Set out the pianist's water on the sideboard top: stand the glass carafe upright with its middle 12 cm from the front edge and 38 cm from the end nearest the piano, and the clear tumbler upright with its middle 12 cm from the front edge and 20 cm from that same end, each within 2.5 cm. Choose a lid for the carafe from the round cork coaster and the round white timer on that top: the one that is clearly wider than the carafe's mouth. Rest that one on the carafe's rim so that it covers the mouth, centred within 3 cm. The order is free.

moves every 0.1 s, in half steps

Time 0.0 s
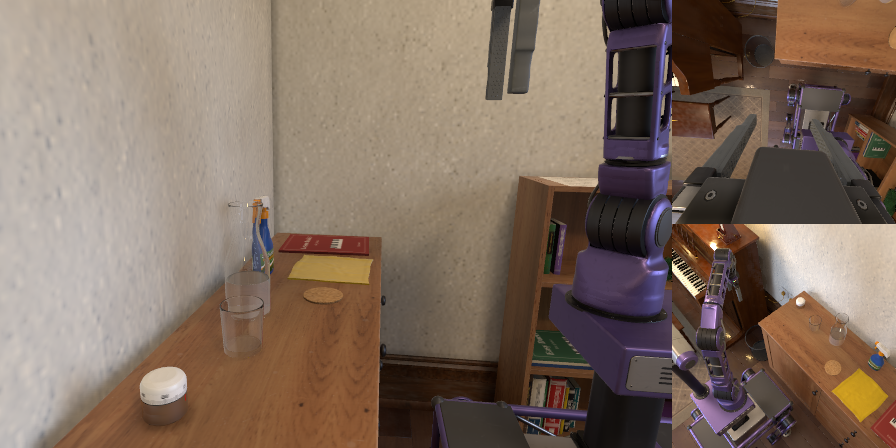C513 R544492365500600499511502599080e612450417

hold
R496504504
R489512509500500503500
R475528517500500506500
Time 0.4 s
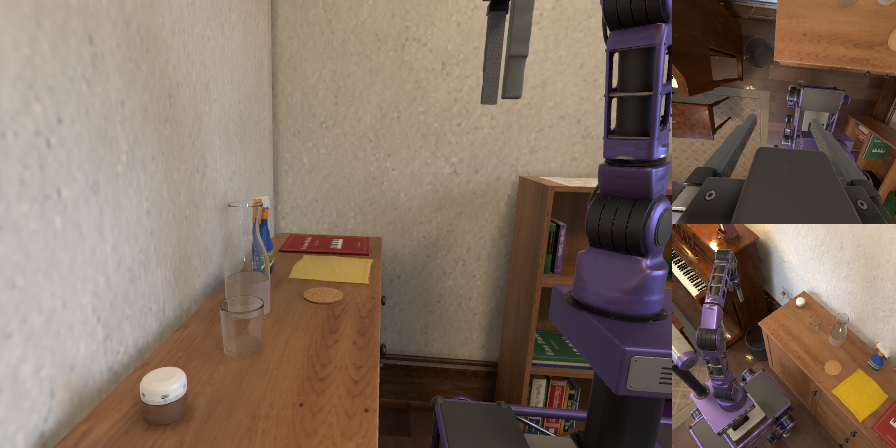C513 R543493366499600499511502599080e612450417

R461542526502500507500
R447556535502502510500
R437568539502502513500
R431574542502502513500
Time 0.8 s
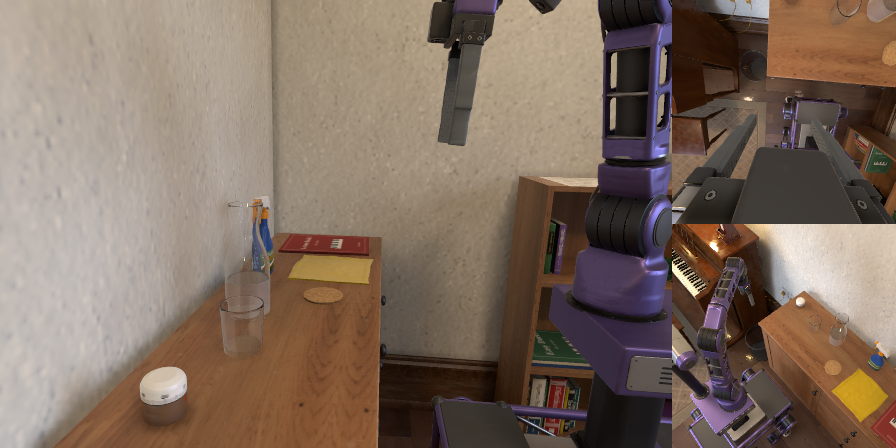C513 R531507374491600500512501599080e612450418

R429576542502502513500
R430576544500502514500
R433576543502500516500
R431576545503500514500
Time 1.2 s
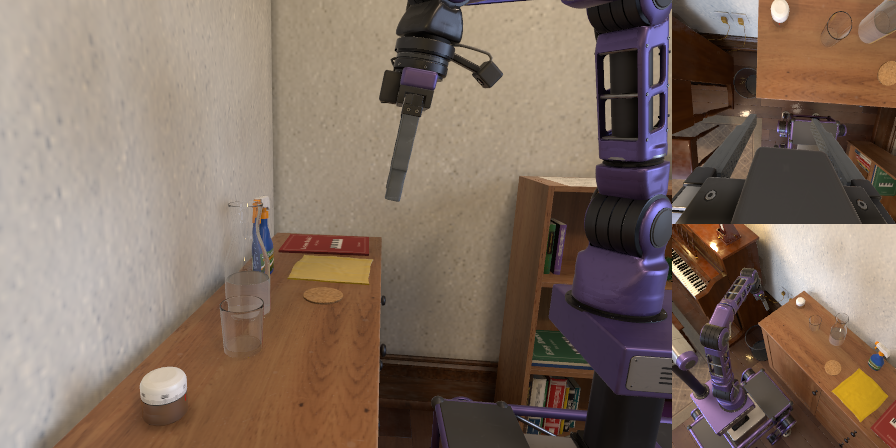C513 R518521383483598501513501599080e608451418

R431576545502502513500
R433576549502502516500
R436574552502502518500
R440570556502502518500
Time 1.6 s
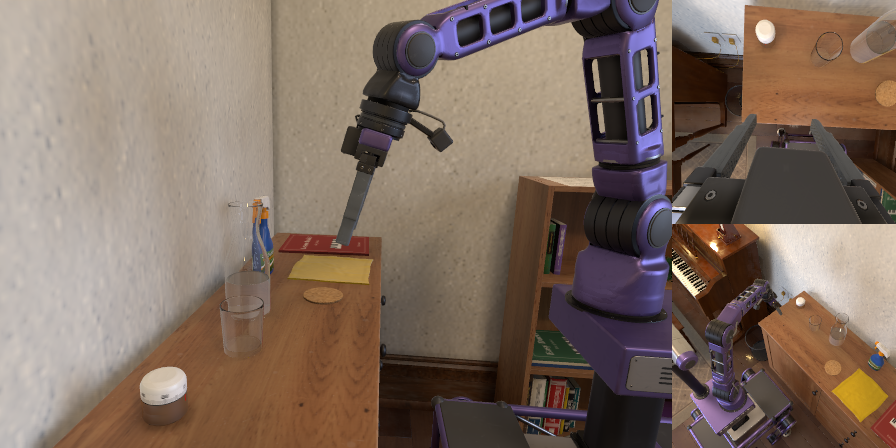C513 R503540395471596503514501599080e601453418

R443568565502502521500
R446568570503502523500
R446568570503502523500
R445570569502502524500
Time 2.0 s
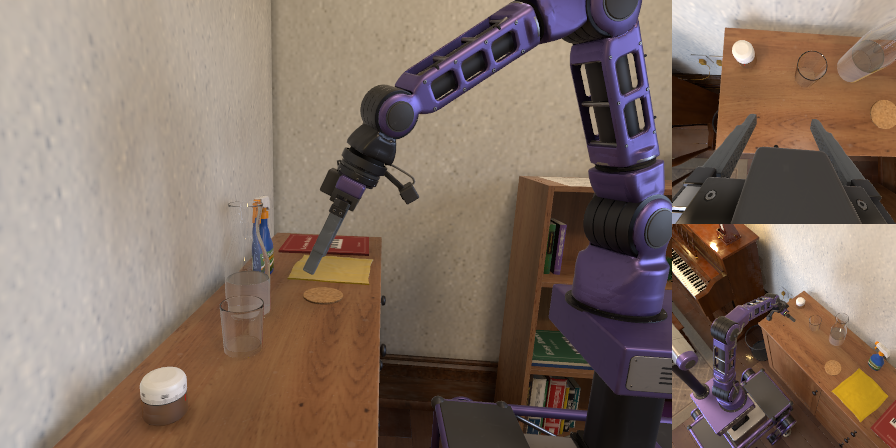C513 R492553408458591506515501599080e595455418

R445570569503504525500
R446568564503504523500
R449564556502502521500
R454556550502502518500
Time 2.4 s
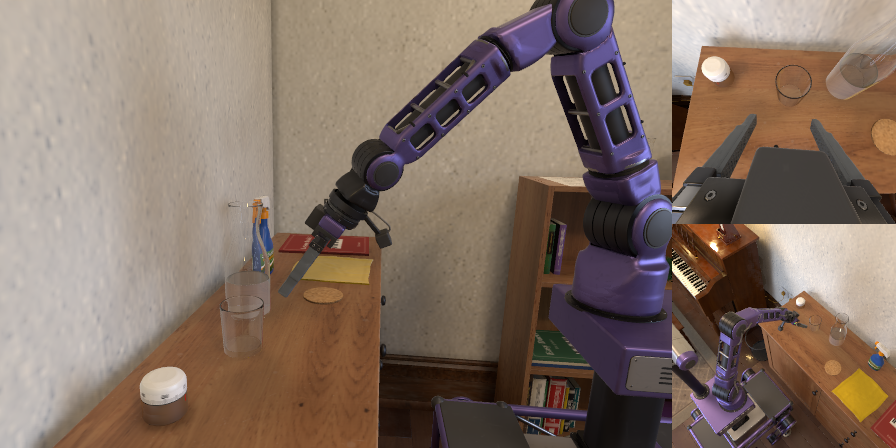C513 R480569424443582509517501598080e585460417

R461550537503502514500
R471538525
R482524513500500503500
R492512506
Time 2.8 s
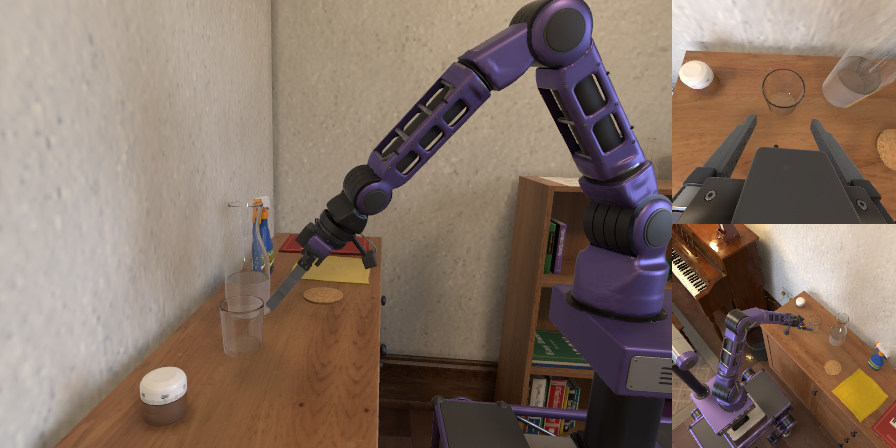C513 R475576428440579510518501598080e577465415

R496506499
hold
hold
hold
R496504499
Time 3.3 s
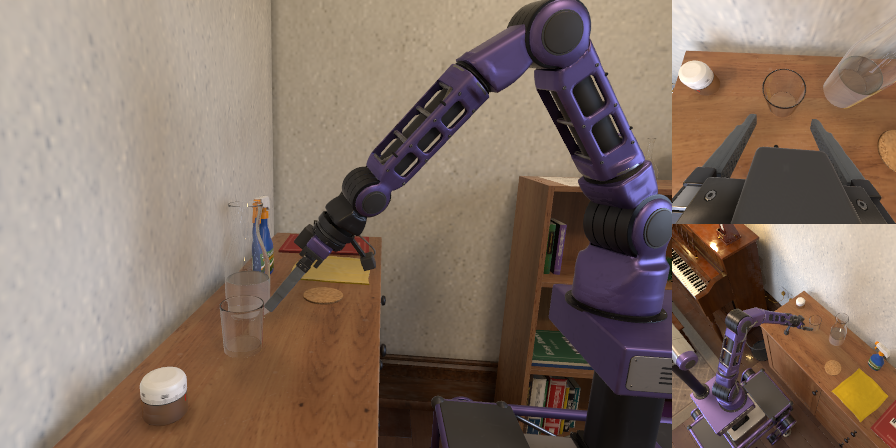C513 R474576428439579510518501598080e576466414

R490512499
R480526500
R473536502
R465548505
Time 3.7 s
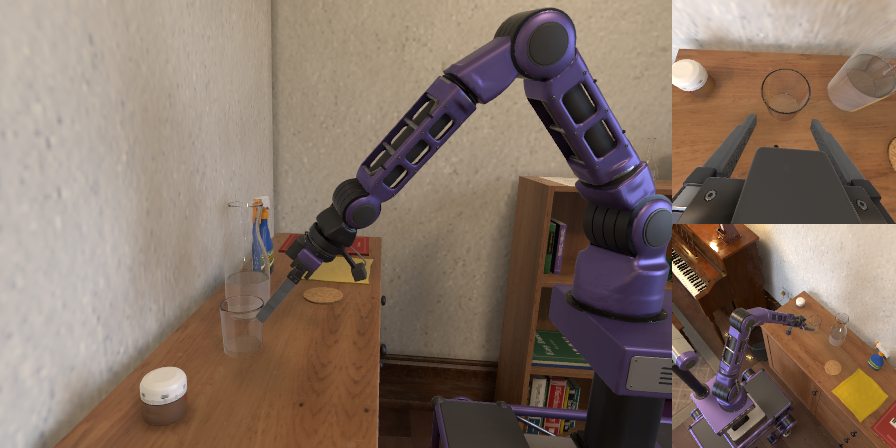C513 R470583428440579510518501598080e571470414

R460552506
R458554506
R460552506500500503500
R465548505
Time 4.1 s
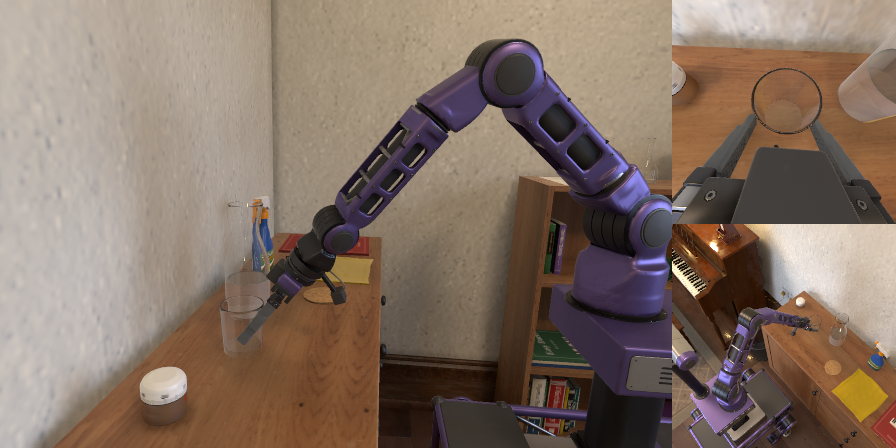C513 R461594430439579510518501598080e561479414

R469538503
R475528503
R483522503
R490514502
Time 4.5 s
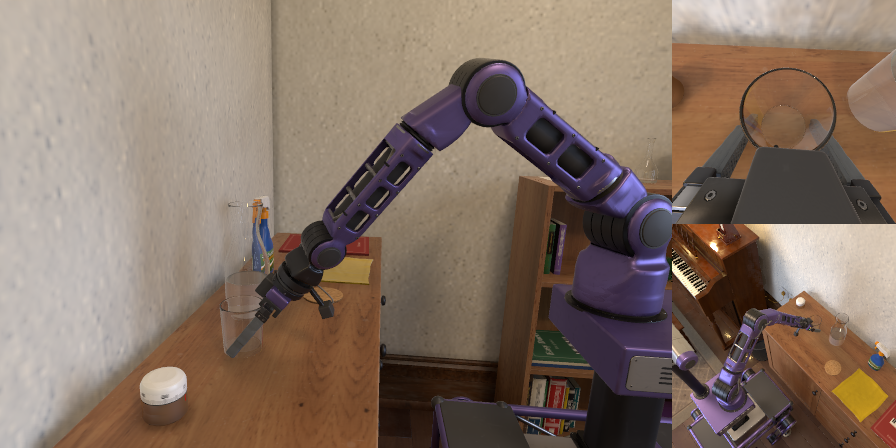C513 R457600431439578510518501598080e556486414

R492508500
hold
hold
R500498500500500500460
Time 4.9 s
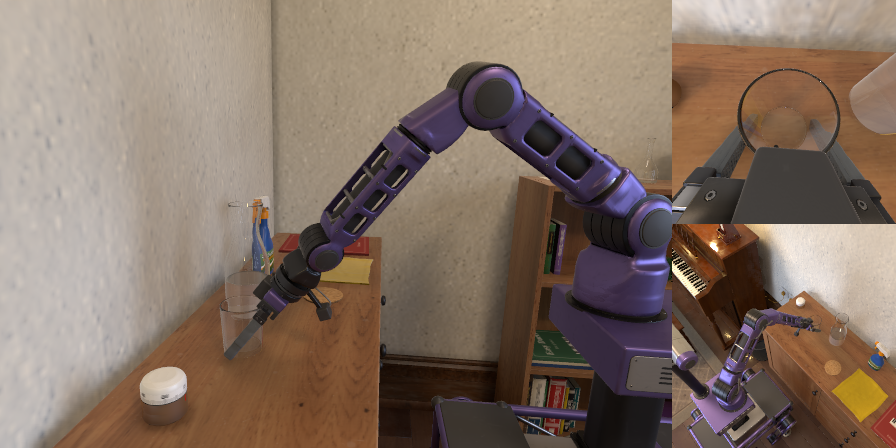C513 R456601431439578510518501598080e555488414

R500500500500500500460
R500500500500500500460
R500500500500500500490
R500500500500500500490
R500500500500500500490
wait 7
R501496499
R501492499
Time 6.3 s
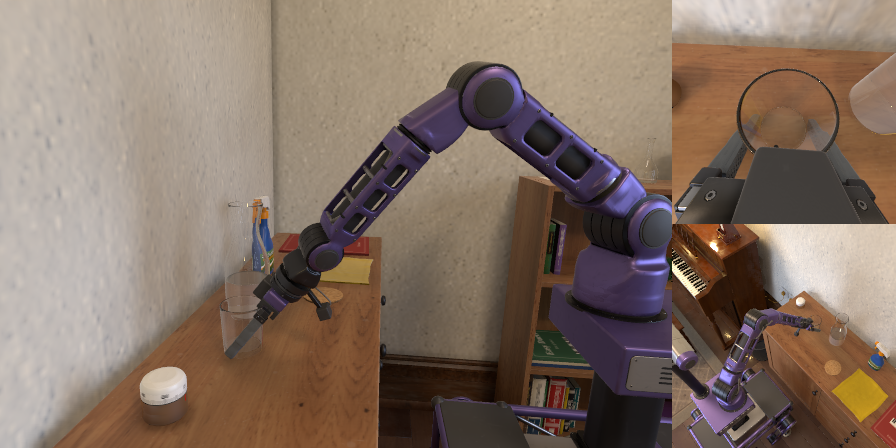C513 R456601431439578510518501598073e555487414

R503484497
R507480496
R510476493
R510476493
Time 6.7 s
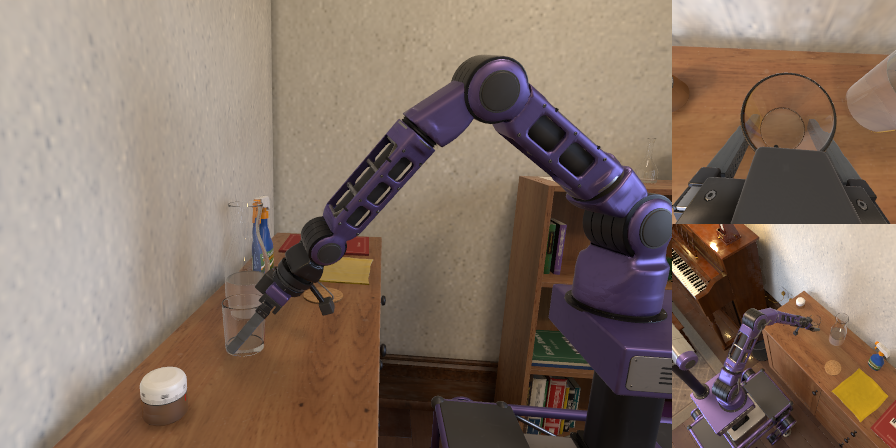C513 R457598430439579510518502598074e557485414

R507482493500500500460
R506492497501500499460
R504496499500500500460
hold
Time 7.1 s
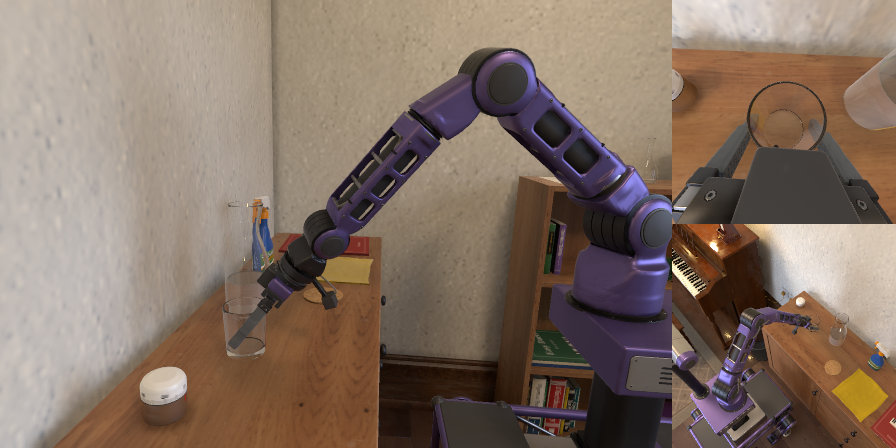C513 R458594429439578510518501598077e559482413

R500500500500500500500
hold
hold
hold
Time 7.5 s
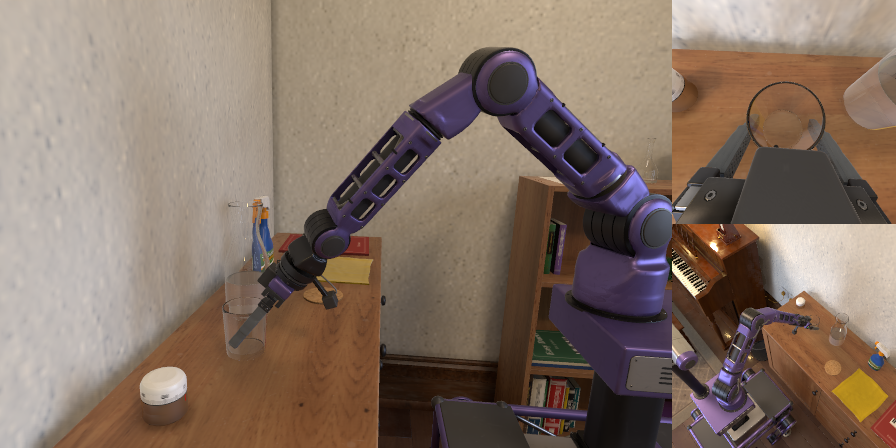C513 R458594429439578510518501598075e559482414

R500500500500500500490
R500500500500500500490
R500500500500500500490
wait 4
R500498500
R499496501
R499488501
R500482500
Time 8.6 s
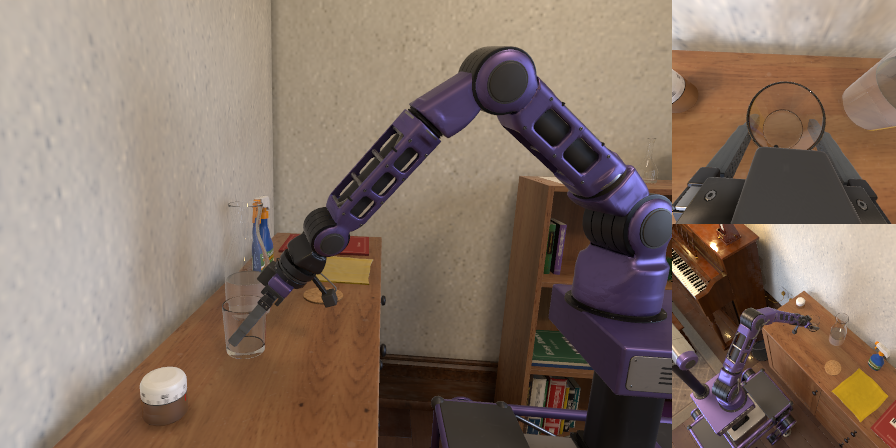C513 R458593429439579510518501598075e559482414

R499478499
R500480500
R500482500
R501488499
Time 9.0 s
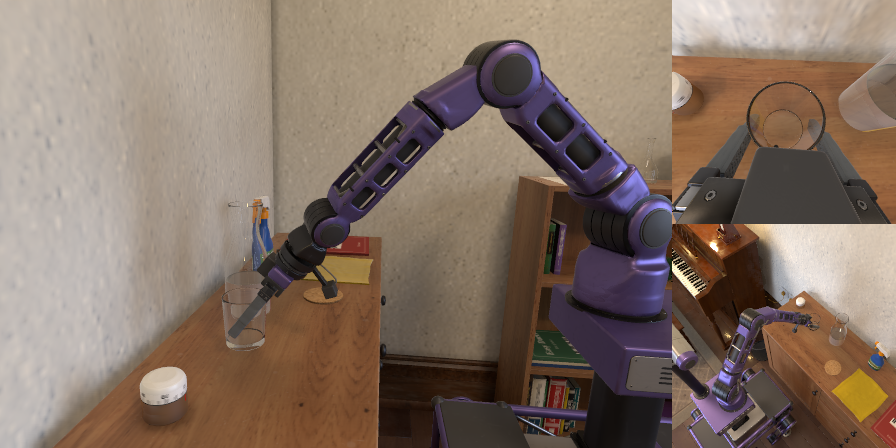C513 R458590429439579510518501598075e561480415

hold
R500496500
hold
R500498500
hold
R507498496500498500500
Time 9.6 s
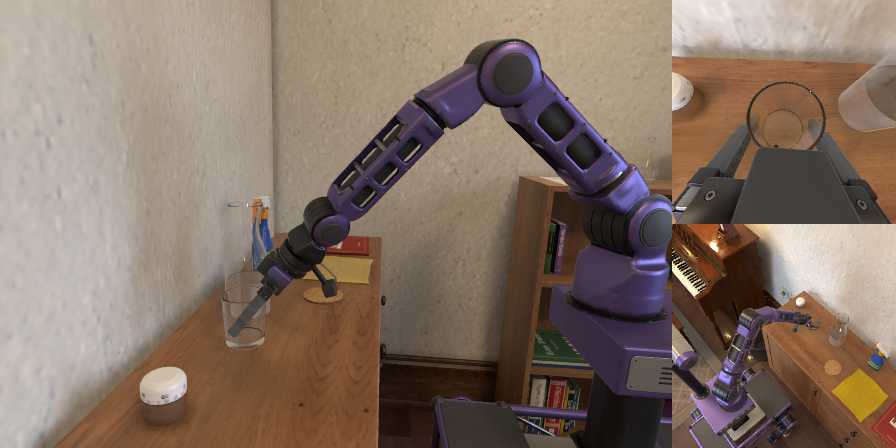C513 R458589429439579510518501598075e561479415

R517498488500494500500
R532498478500490500500
R546498470500486500500
R562498459500480500500
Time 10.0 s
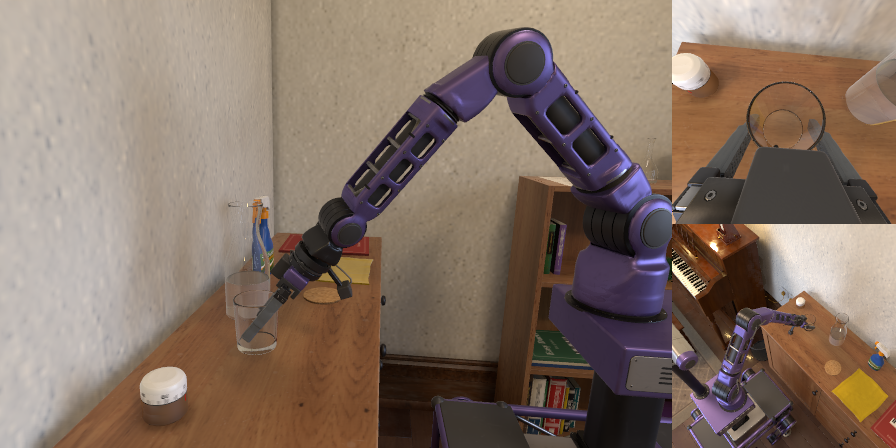C513 R466589423438578505509501600075e564476415

R570498451500476500500
R576500445500476500500
R574502447500476500500
R567506457500480500500
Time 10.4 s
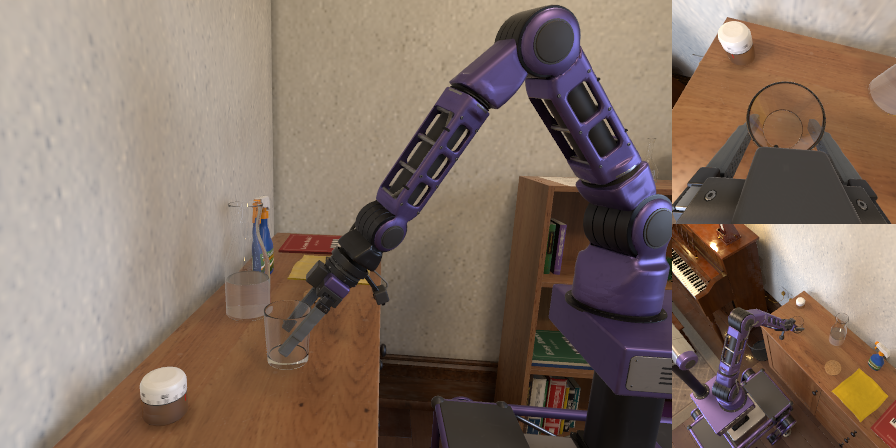C513 R479589413438578495493501600075e572469413

R555510467500484500500
R538514475500488500500
R525518485
R514518491
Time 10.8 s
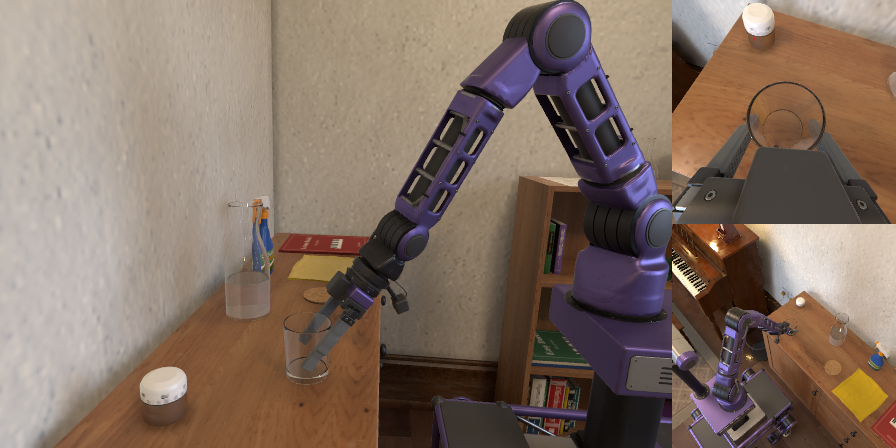C513 R488593407439578490485501599075e574468410

R506514494
R500508500
R499504501500498500500
hold
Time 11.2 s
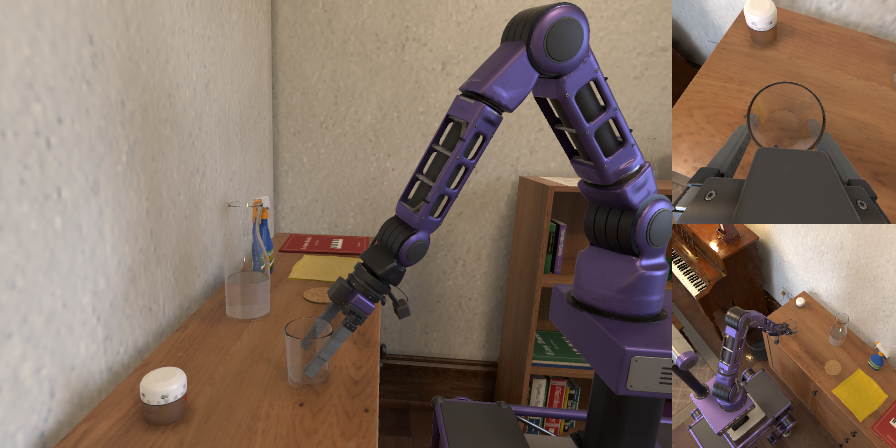C513 R489594407439578489484501599075e573469409

hold
R500502500
hold
R500498500
hold
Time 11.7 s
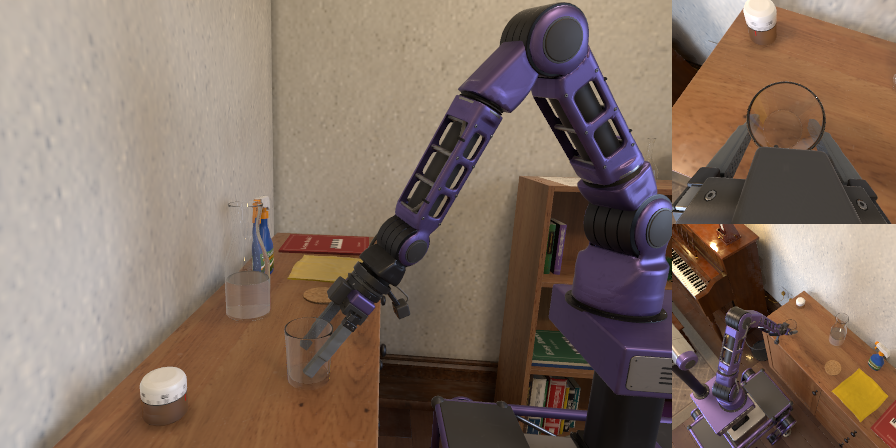C513 R489594407439578489484501599075e573469410

hold
hold
R500500500500500500514
hold
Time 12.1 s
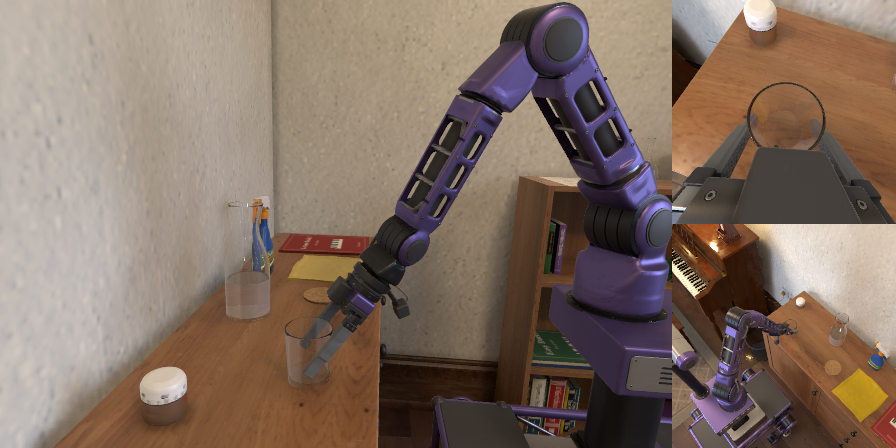C513 R489594407439578489484501599080e573469410

hold
hold
R503496500
R507492501
R516480504
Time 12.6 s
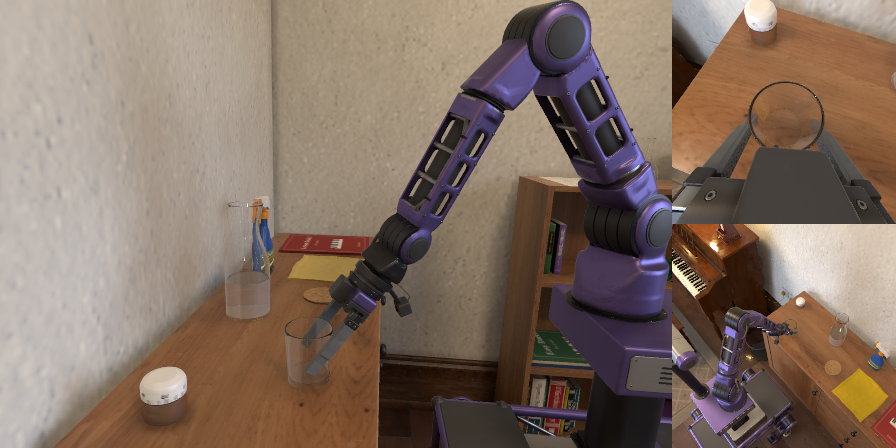C513 R489594407439578489484501599080e574468410

R524468507
R533454507
R537442508
R536434515500502500500
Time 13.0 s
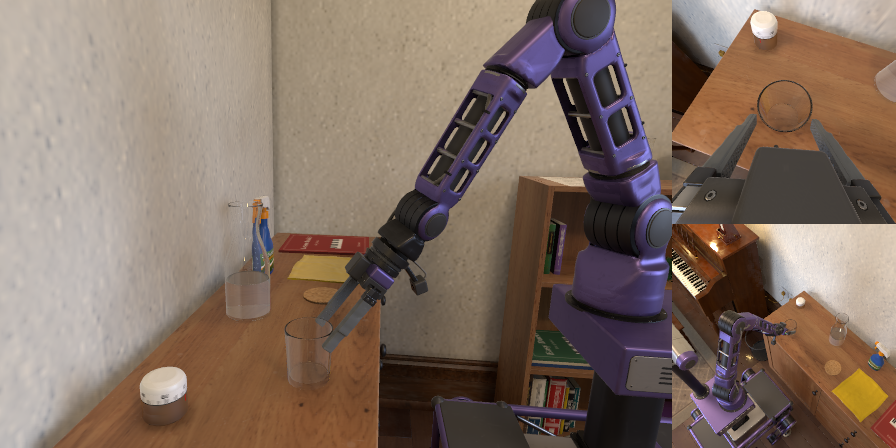C513 R497582409439578489484501599080e584461414

R526432525500504503500
R509434539500508506500
R494436555500512508500
R476440571500514511500
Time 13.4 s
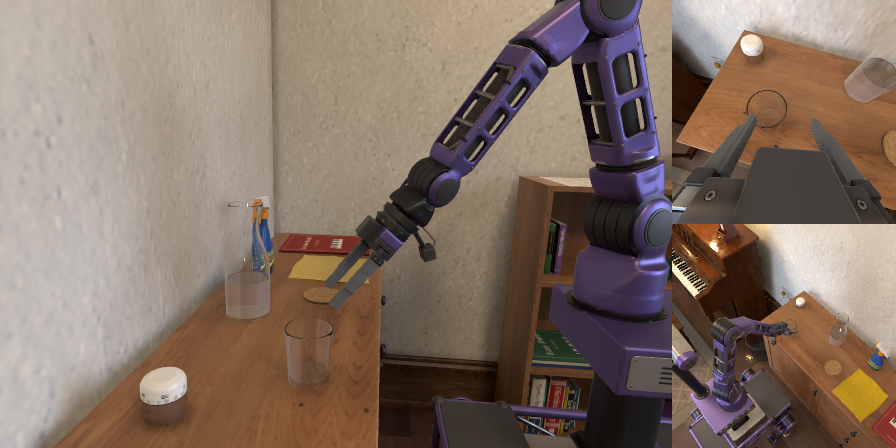C513 R498568418434575493491501600080e596454420

R462444583500516514500
R456444586500516517500
R455442584500516517500
R456440586502516516500
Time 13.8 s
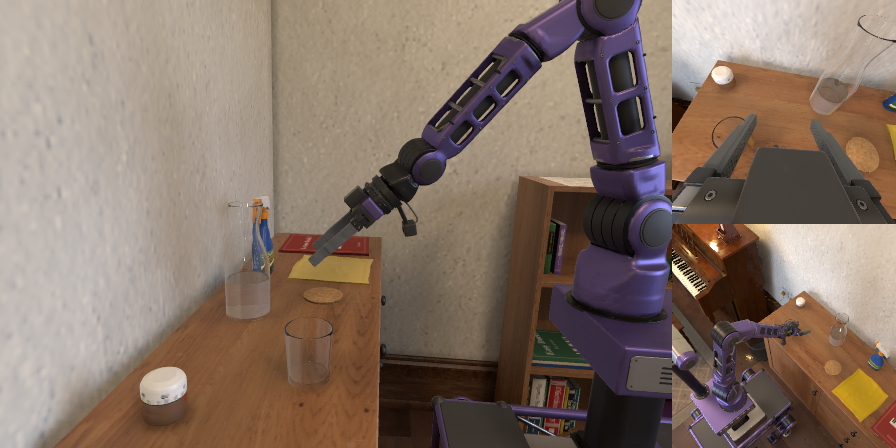C513 R489556437426567502502500600080e599453425

R458442587500518514500
R459440586502518516500
R456440586500516517500
R455448579500514514500
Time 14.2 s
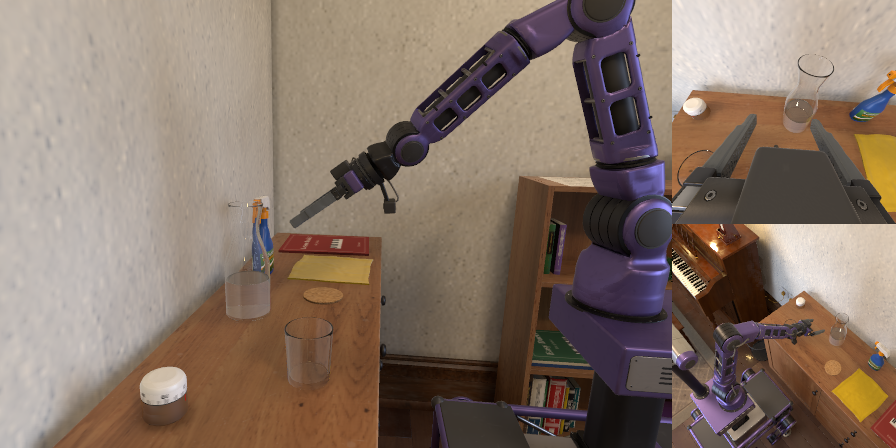C513 R481543455420558512515500599080e600452428

R456460574500514511500
R461474554502510510500
R467484540500508508500
R474496524
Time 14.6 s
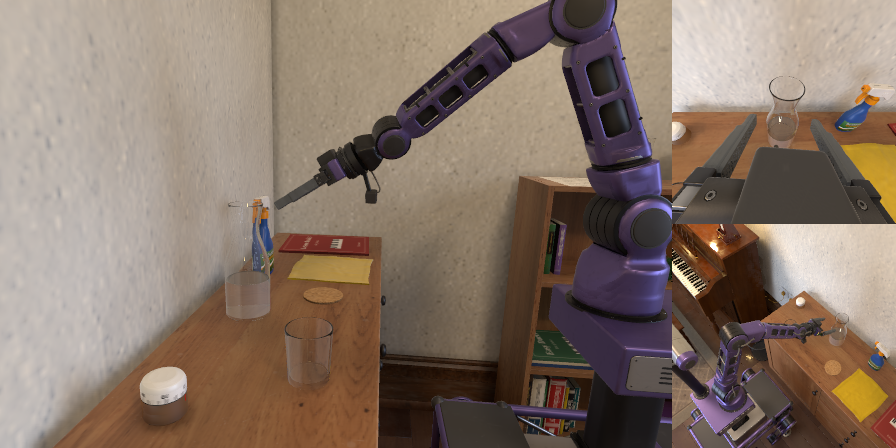C513 R473539466417553518521501598080e595454430

R482504513
R492506506
hold
hold
hold
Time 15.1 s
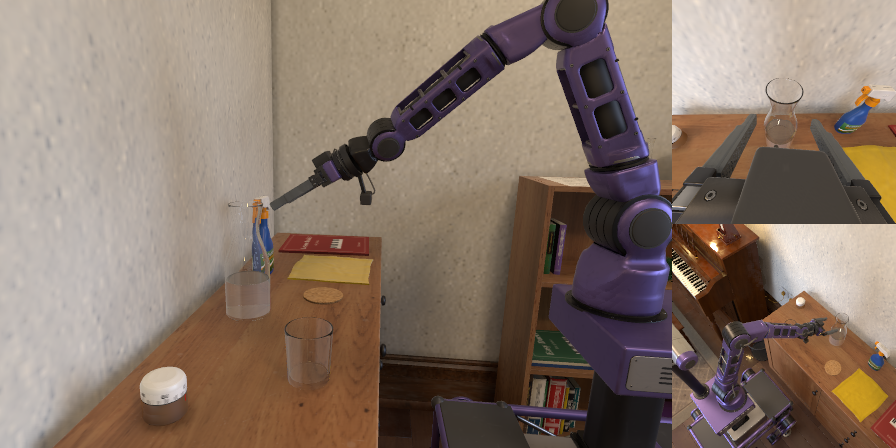C513 R471539467417553518522501598080e592455431

R494504500
R484512502
R468522505
R453530508
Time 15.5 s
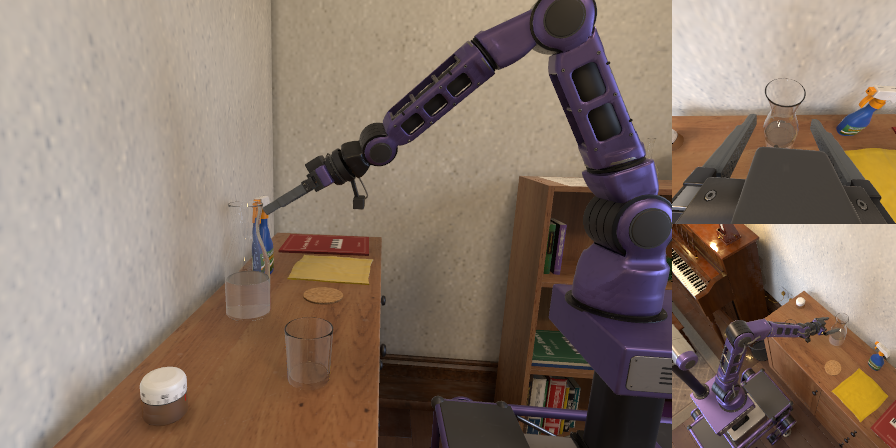C513 R467543468417553518522501598080e588457431

R441538509
R434542511
R434544511e431546500
R439540511e439546500
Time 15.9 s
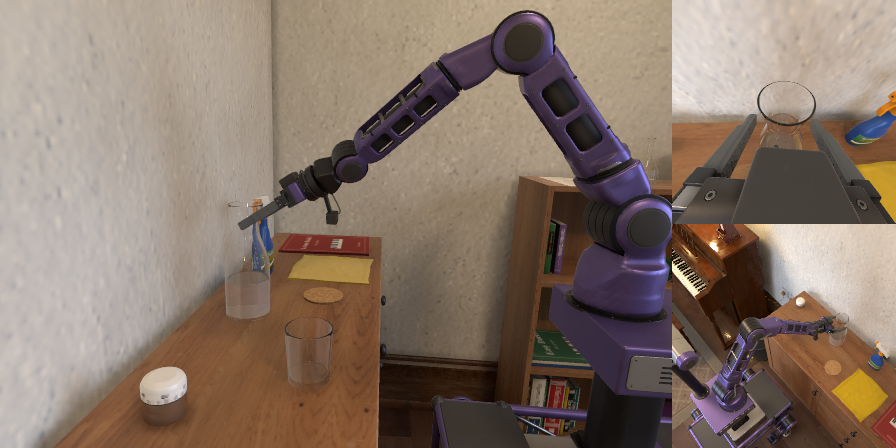C513 R453552470417553518521501598080e574466433

R452530506e455538504
R466520509e470526508
R479510505e483516506
R489506503e492508503
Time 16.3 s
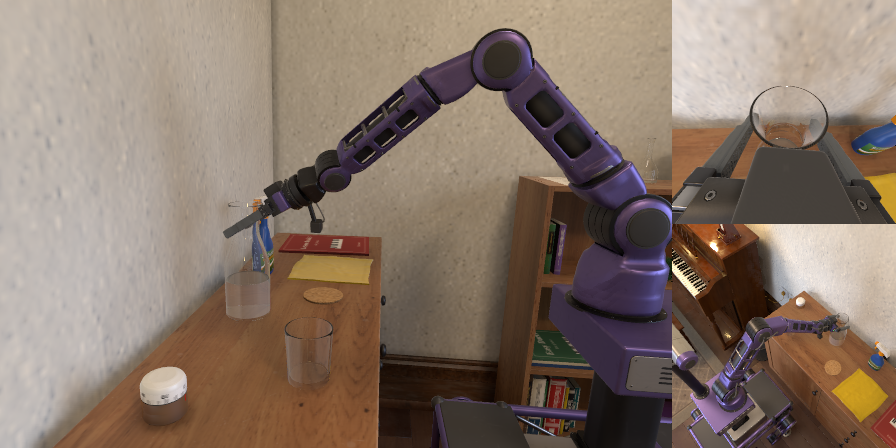C513 R446556472417553518522501598080e567472434

R496502501e496504501
Re499500499
hold
R500500500500500500460
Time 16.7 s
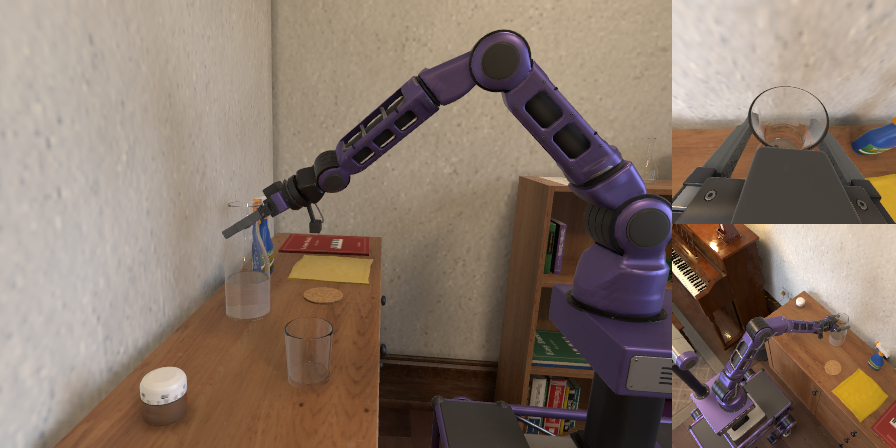C513 R446556472417553518522501598079e567472435

R500500500500500500460
R500500500500500500460
R500500500500500500460
R500500497501500501490
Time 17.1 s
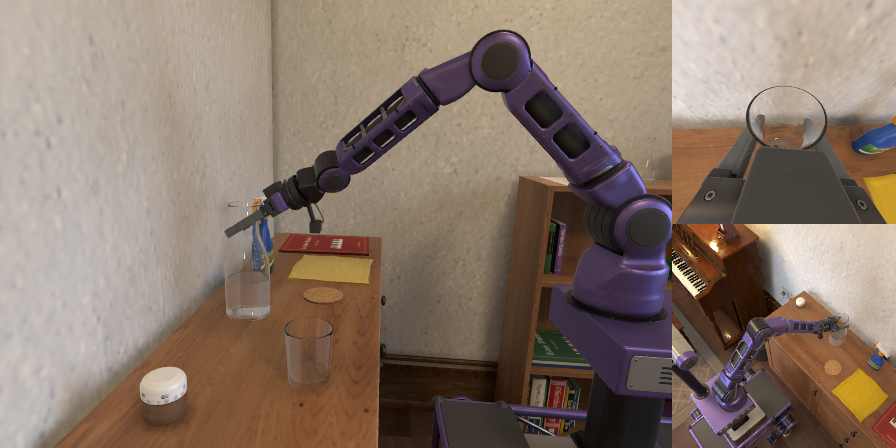C513 R446556472417553518522501598060e567472435

R500500497501500501490
R499500499500500500490
hold
hold
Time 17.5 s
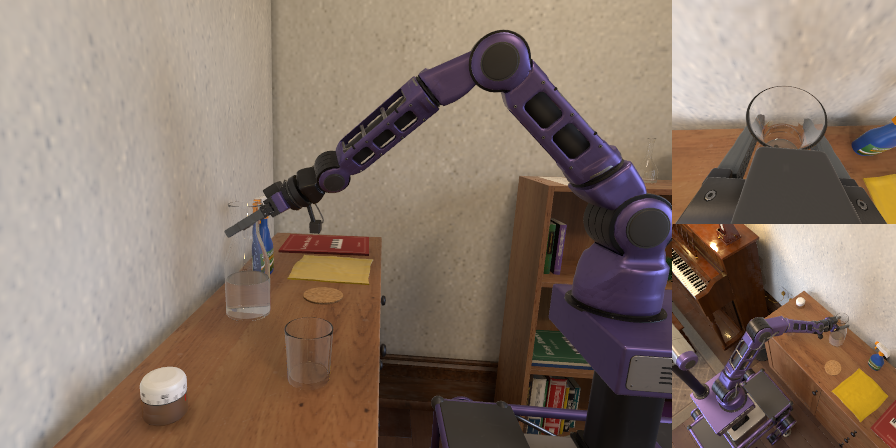C513 R446556472417553518522501598060e567472435

R500500497
hold
hold
R501496499
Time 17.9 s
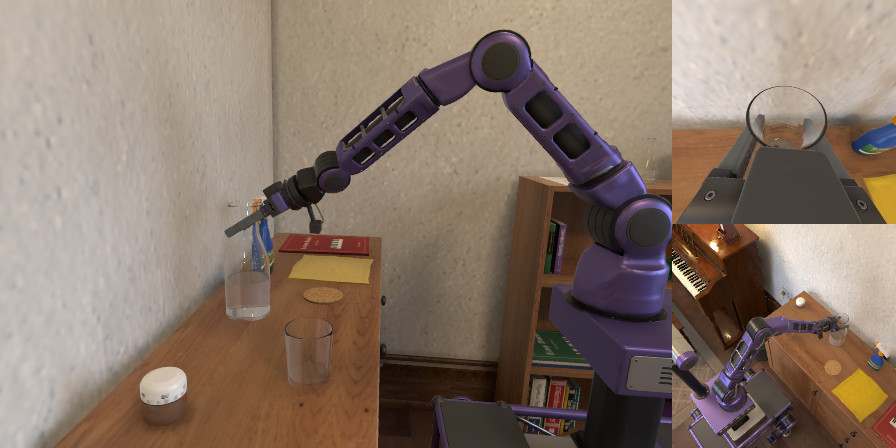C513 R446556472417553518522501598060e567472434

R501492499
R504484499
R508476497
R510468498
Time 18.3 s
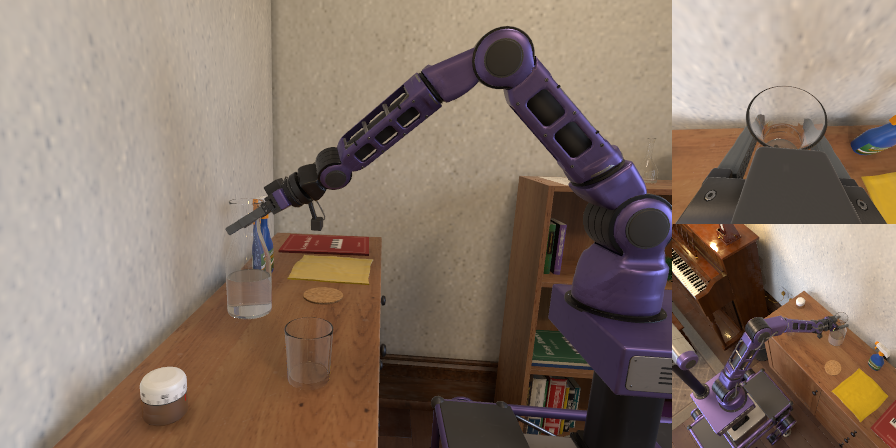C513 R447554471417553518522501598060e568471434

R511470497
R511472497
R510478496
hold
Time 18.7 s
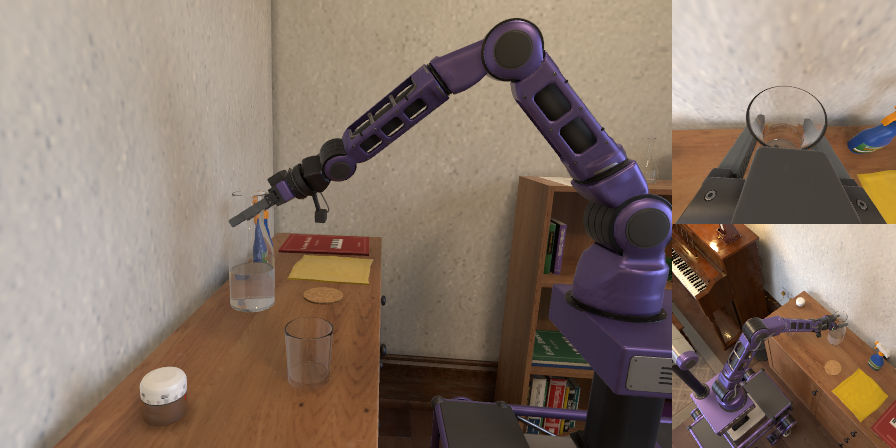C513 R449550471417553518522501598060e571468434

hold
hold
R507494496500498500500
R514494494500494500500
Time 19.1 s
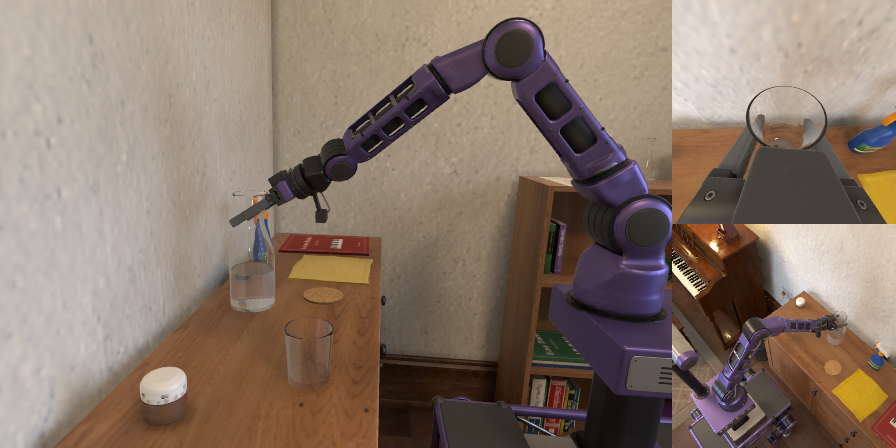C513 R449550470417553517521501598060e572468434

R524496490500490500500
R532498487500486500500
R545498477500482500500
R556496474500476500500
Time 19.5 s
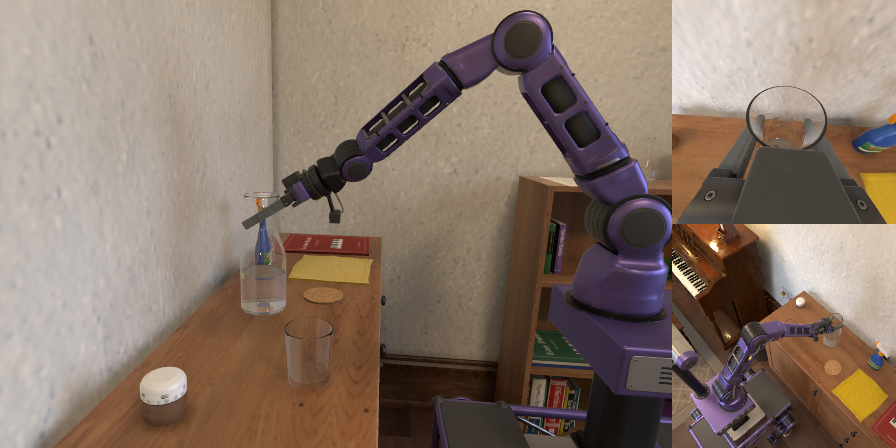C513 R457550466415553507509502600060e577464440

R569496466503470500500
R574496463501468501500
R577498458500466500500
R577500458500466500500
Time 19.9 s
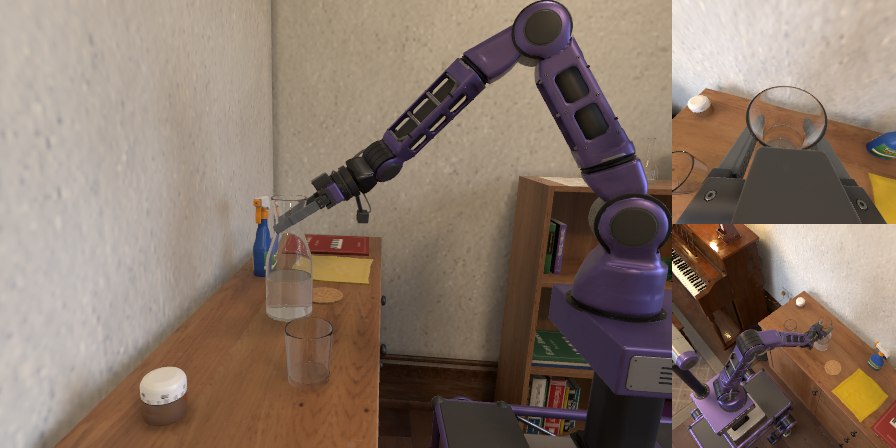C513 R472550458416553487485502599060e588459446

R574504463503470500500
R567506468503474500500
R556510476500478500500
R546512481500484500500
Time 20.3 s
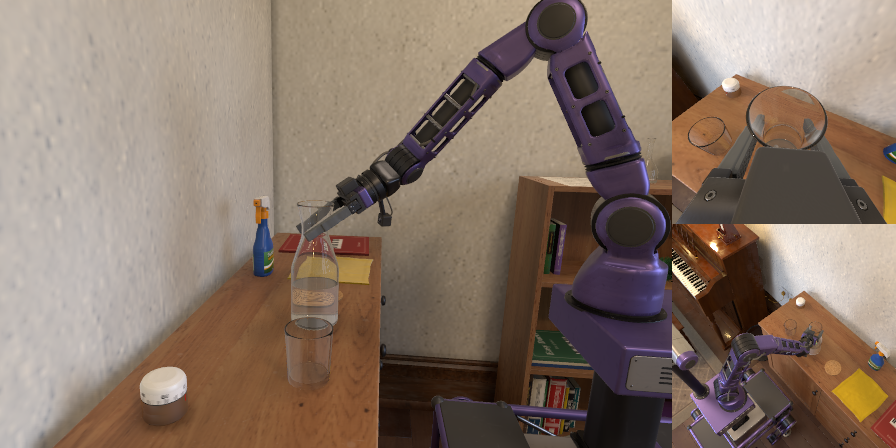C513 R485553452420553472468501595060e595456447

R532512487500488500500
R521510490
R511510497500498500500
R507508498
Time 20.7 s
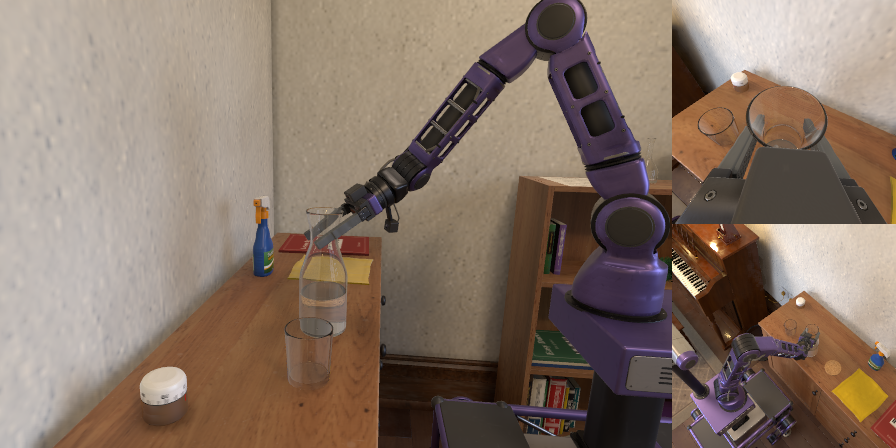C513 R488555450421553469464501593060e595456447

R504504501
R501502501
hold
hold
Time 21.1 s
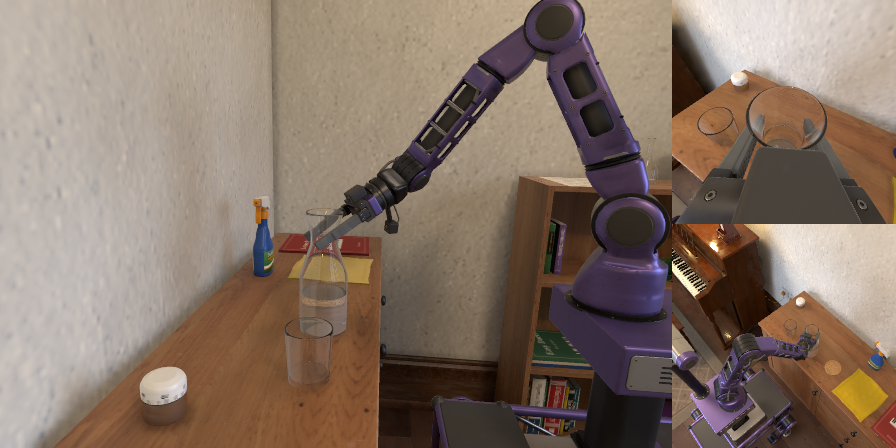C513 R488556450421553469464501593060e594456448

hold
R501496501
hold
R500496500500500500500
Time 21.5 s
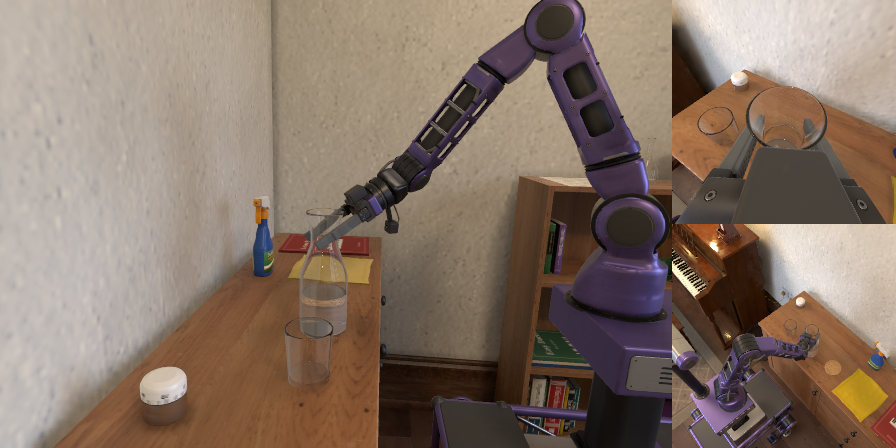C513 R488556450421553469464501593060e595456448

hold
R503496500
hold
hold
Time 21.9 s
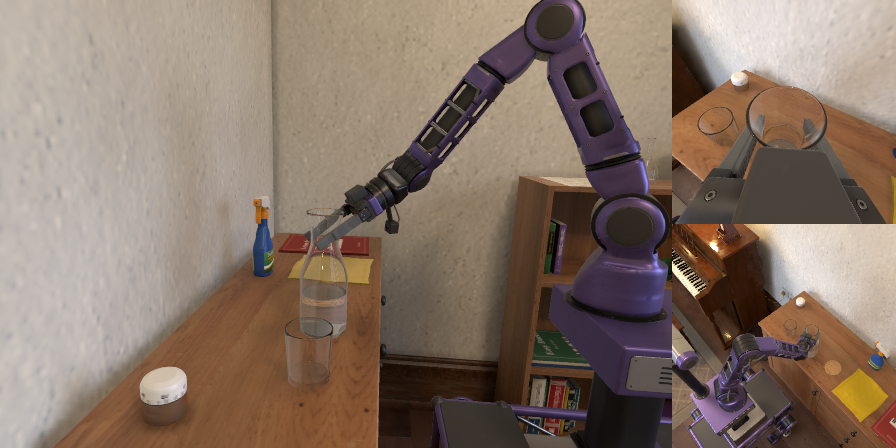C513 R489556450421552469464501593060e595456448

hold
R500500500500500500520
hold
hold
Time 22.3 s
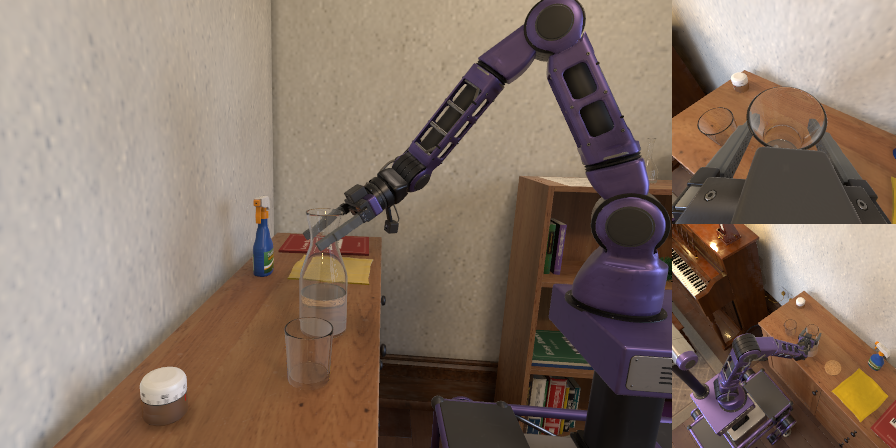C513 R488555450421552469464501593076e594456448

hold
hold
hold
R506502503
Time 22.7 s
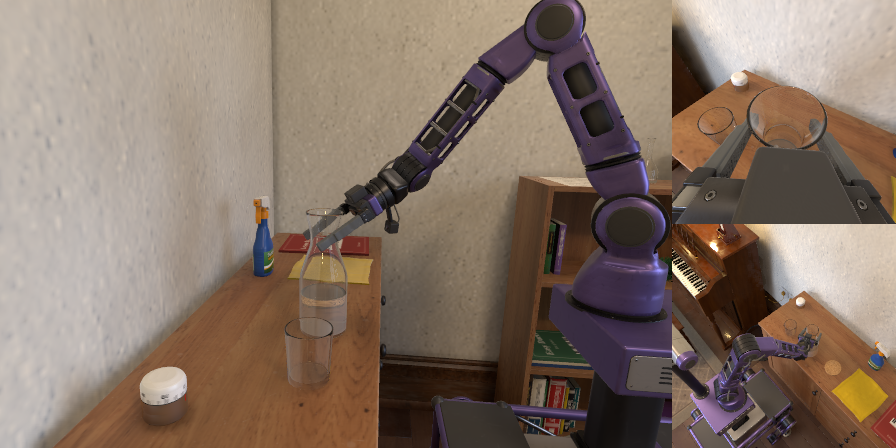C513 R489556450421552469464501593080e594456448

R514504505
R528502511
R541498518
R554500527501498499500
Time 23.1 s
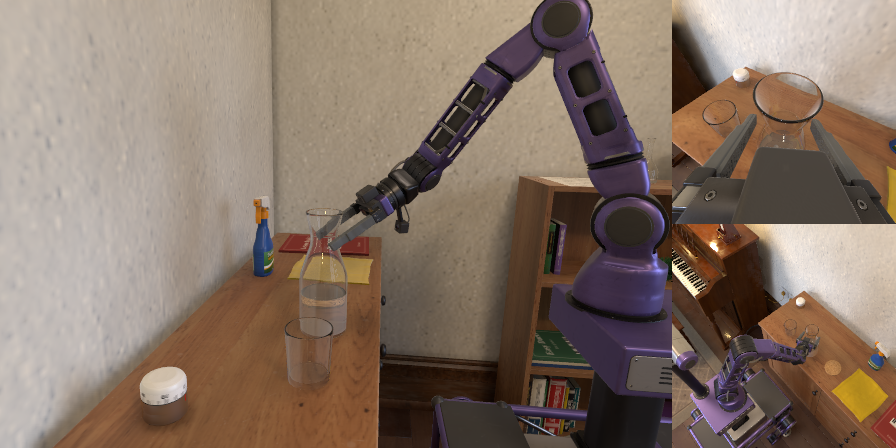C513 R496556453421553469464501593080e597455448

R559506537503500497470
R546518547503502494500
R525530558503502491500
R500544569503502489500
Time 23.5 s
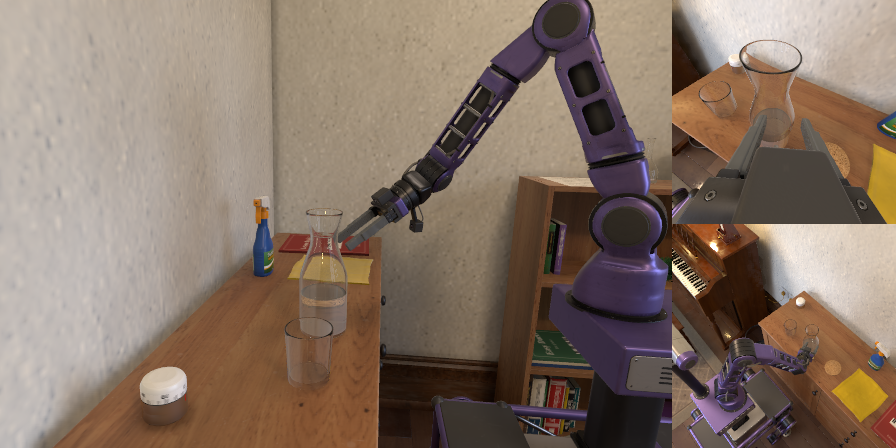C513 R504560464423557471465501594050e600455450

R481552574504502487500
R470560577505504486500
R464562577507504484500
R464560580507504484500
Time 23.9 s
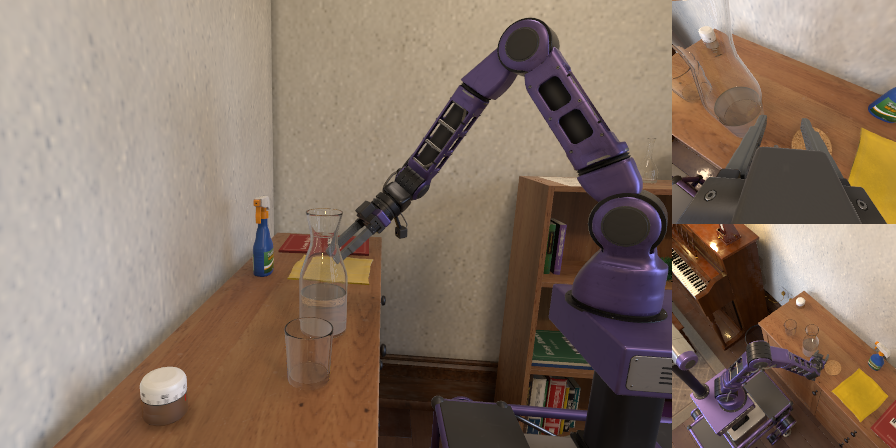C513 R498573480429566474467501594050e590462459

R467556580505504486500
R473548571505506486500
R475542557505504489500
R482530541504502493500
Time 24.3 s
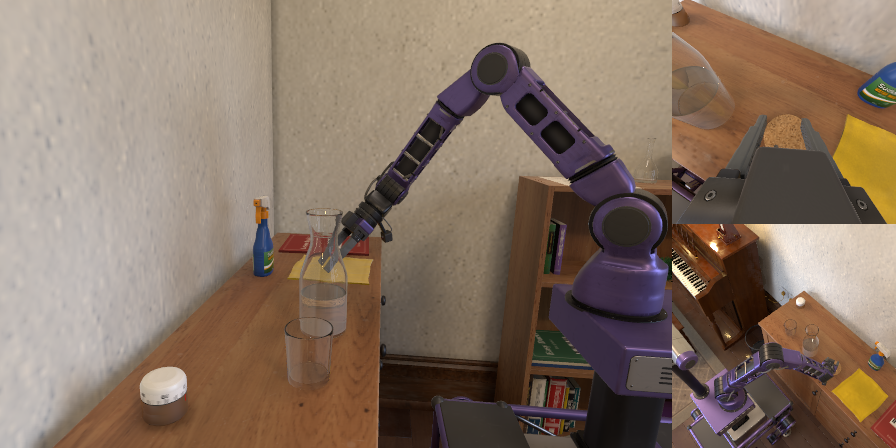C513 R493583494435573478469501595050e580472466

R489520528501502496500
R496508513
R499502504
hold
hold
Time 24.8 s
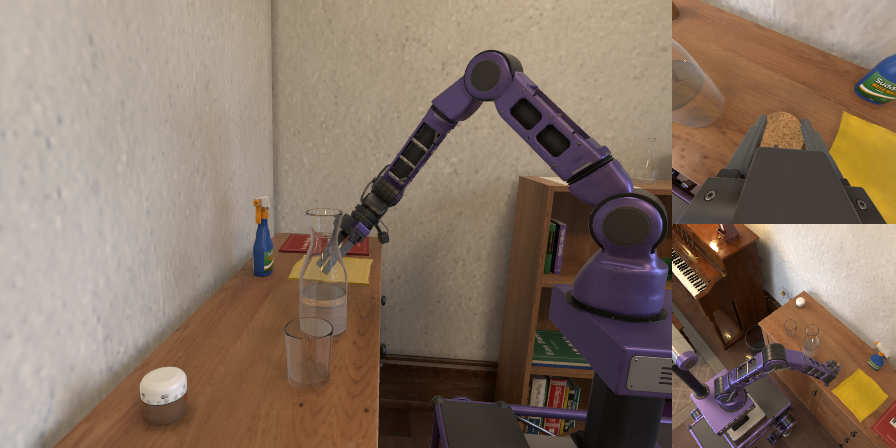C513 R492585497436574479470502595050e577474467

R497506497
R491514494
R480528492
R472538489
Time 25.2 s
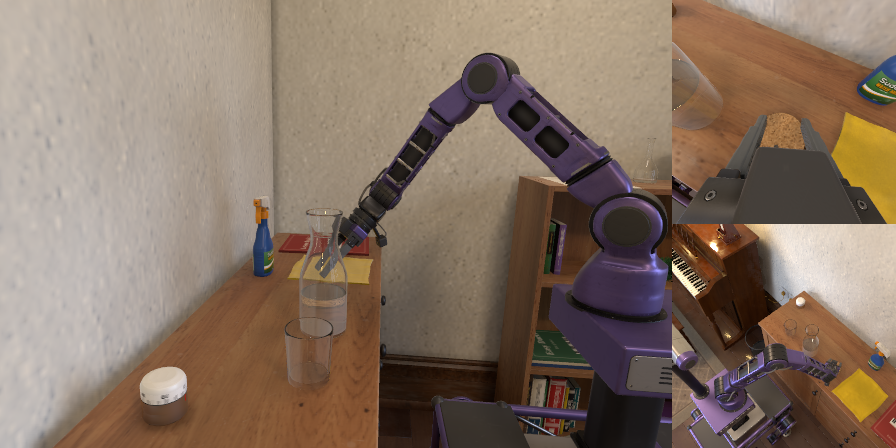C513 R490588496436574479470501595050e575476468

R464548488
R463550486
R467544488
R479534490
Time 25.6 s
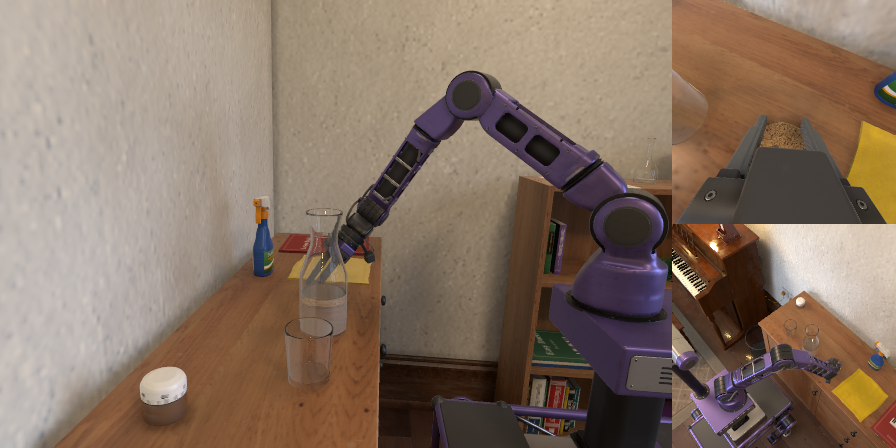C513 R482598493436574479470502595050e569484470

R496522496
R510510498
R530504504
R547504506
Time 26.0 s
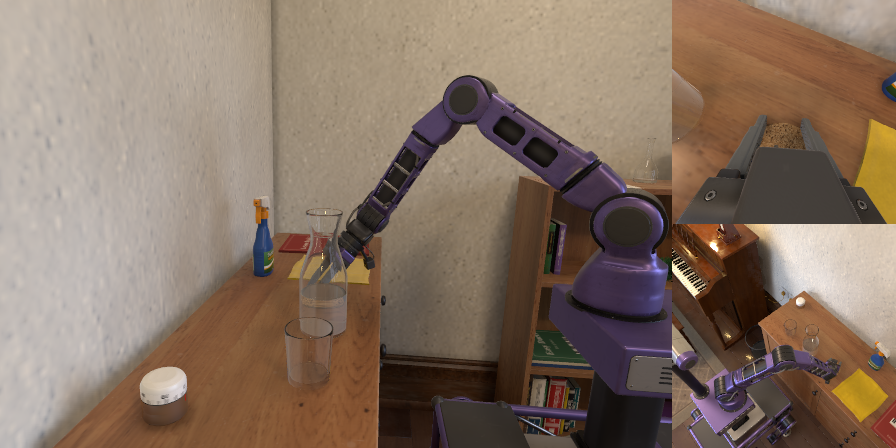C513 R484601493436574479470501595050e569485471

R562502505
R571502505e536476515
R575502509e537476516
R577504513
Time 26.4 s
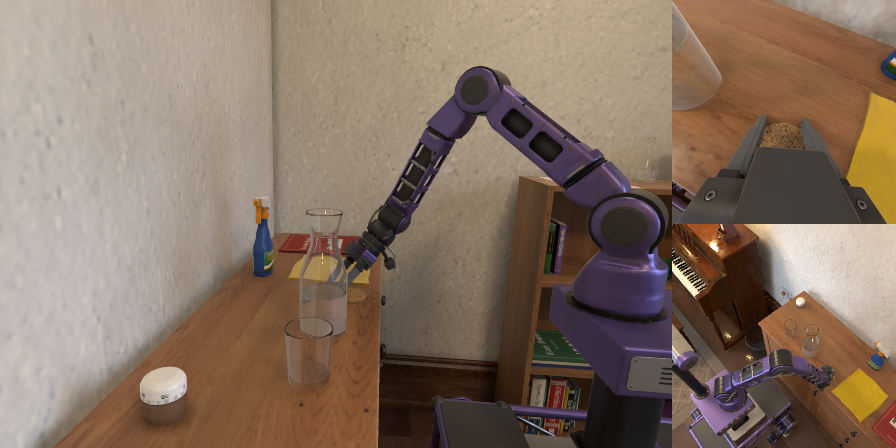C513 R498601494436574479470501596050e576480474

R571502510
R561502506
R545500505501500499500
R533500504
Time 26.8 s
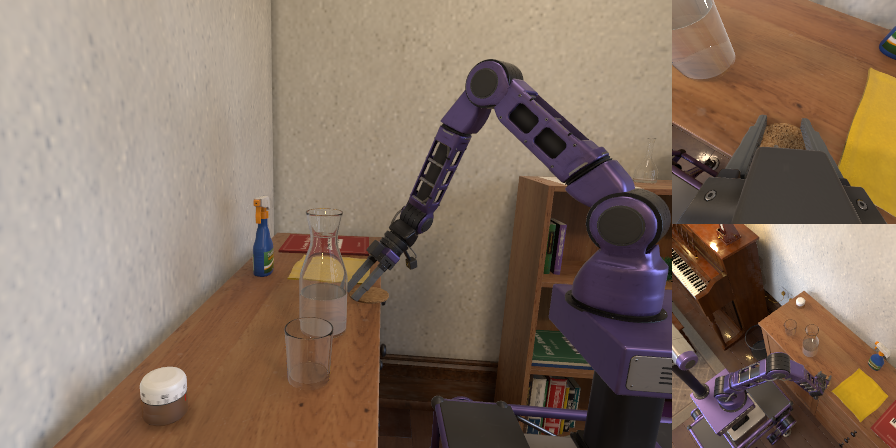C513 R511601496436574479471501596050e581477476

R520502503
R513502501
hold
hold
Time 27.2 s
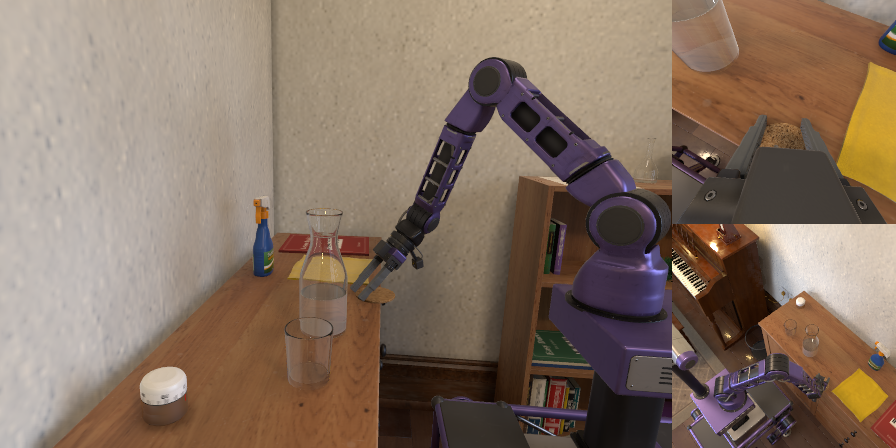C513 R514601496436574480471501596050e583476476

hold
R500496500499500499500
R497488500494502500482
R499478499489504500500
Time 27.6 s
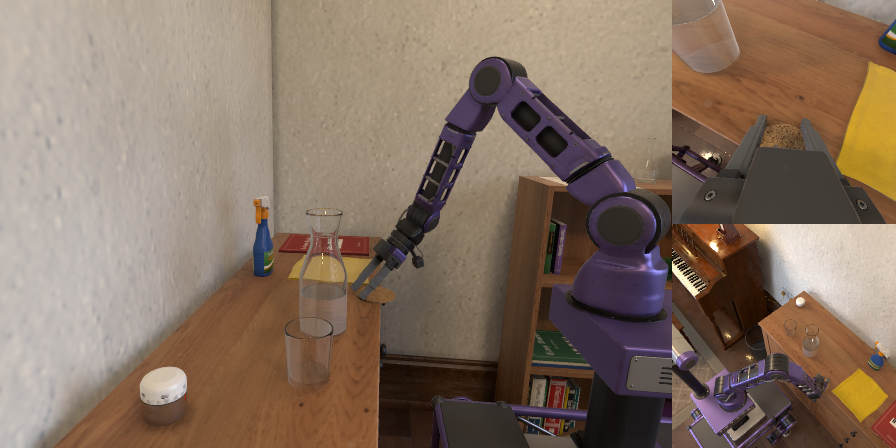C513 R514600496436574479471503596049e583476476

R503474500482506499500
R511474503475508500500
R518480507469510503500
R527486509465512502500
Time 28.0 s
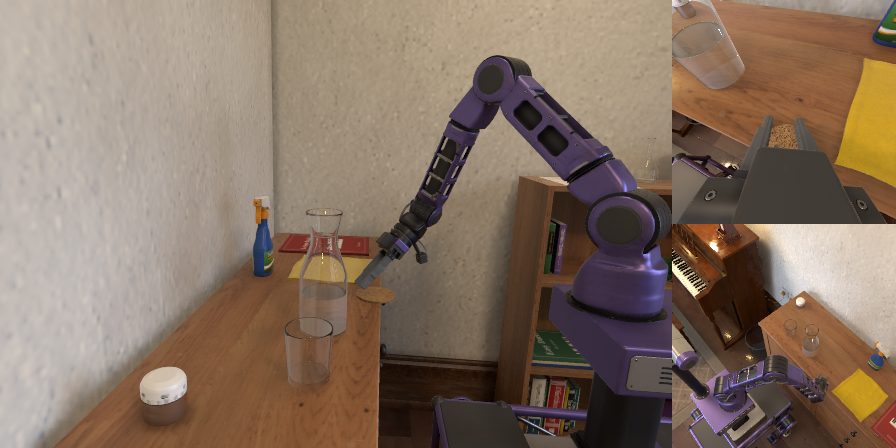C513 R517595496434568470477519595032e586475478

R533490509463514501500
R536492512462514502500
R537492514463512503500
R536492515463512503500
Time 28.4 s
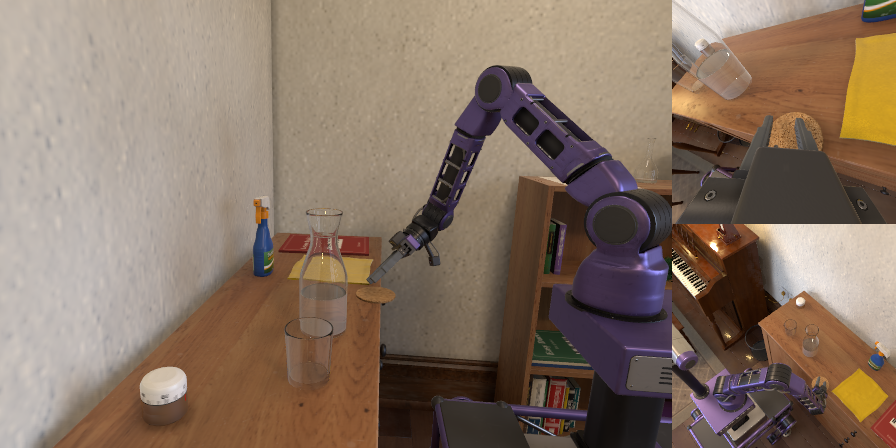C513 R524593499429557460485544588032e589479485

R534492514463512501500
R534494514463512501500
R534492514462512502500
R536492515462514502500
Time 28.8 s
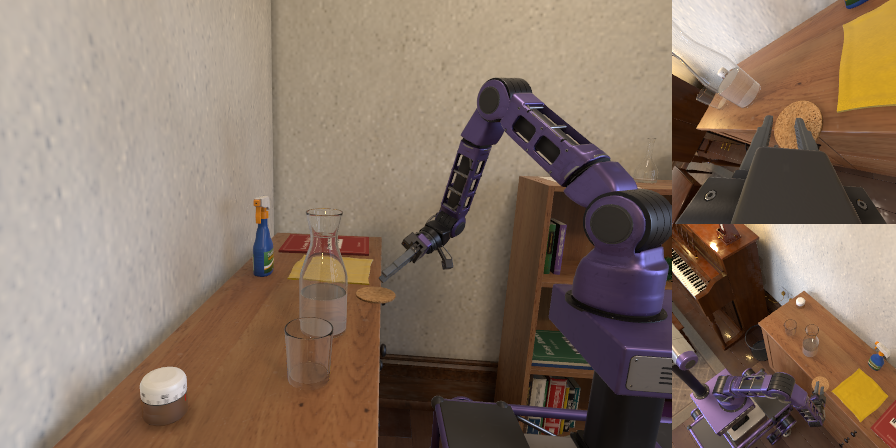C513 R532592501424544452492567574032e593484492

R536492515463514503500
R531494514465512502500
R528500511462512502500
R521510510462512502500
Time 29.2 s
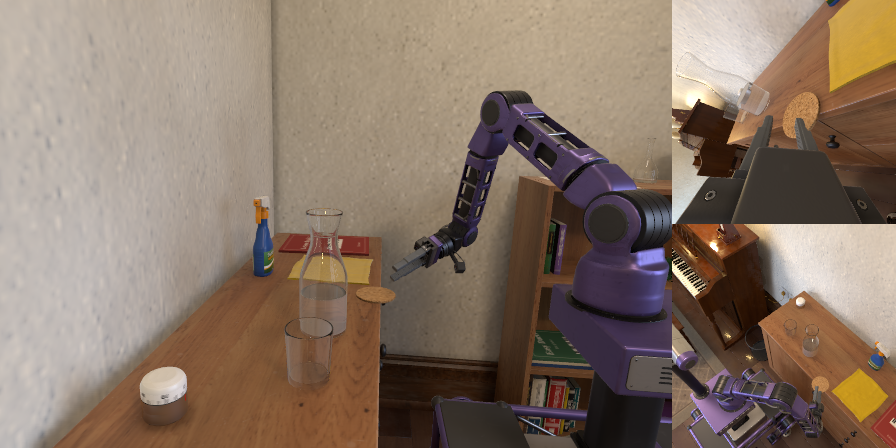C513 R538591504419531450497582557032e598491499

R516518510465512502500
R509524508465512502500
R506528506462514502500
R506532506462514502500e519560535
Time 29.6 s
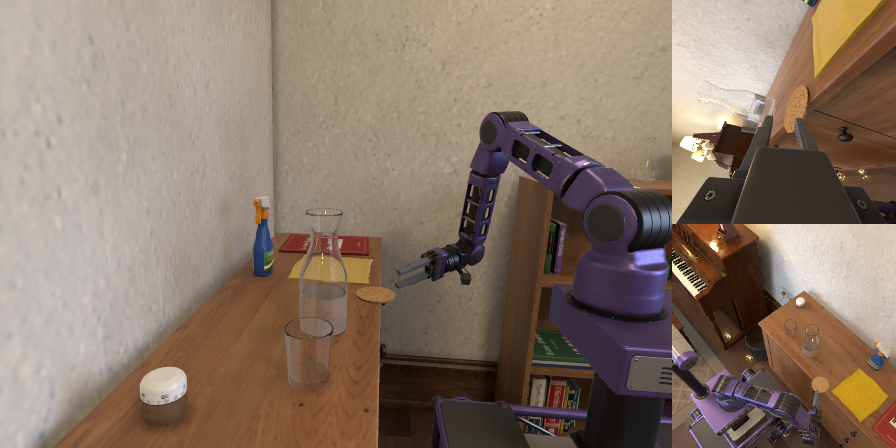C513 R541596505413514452499596529032e601502507

R507532504465514502500
R506528506467512502500
R506524506472510500500
R504516504480506500500
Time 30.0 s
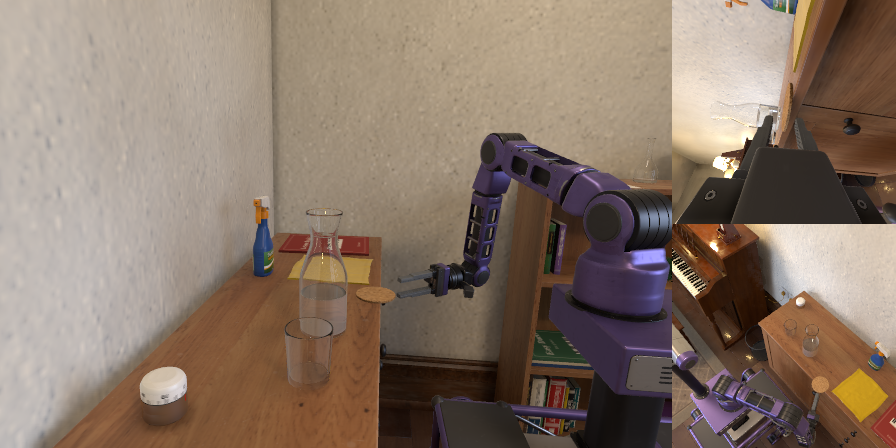C513 R542601506410502457499600507032e604514512

R503510503489504500500
R501506501
hold
hold
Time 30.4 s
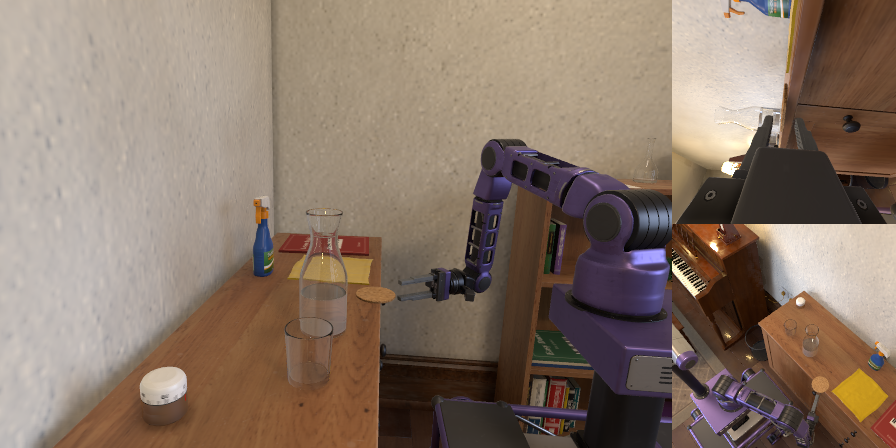C513 R543603507408499460499600500032e605516513

R496500496
R490500493
R481500490
R476500488
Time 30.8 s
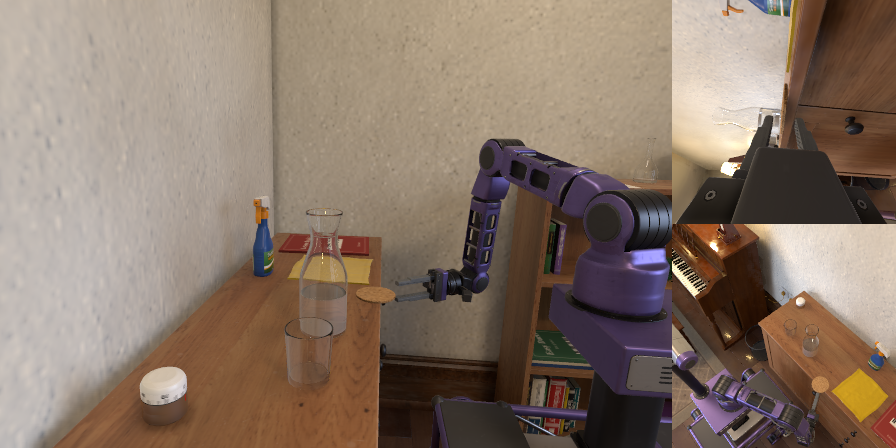C513 R540603505408499460499600500032e604516513

R474500486500502500500
R477500489
R483500492
R489500495
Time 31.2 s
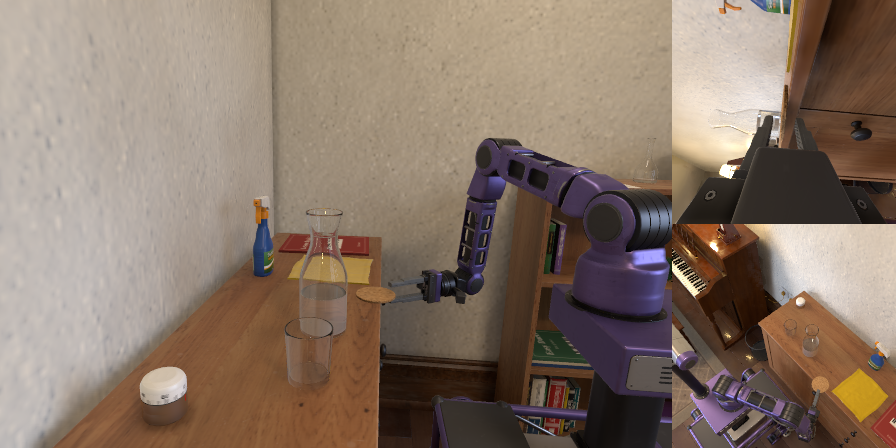C513 R536603503408499460499600500032e601516512

hold
hold
R500500500500500500468
hold
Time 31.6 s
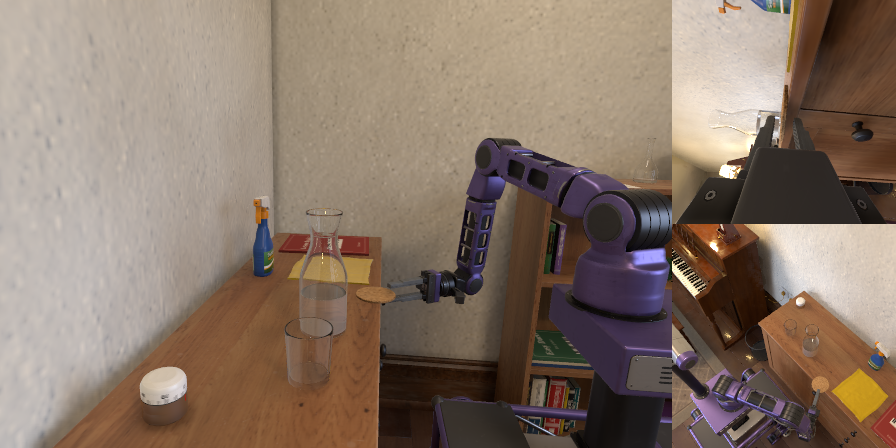C513 R535603503408499461499600500026e601516512

hold
hold
hold
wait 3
R501496501
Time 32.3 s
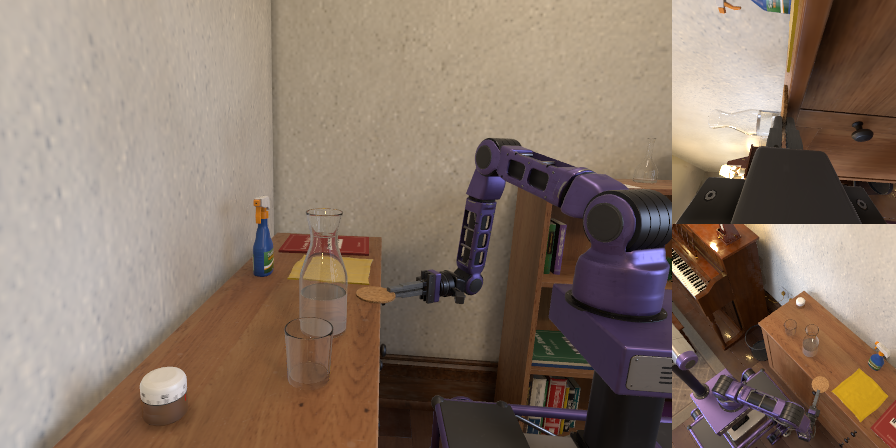C513 R535603503408499461499600500004e601516512

R503490500
R499482499
R494474497
R486468495
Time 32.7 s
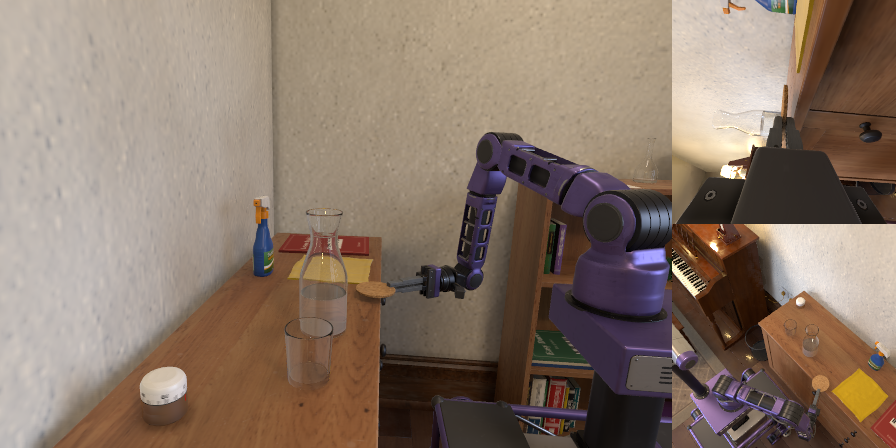C513 R535599502408499461499600500004e601513511

R477466495
R473468493
R474472492
R480480495499500501500
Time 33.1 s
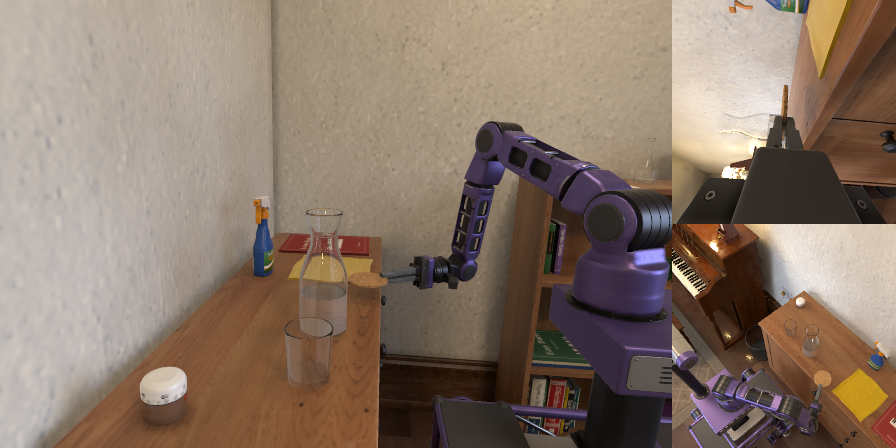C513 R530593501408499461499600500004e599507508

R487488496
R493496499
hold
R500500500
hold
R500498500
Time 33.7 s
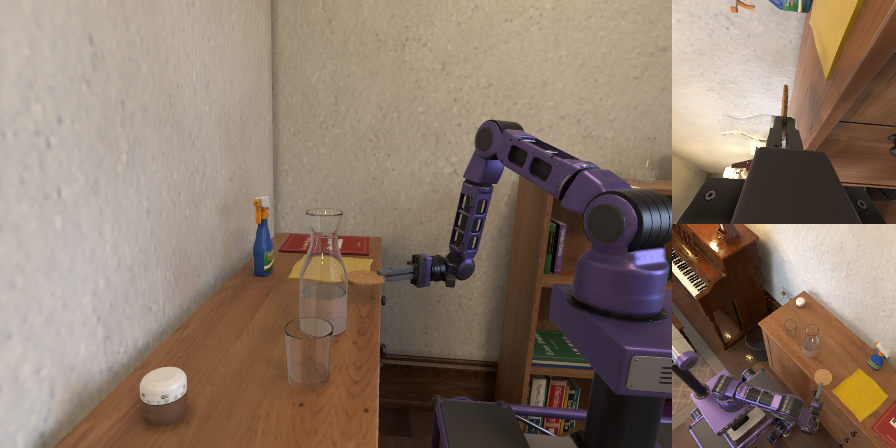C513 R528591501408498460498600499004e599506508

R499490496500498500500
R496476490500496500500
R491456486500494500500
R488440480500492500500
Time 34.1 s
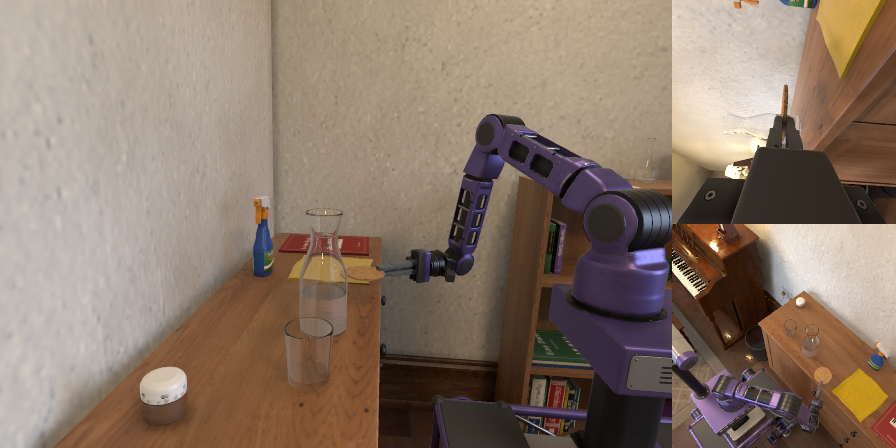C513 R527586499409498458499600499004e598501506

R484422473500490500500
R480412469500488500500
R478406465500486500500
R480404464500486500500
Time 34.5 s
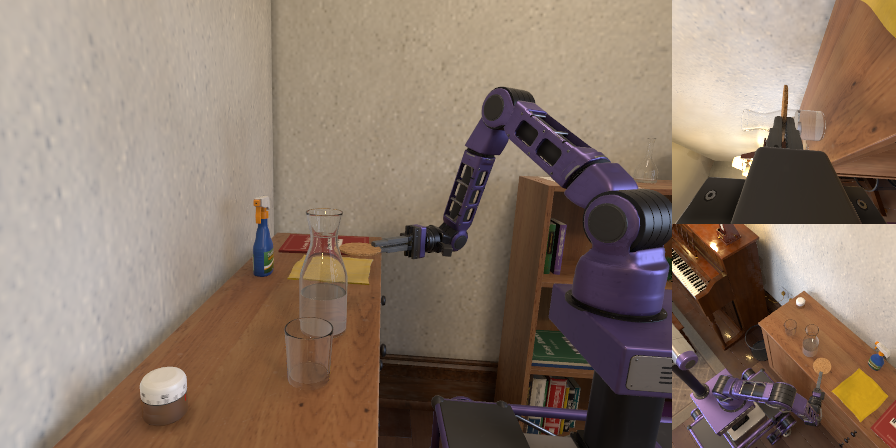C513 R523568493413499451499600499004e598486496

R481402465499486501500
R482402466499486501500
R481406468500488500500
R477412464500488500500
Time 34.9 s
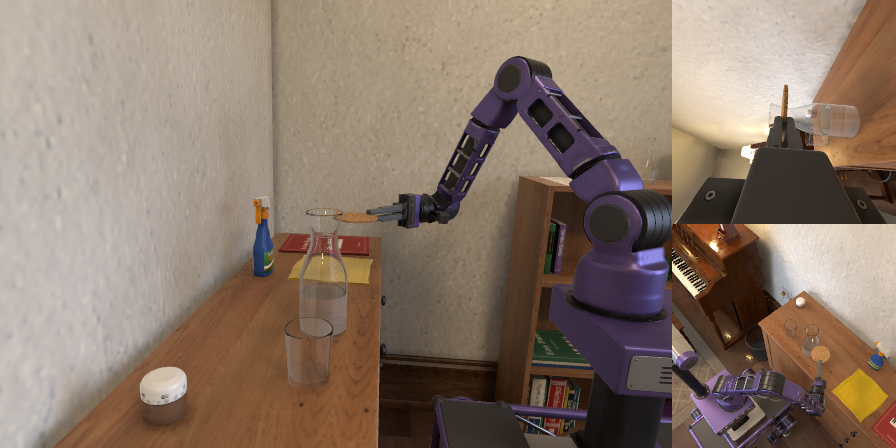C513 R519550487418499443499600499004e600473484

R471430455499490501500
R469450448500494503500
R466472437500496503500
R464490431500498500500
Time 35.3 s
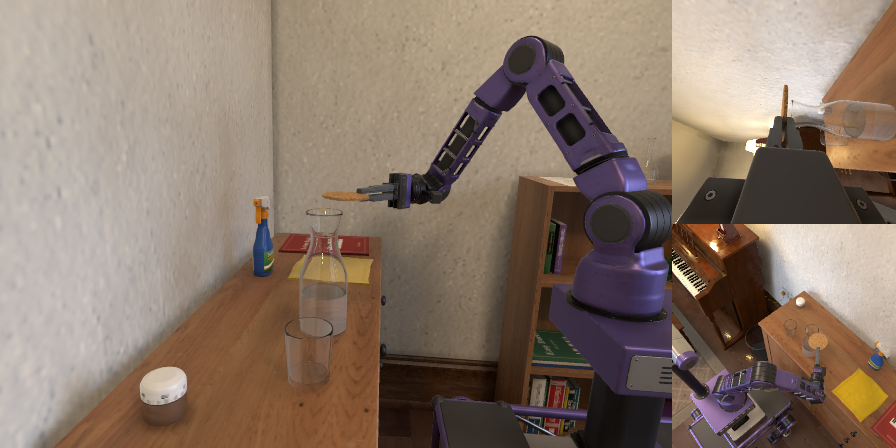C513 R512536474421498438499600499004e600466476

R464502431
R468508435
R474512449
R480516464
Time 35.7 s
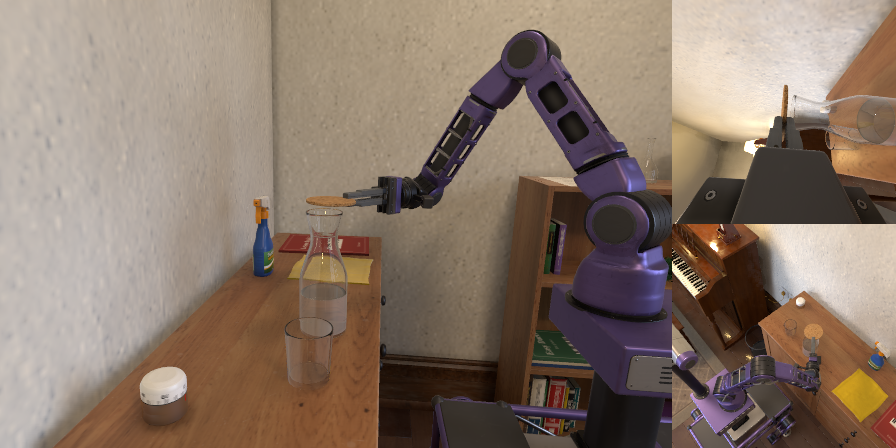C513 R505537461422498438499600499004e596465471

R488518480
R496514490
R499510496
hold
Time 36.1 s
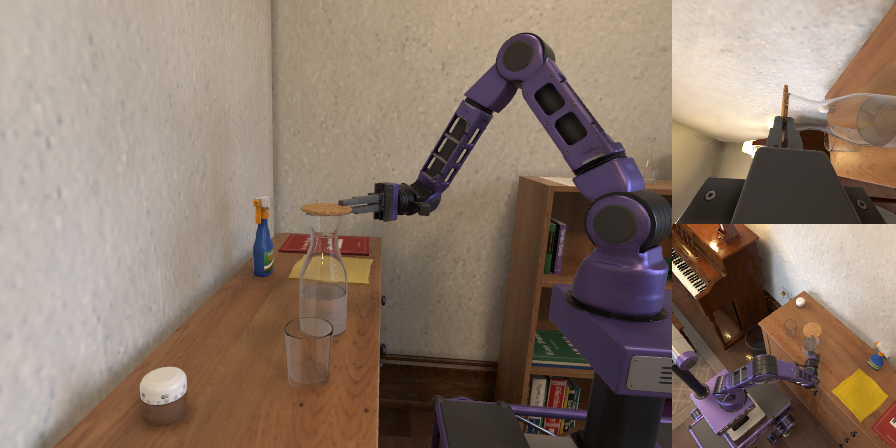C513 R503540458422499438499600499004e594466472

hold
hold
R501500501500500500527
hold
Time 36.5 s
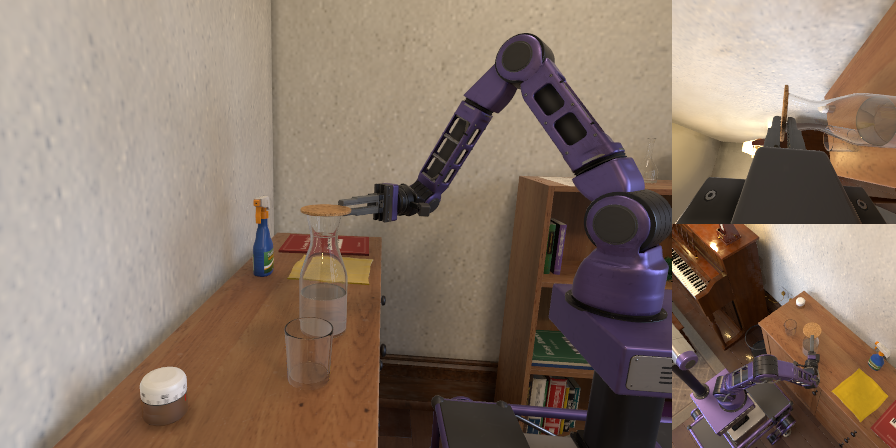C513 R503541458422499438499600499016e594467472

hold
hold
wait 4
R503500503
R509500508
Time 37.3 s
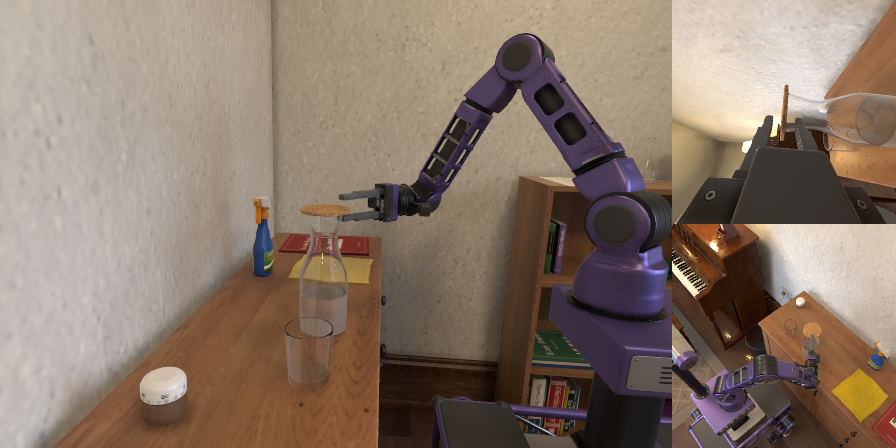C513 R503541459422499438499600499031e594467472

R521500518e516500510
R536500529
R550500540
R559500549
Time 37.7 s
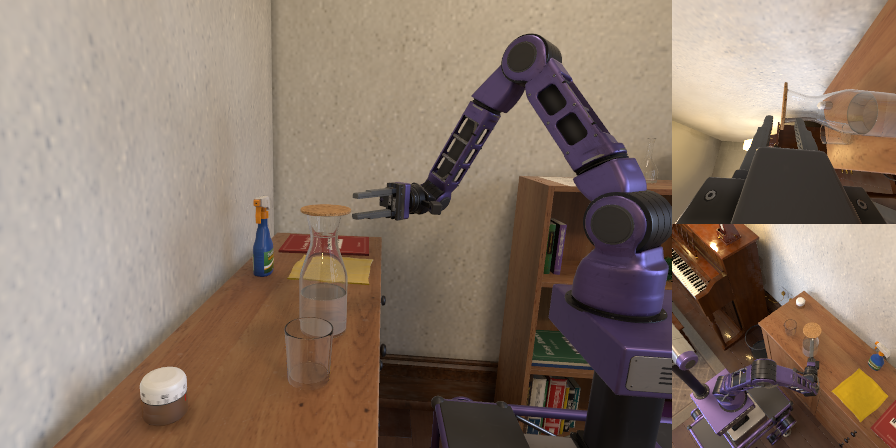C513 R512541465421499438499600499031e598466474

R559498549
R550498543
R536500529
R521502518
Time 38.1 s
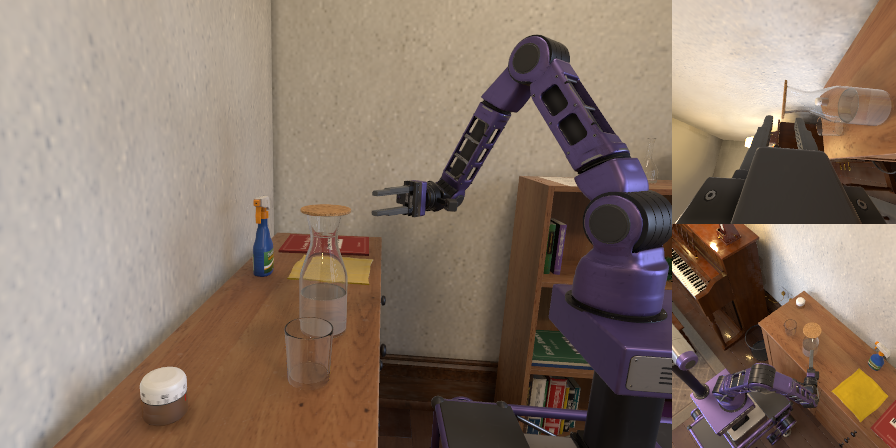C513 R521540473421499438499600499031e603466476

R509500508
hold
R500500500
hold
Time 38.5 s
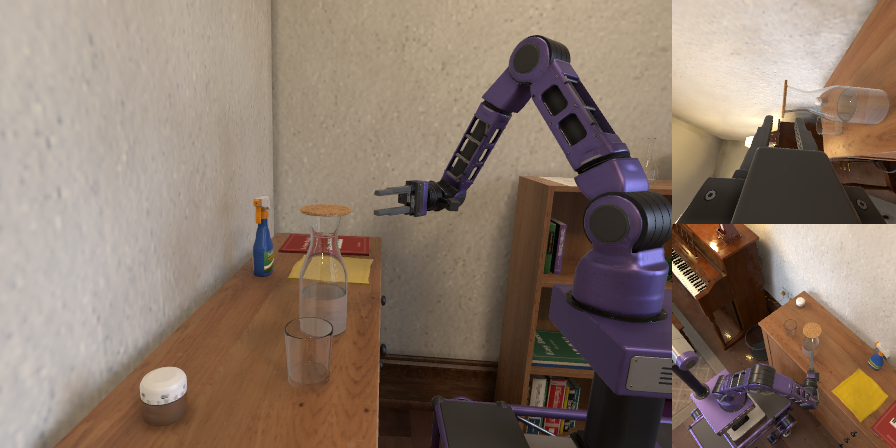C513 R523540474422499438499600499031e603466477

hold
hold
hold
hold
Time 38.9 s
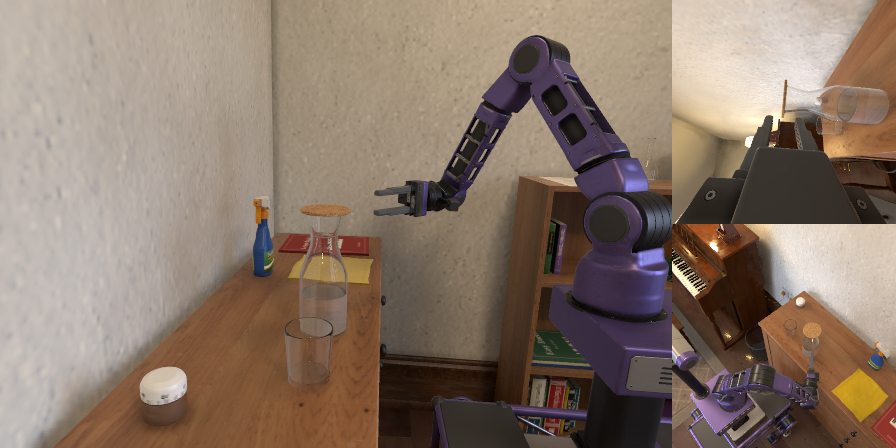C513 R523540474422499438499600499031e603466477

hold
hold
hold
hold
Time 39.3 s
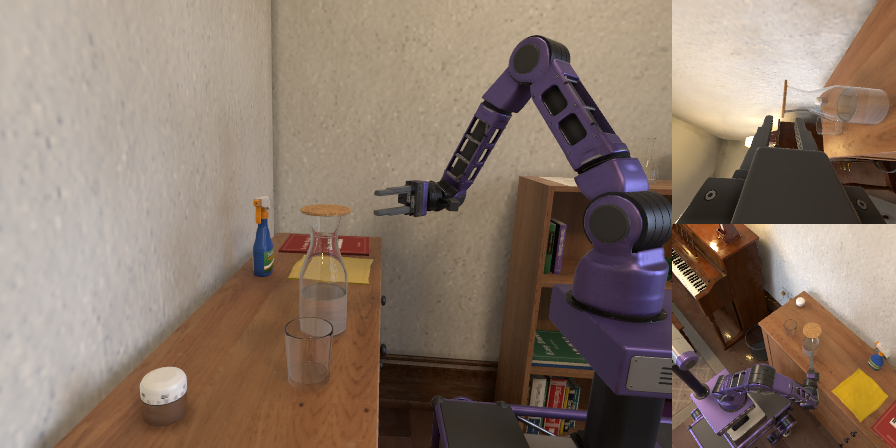C513 R523540474422499438499600499031e603466477

done
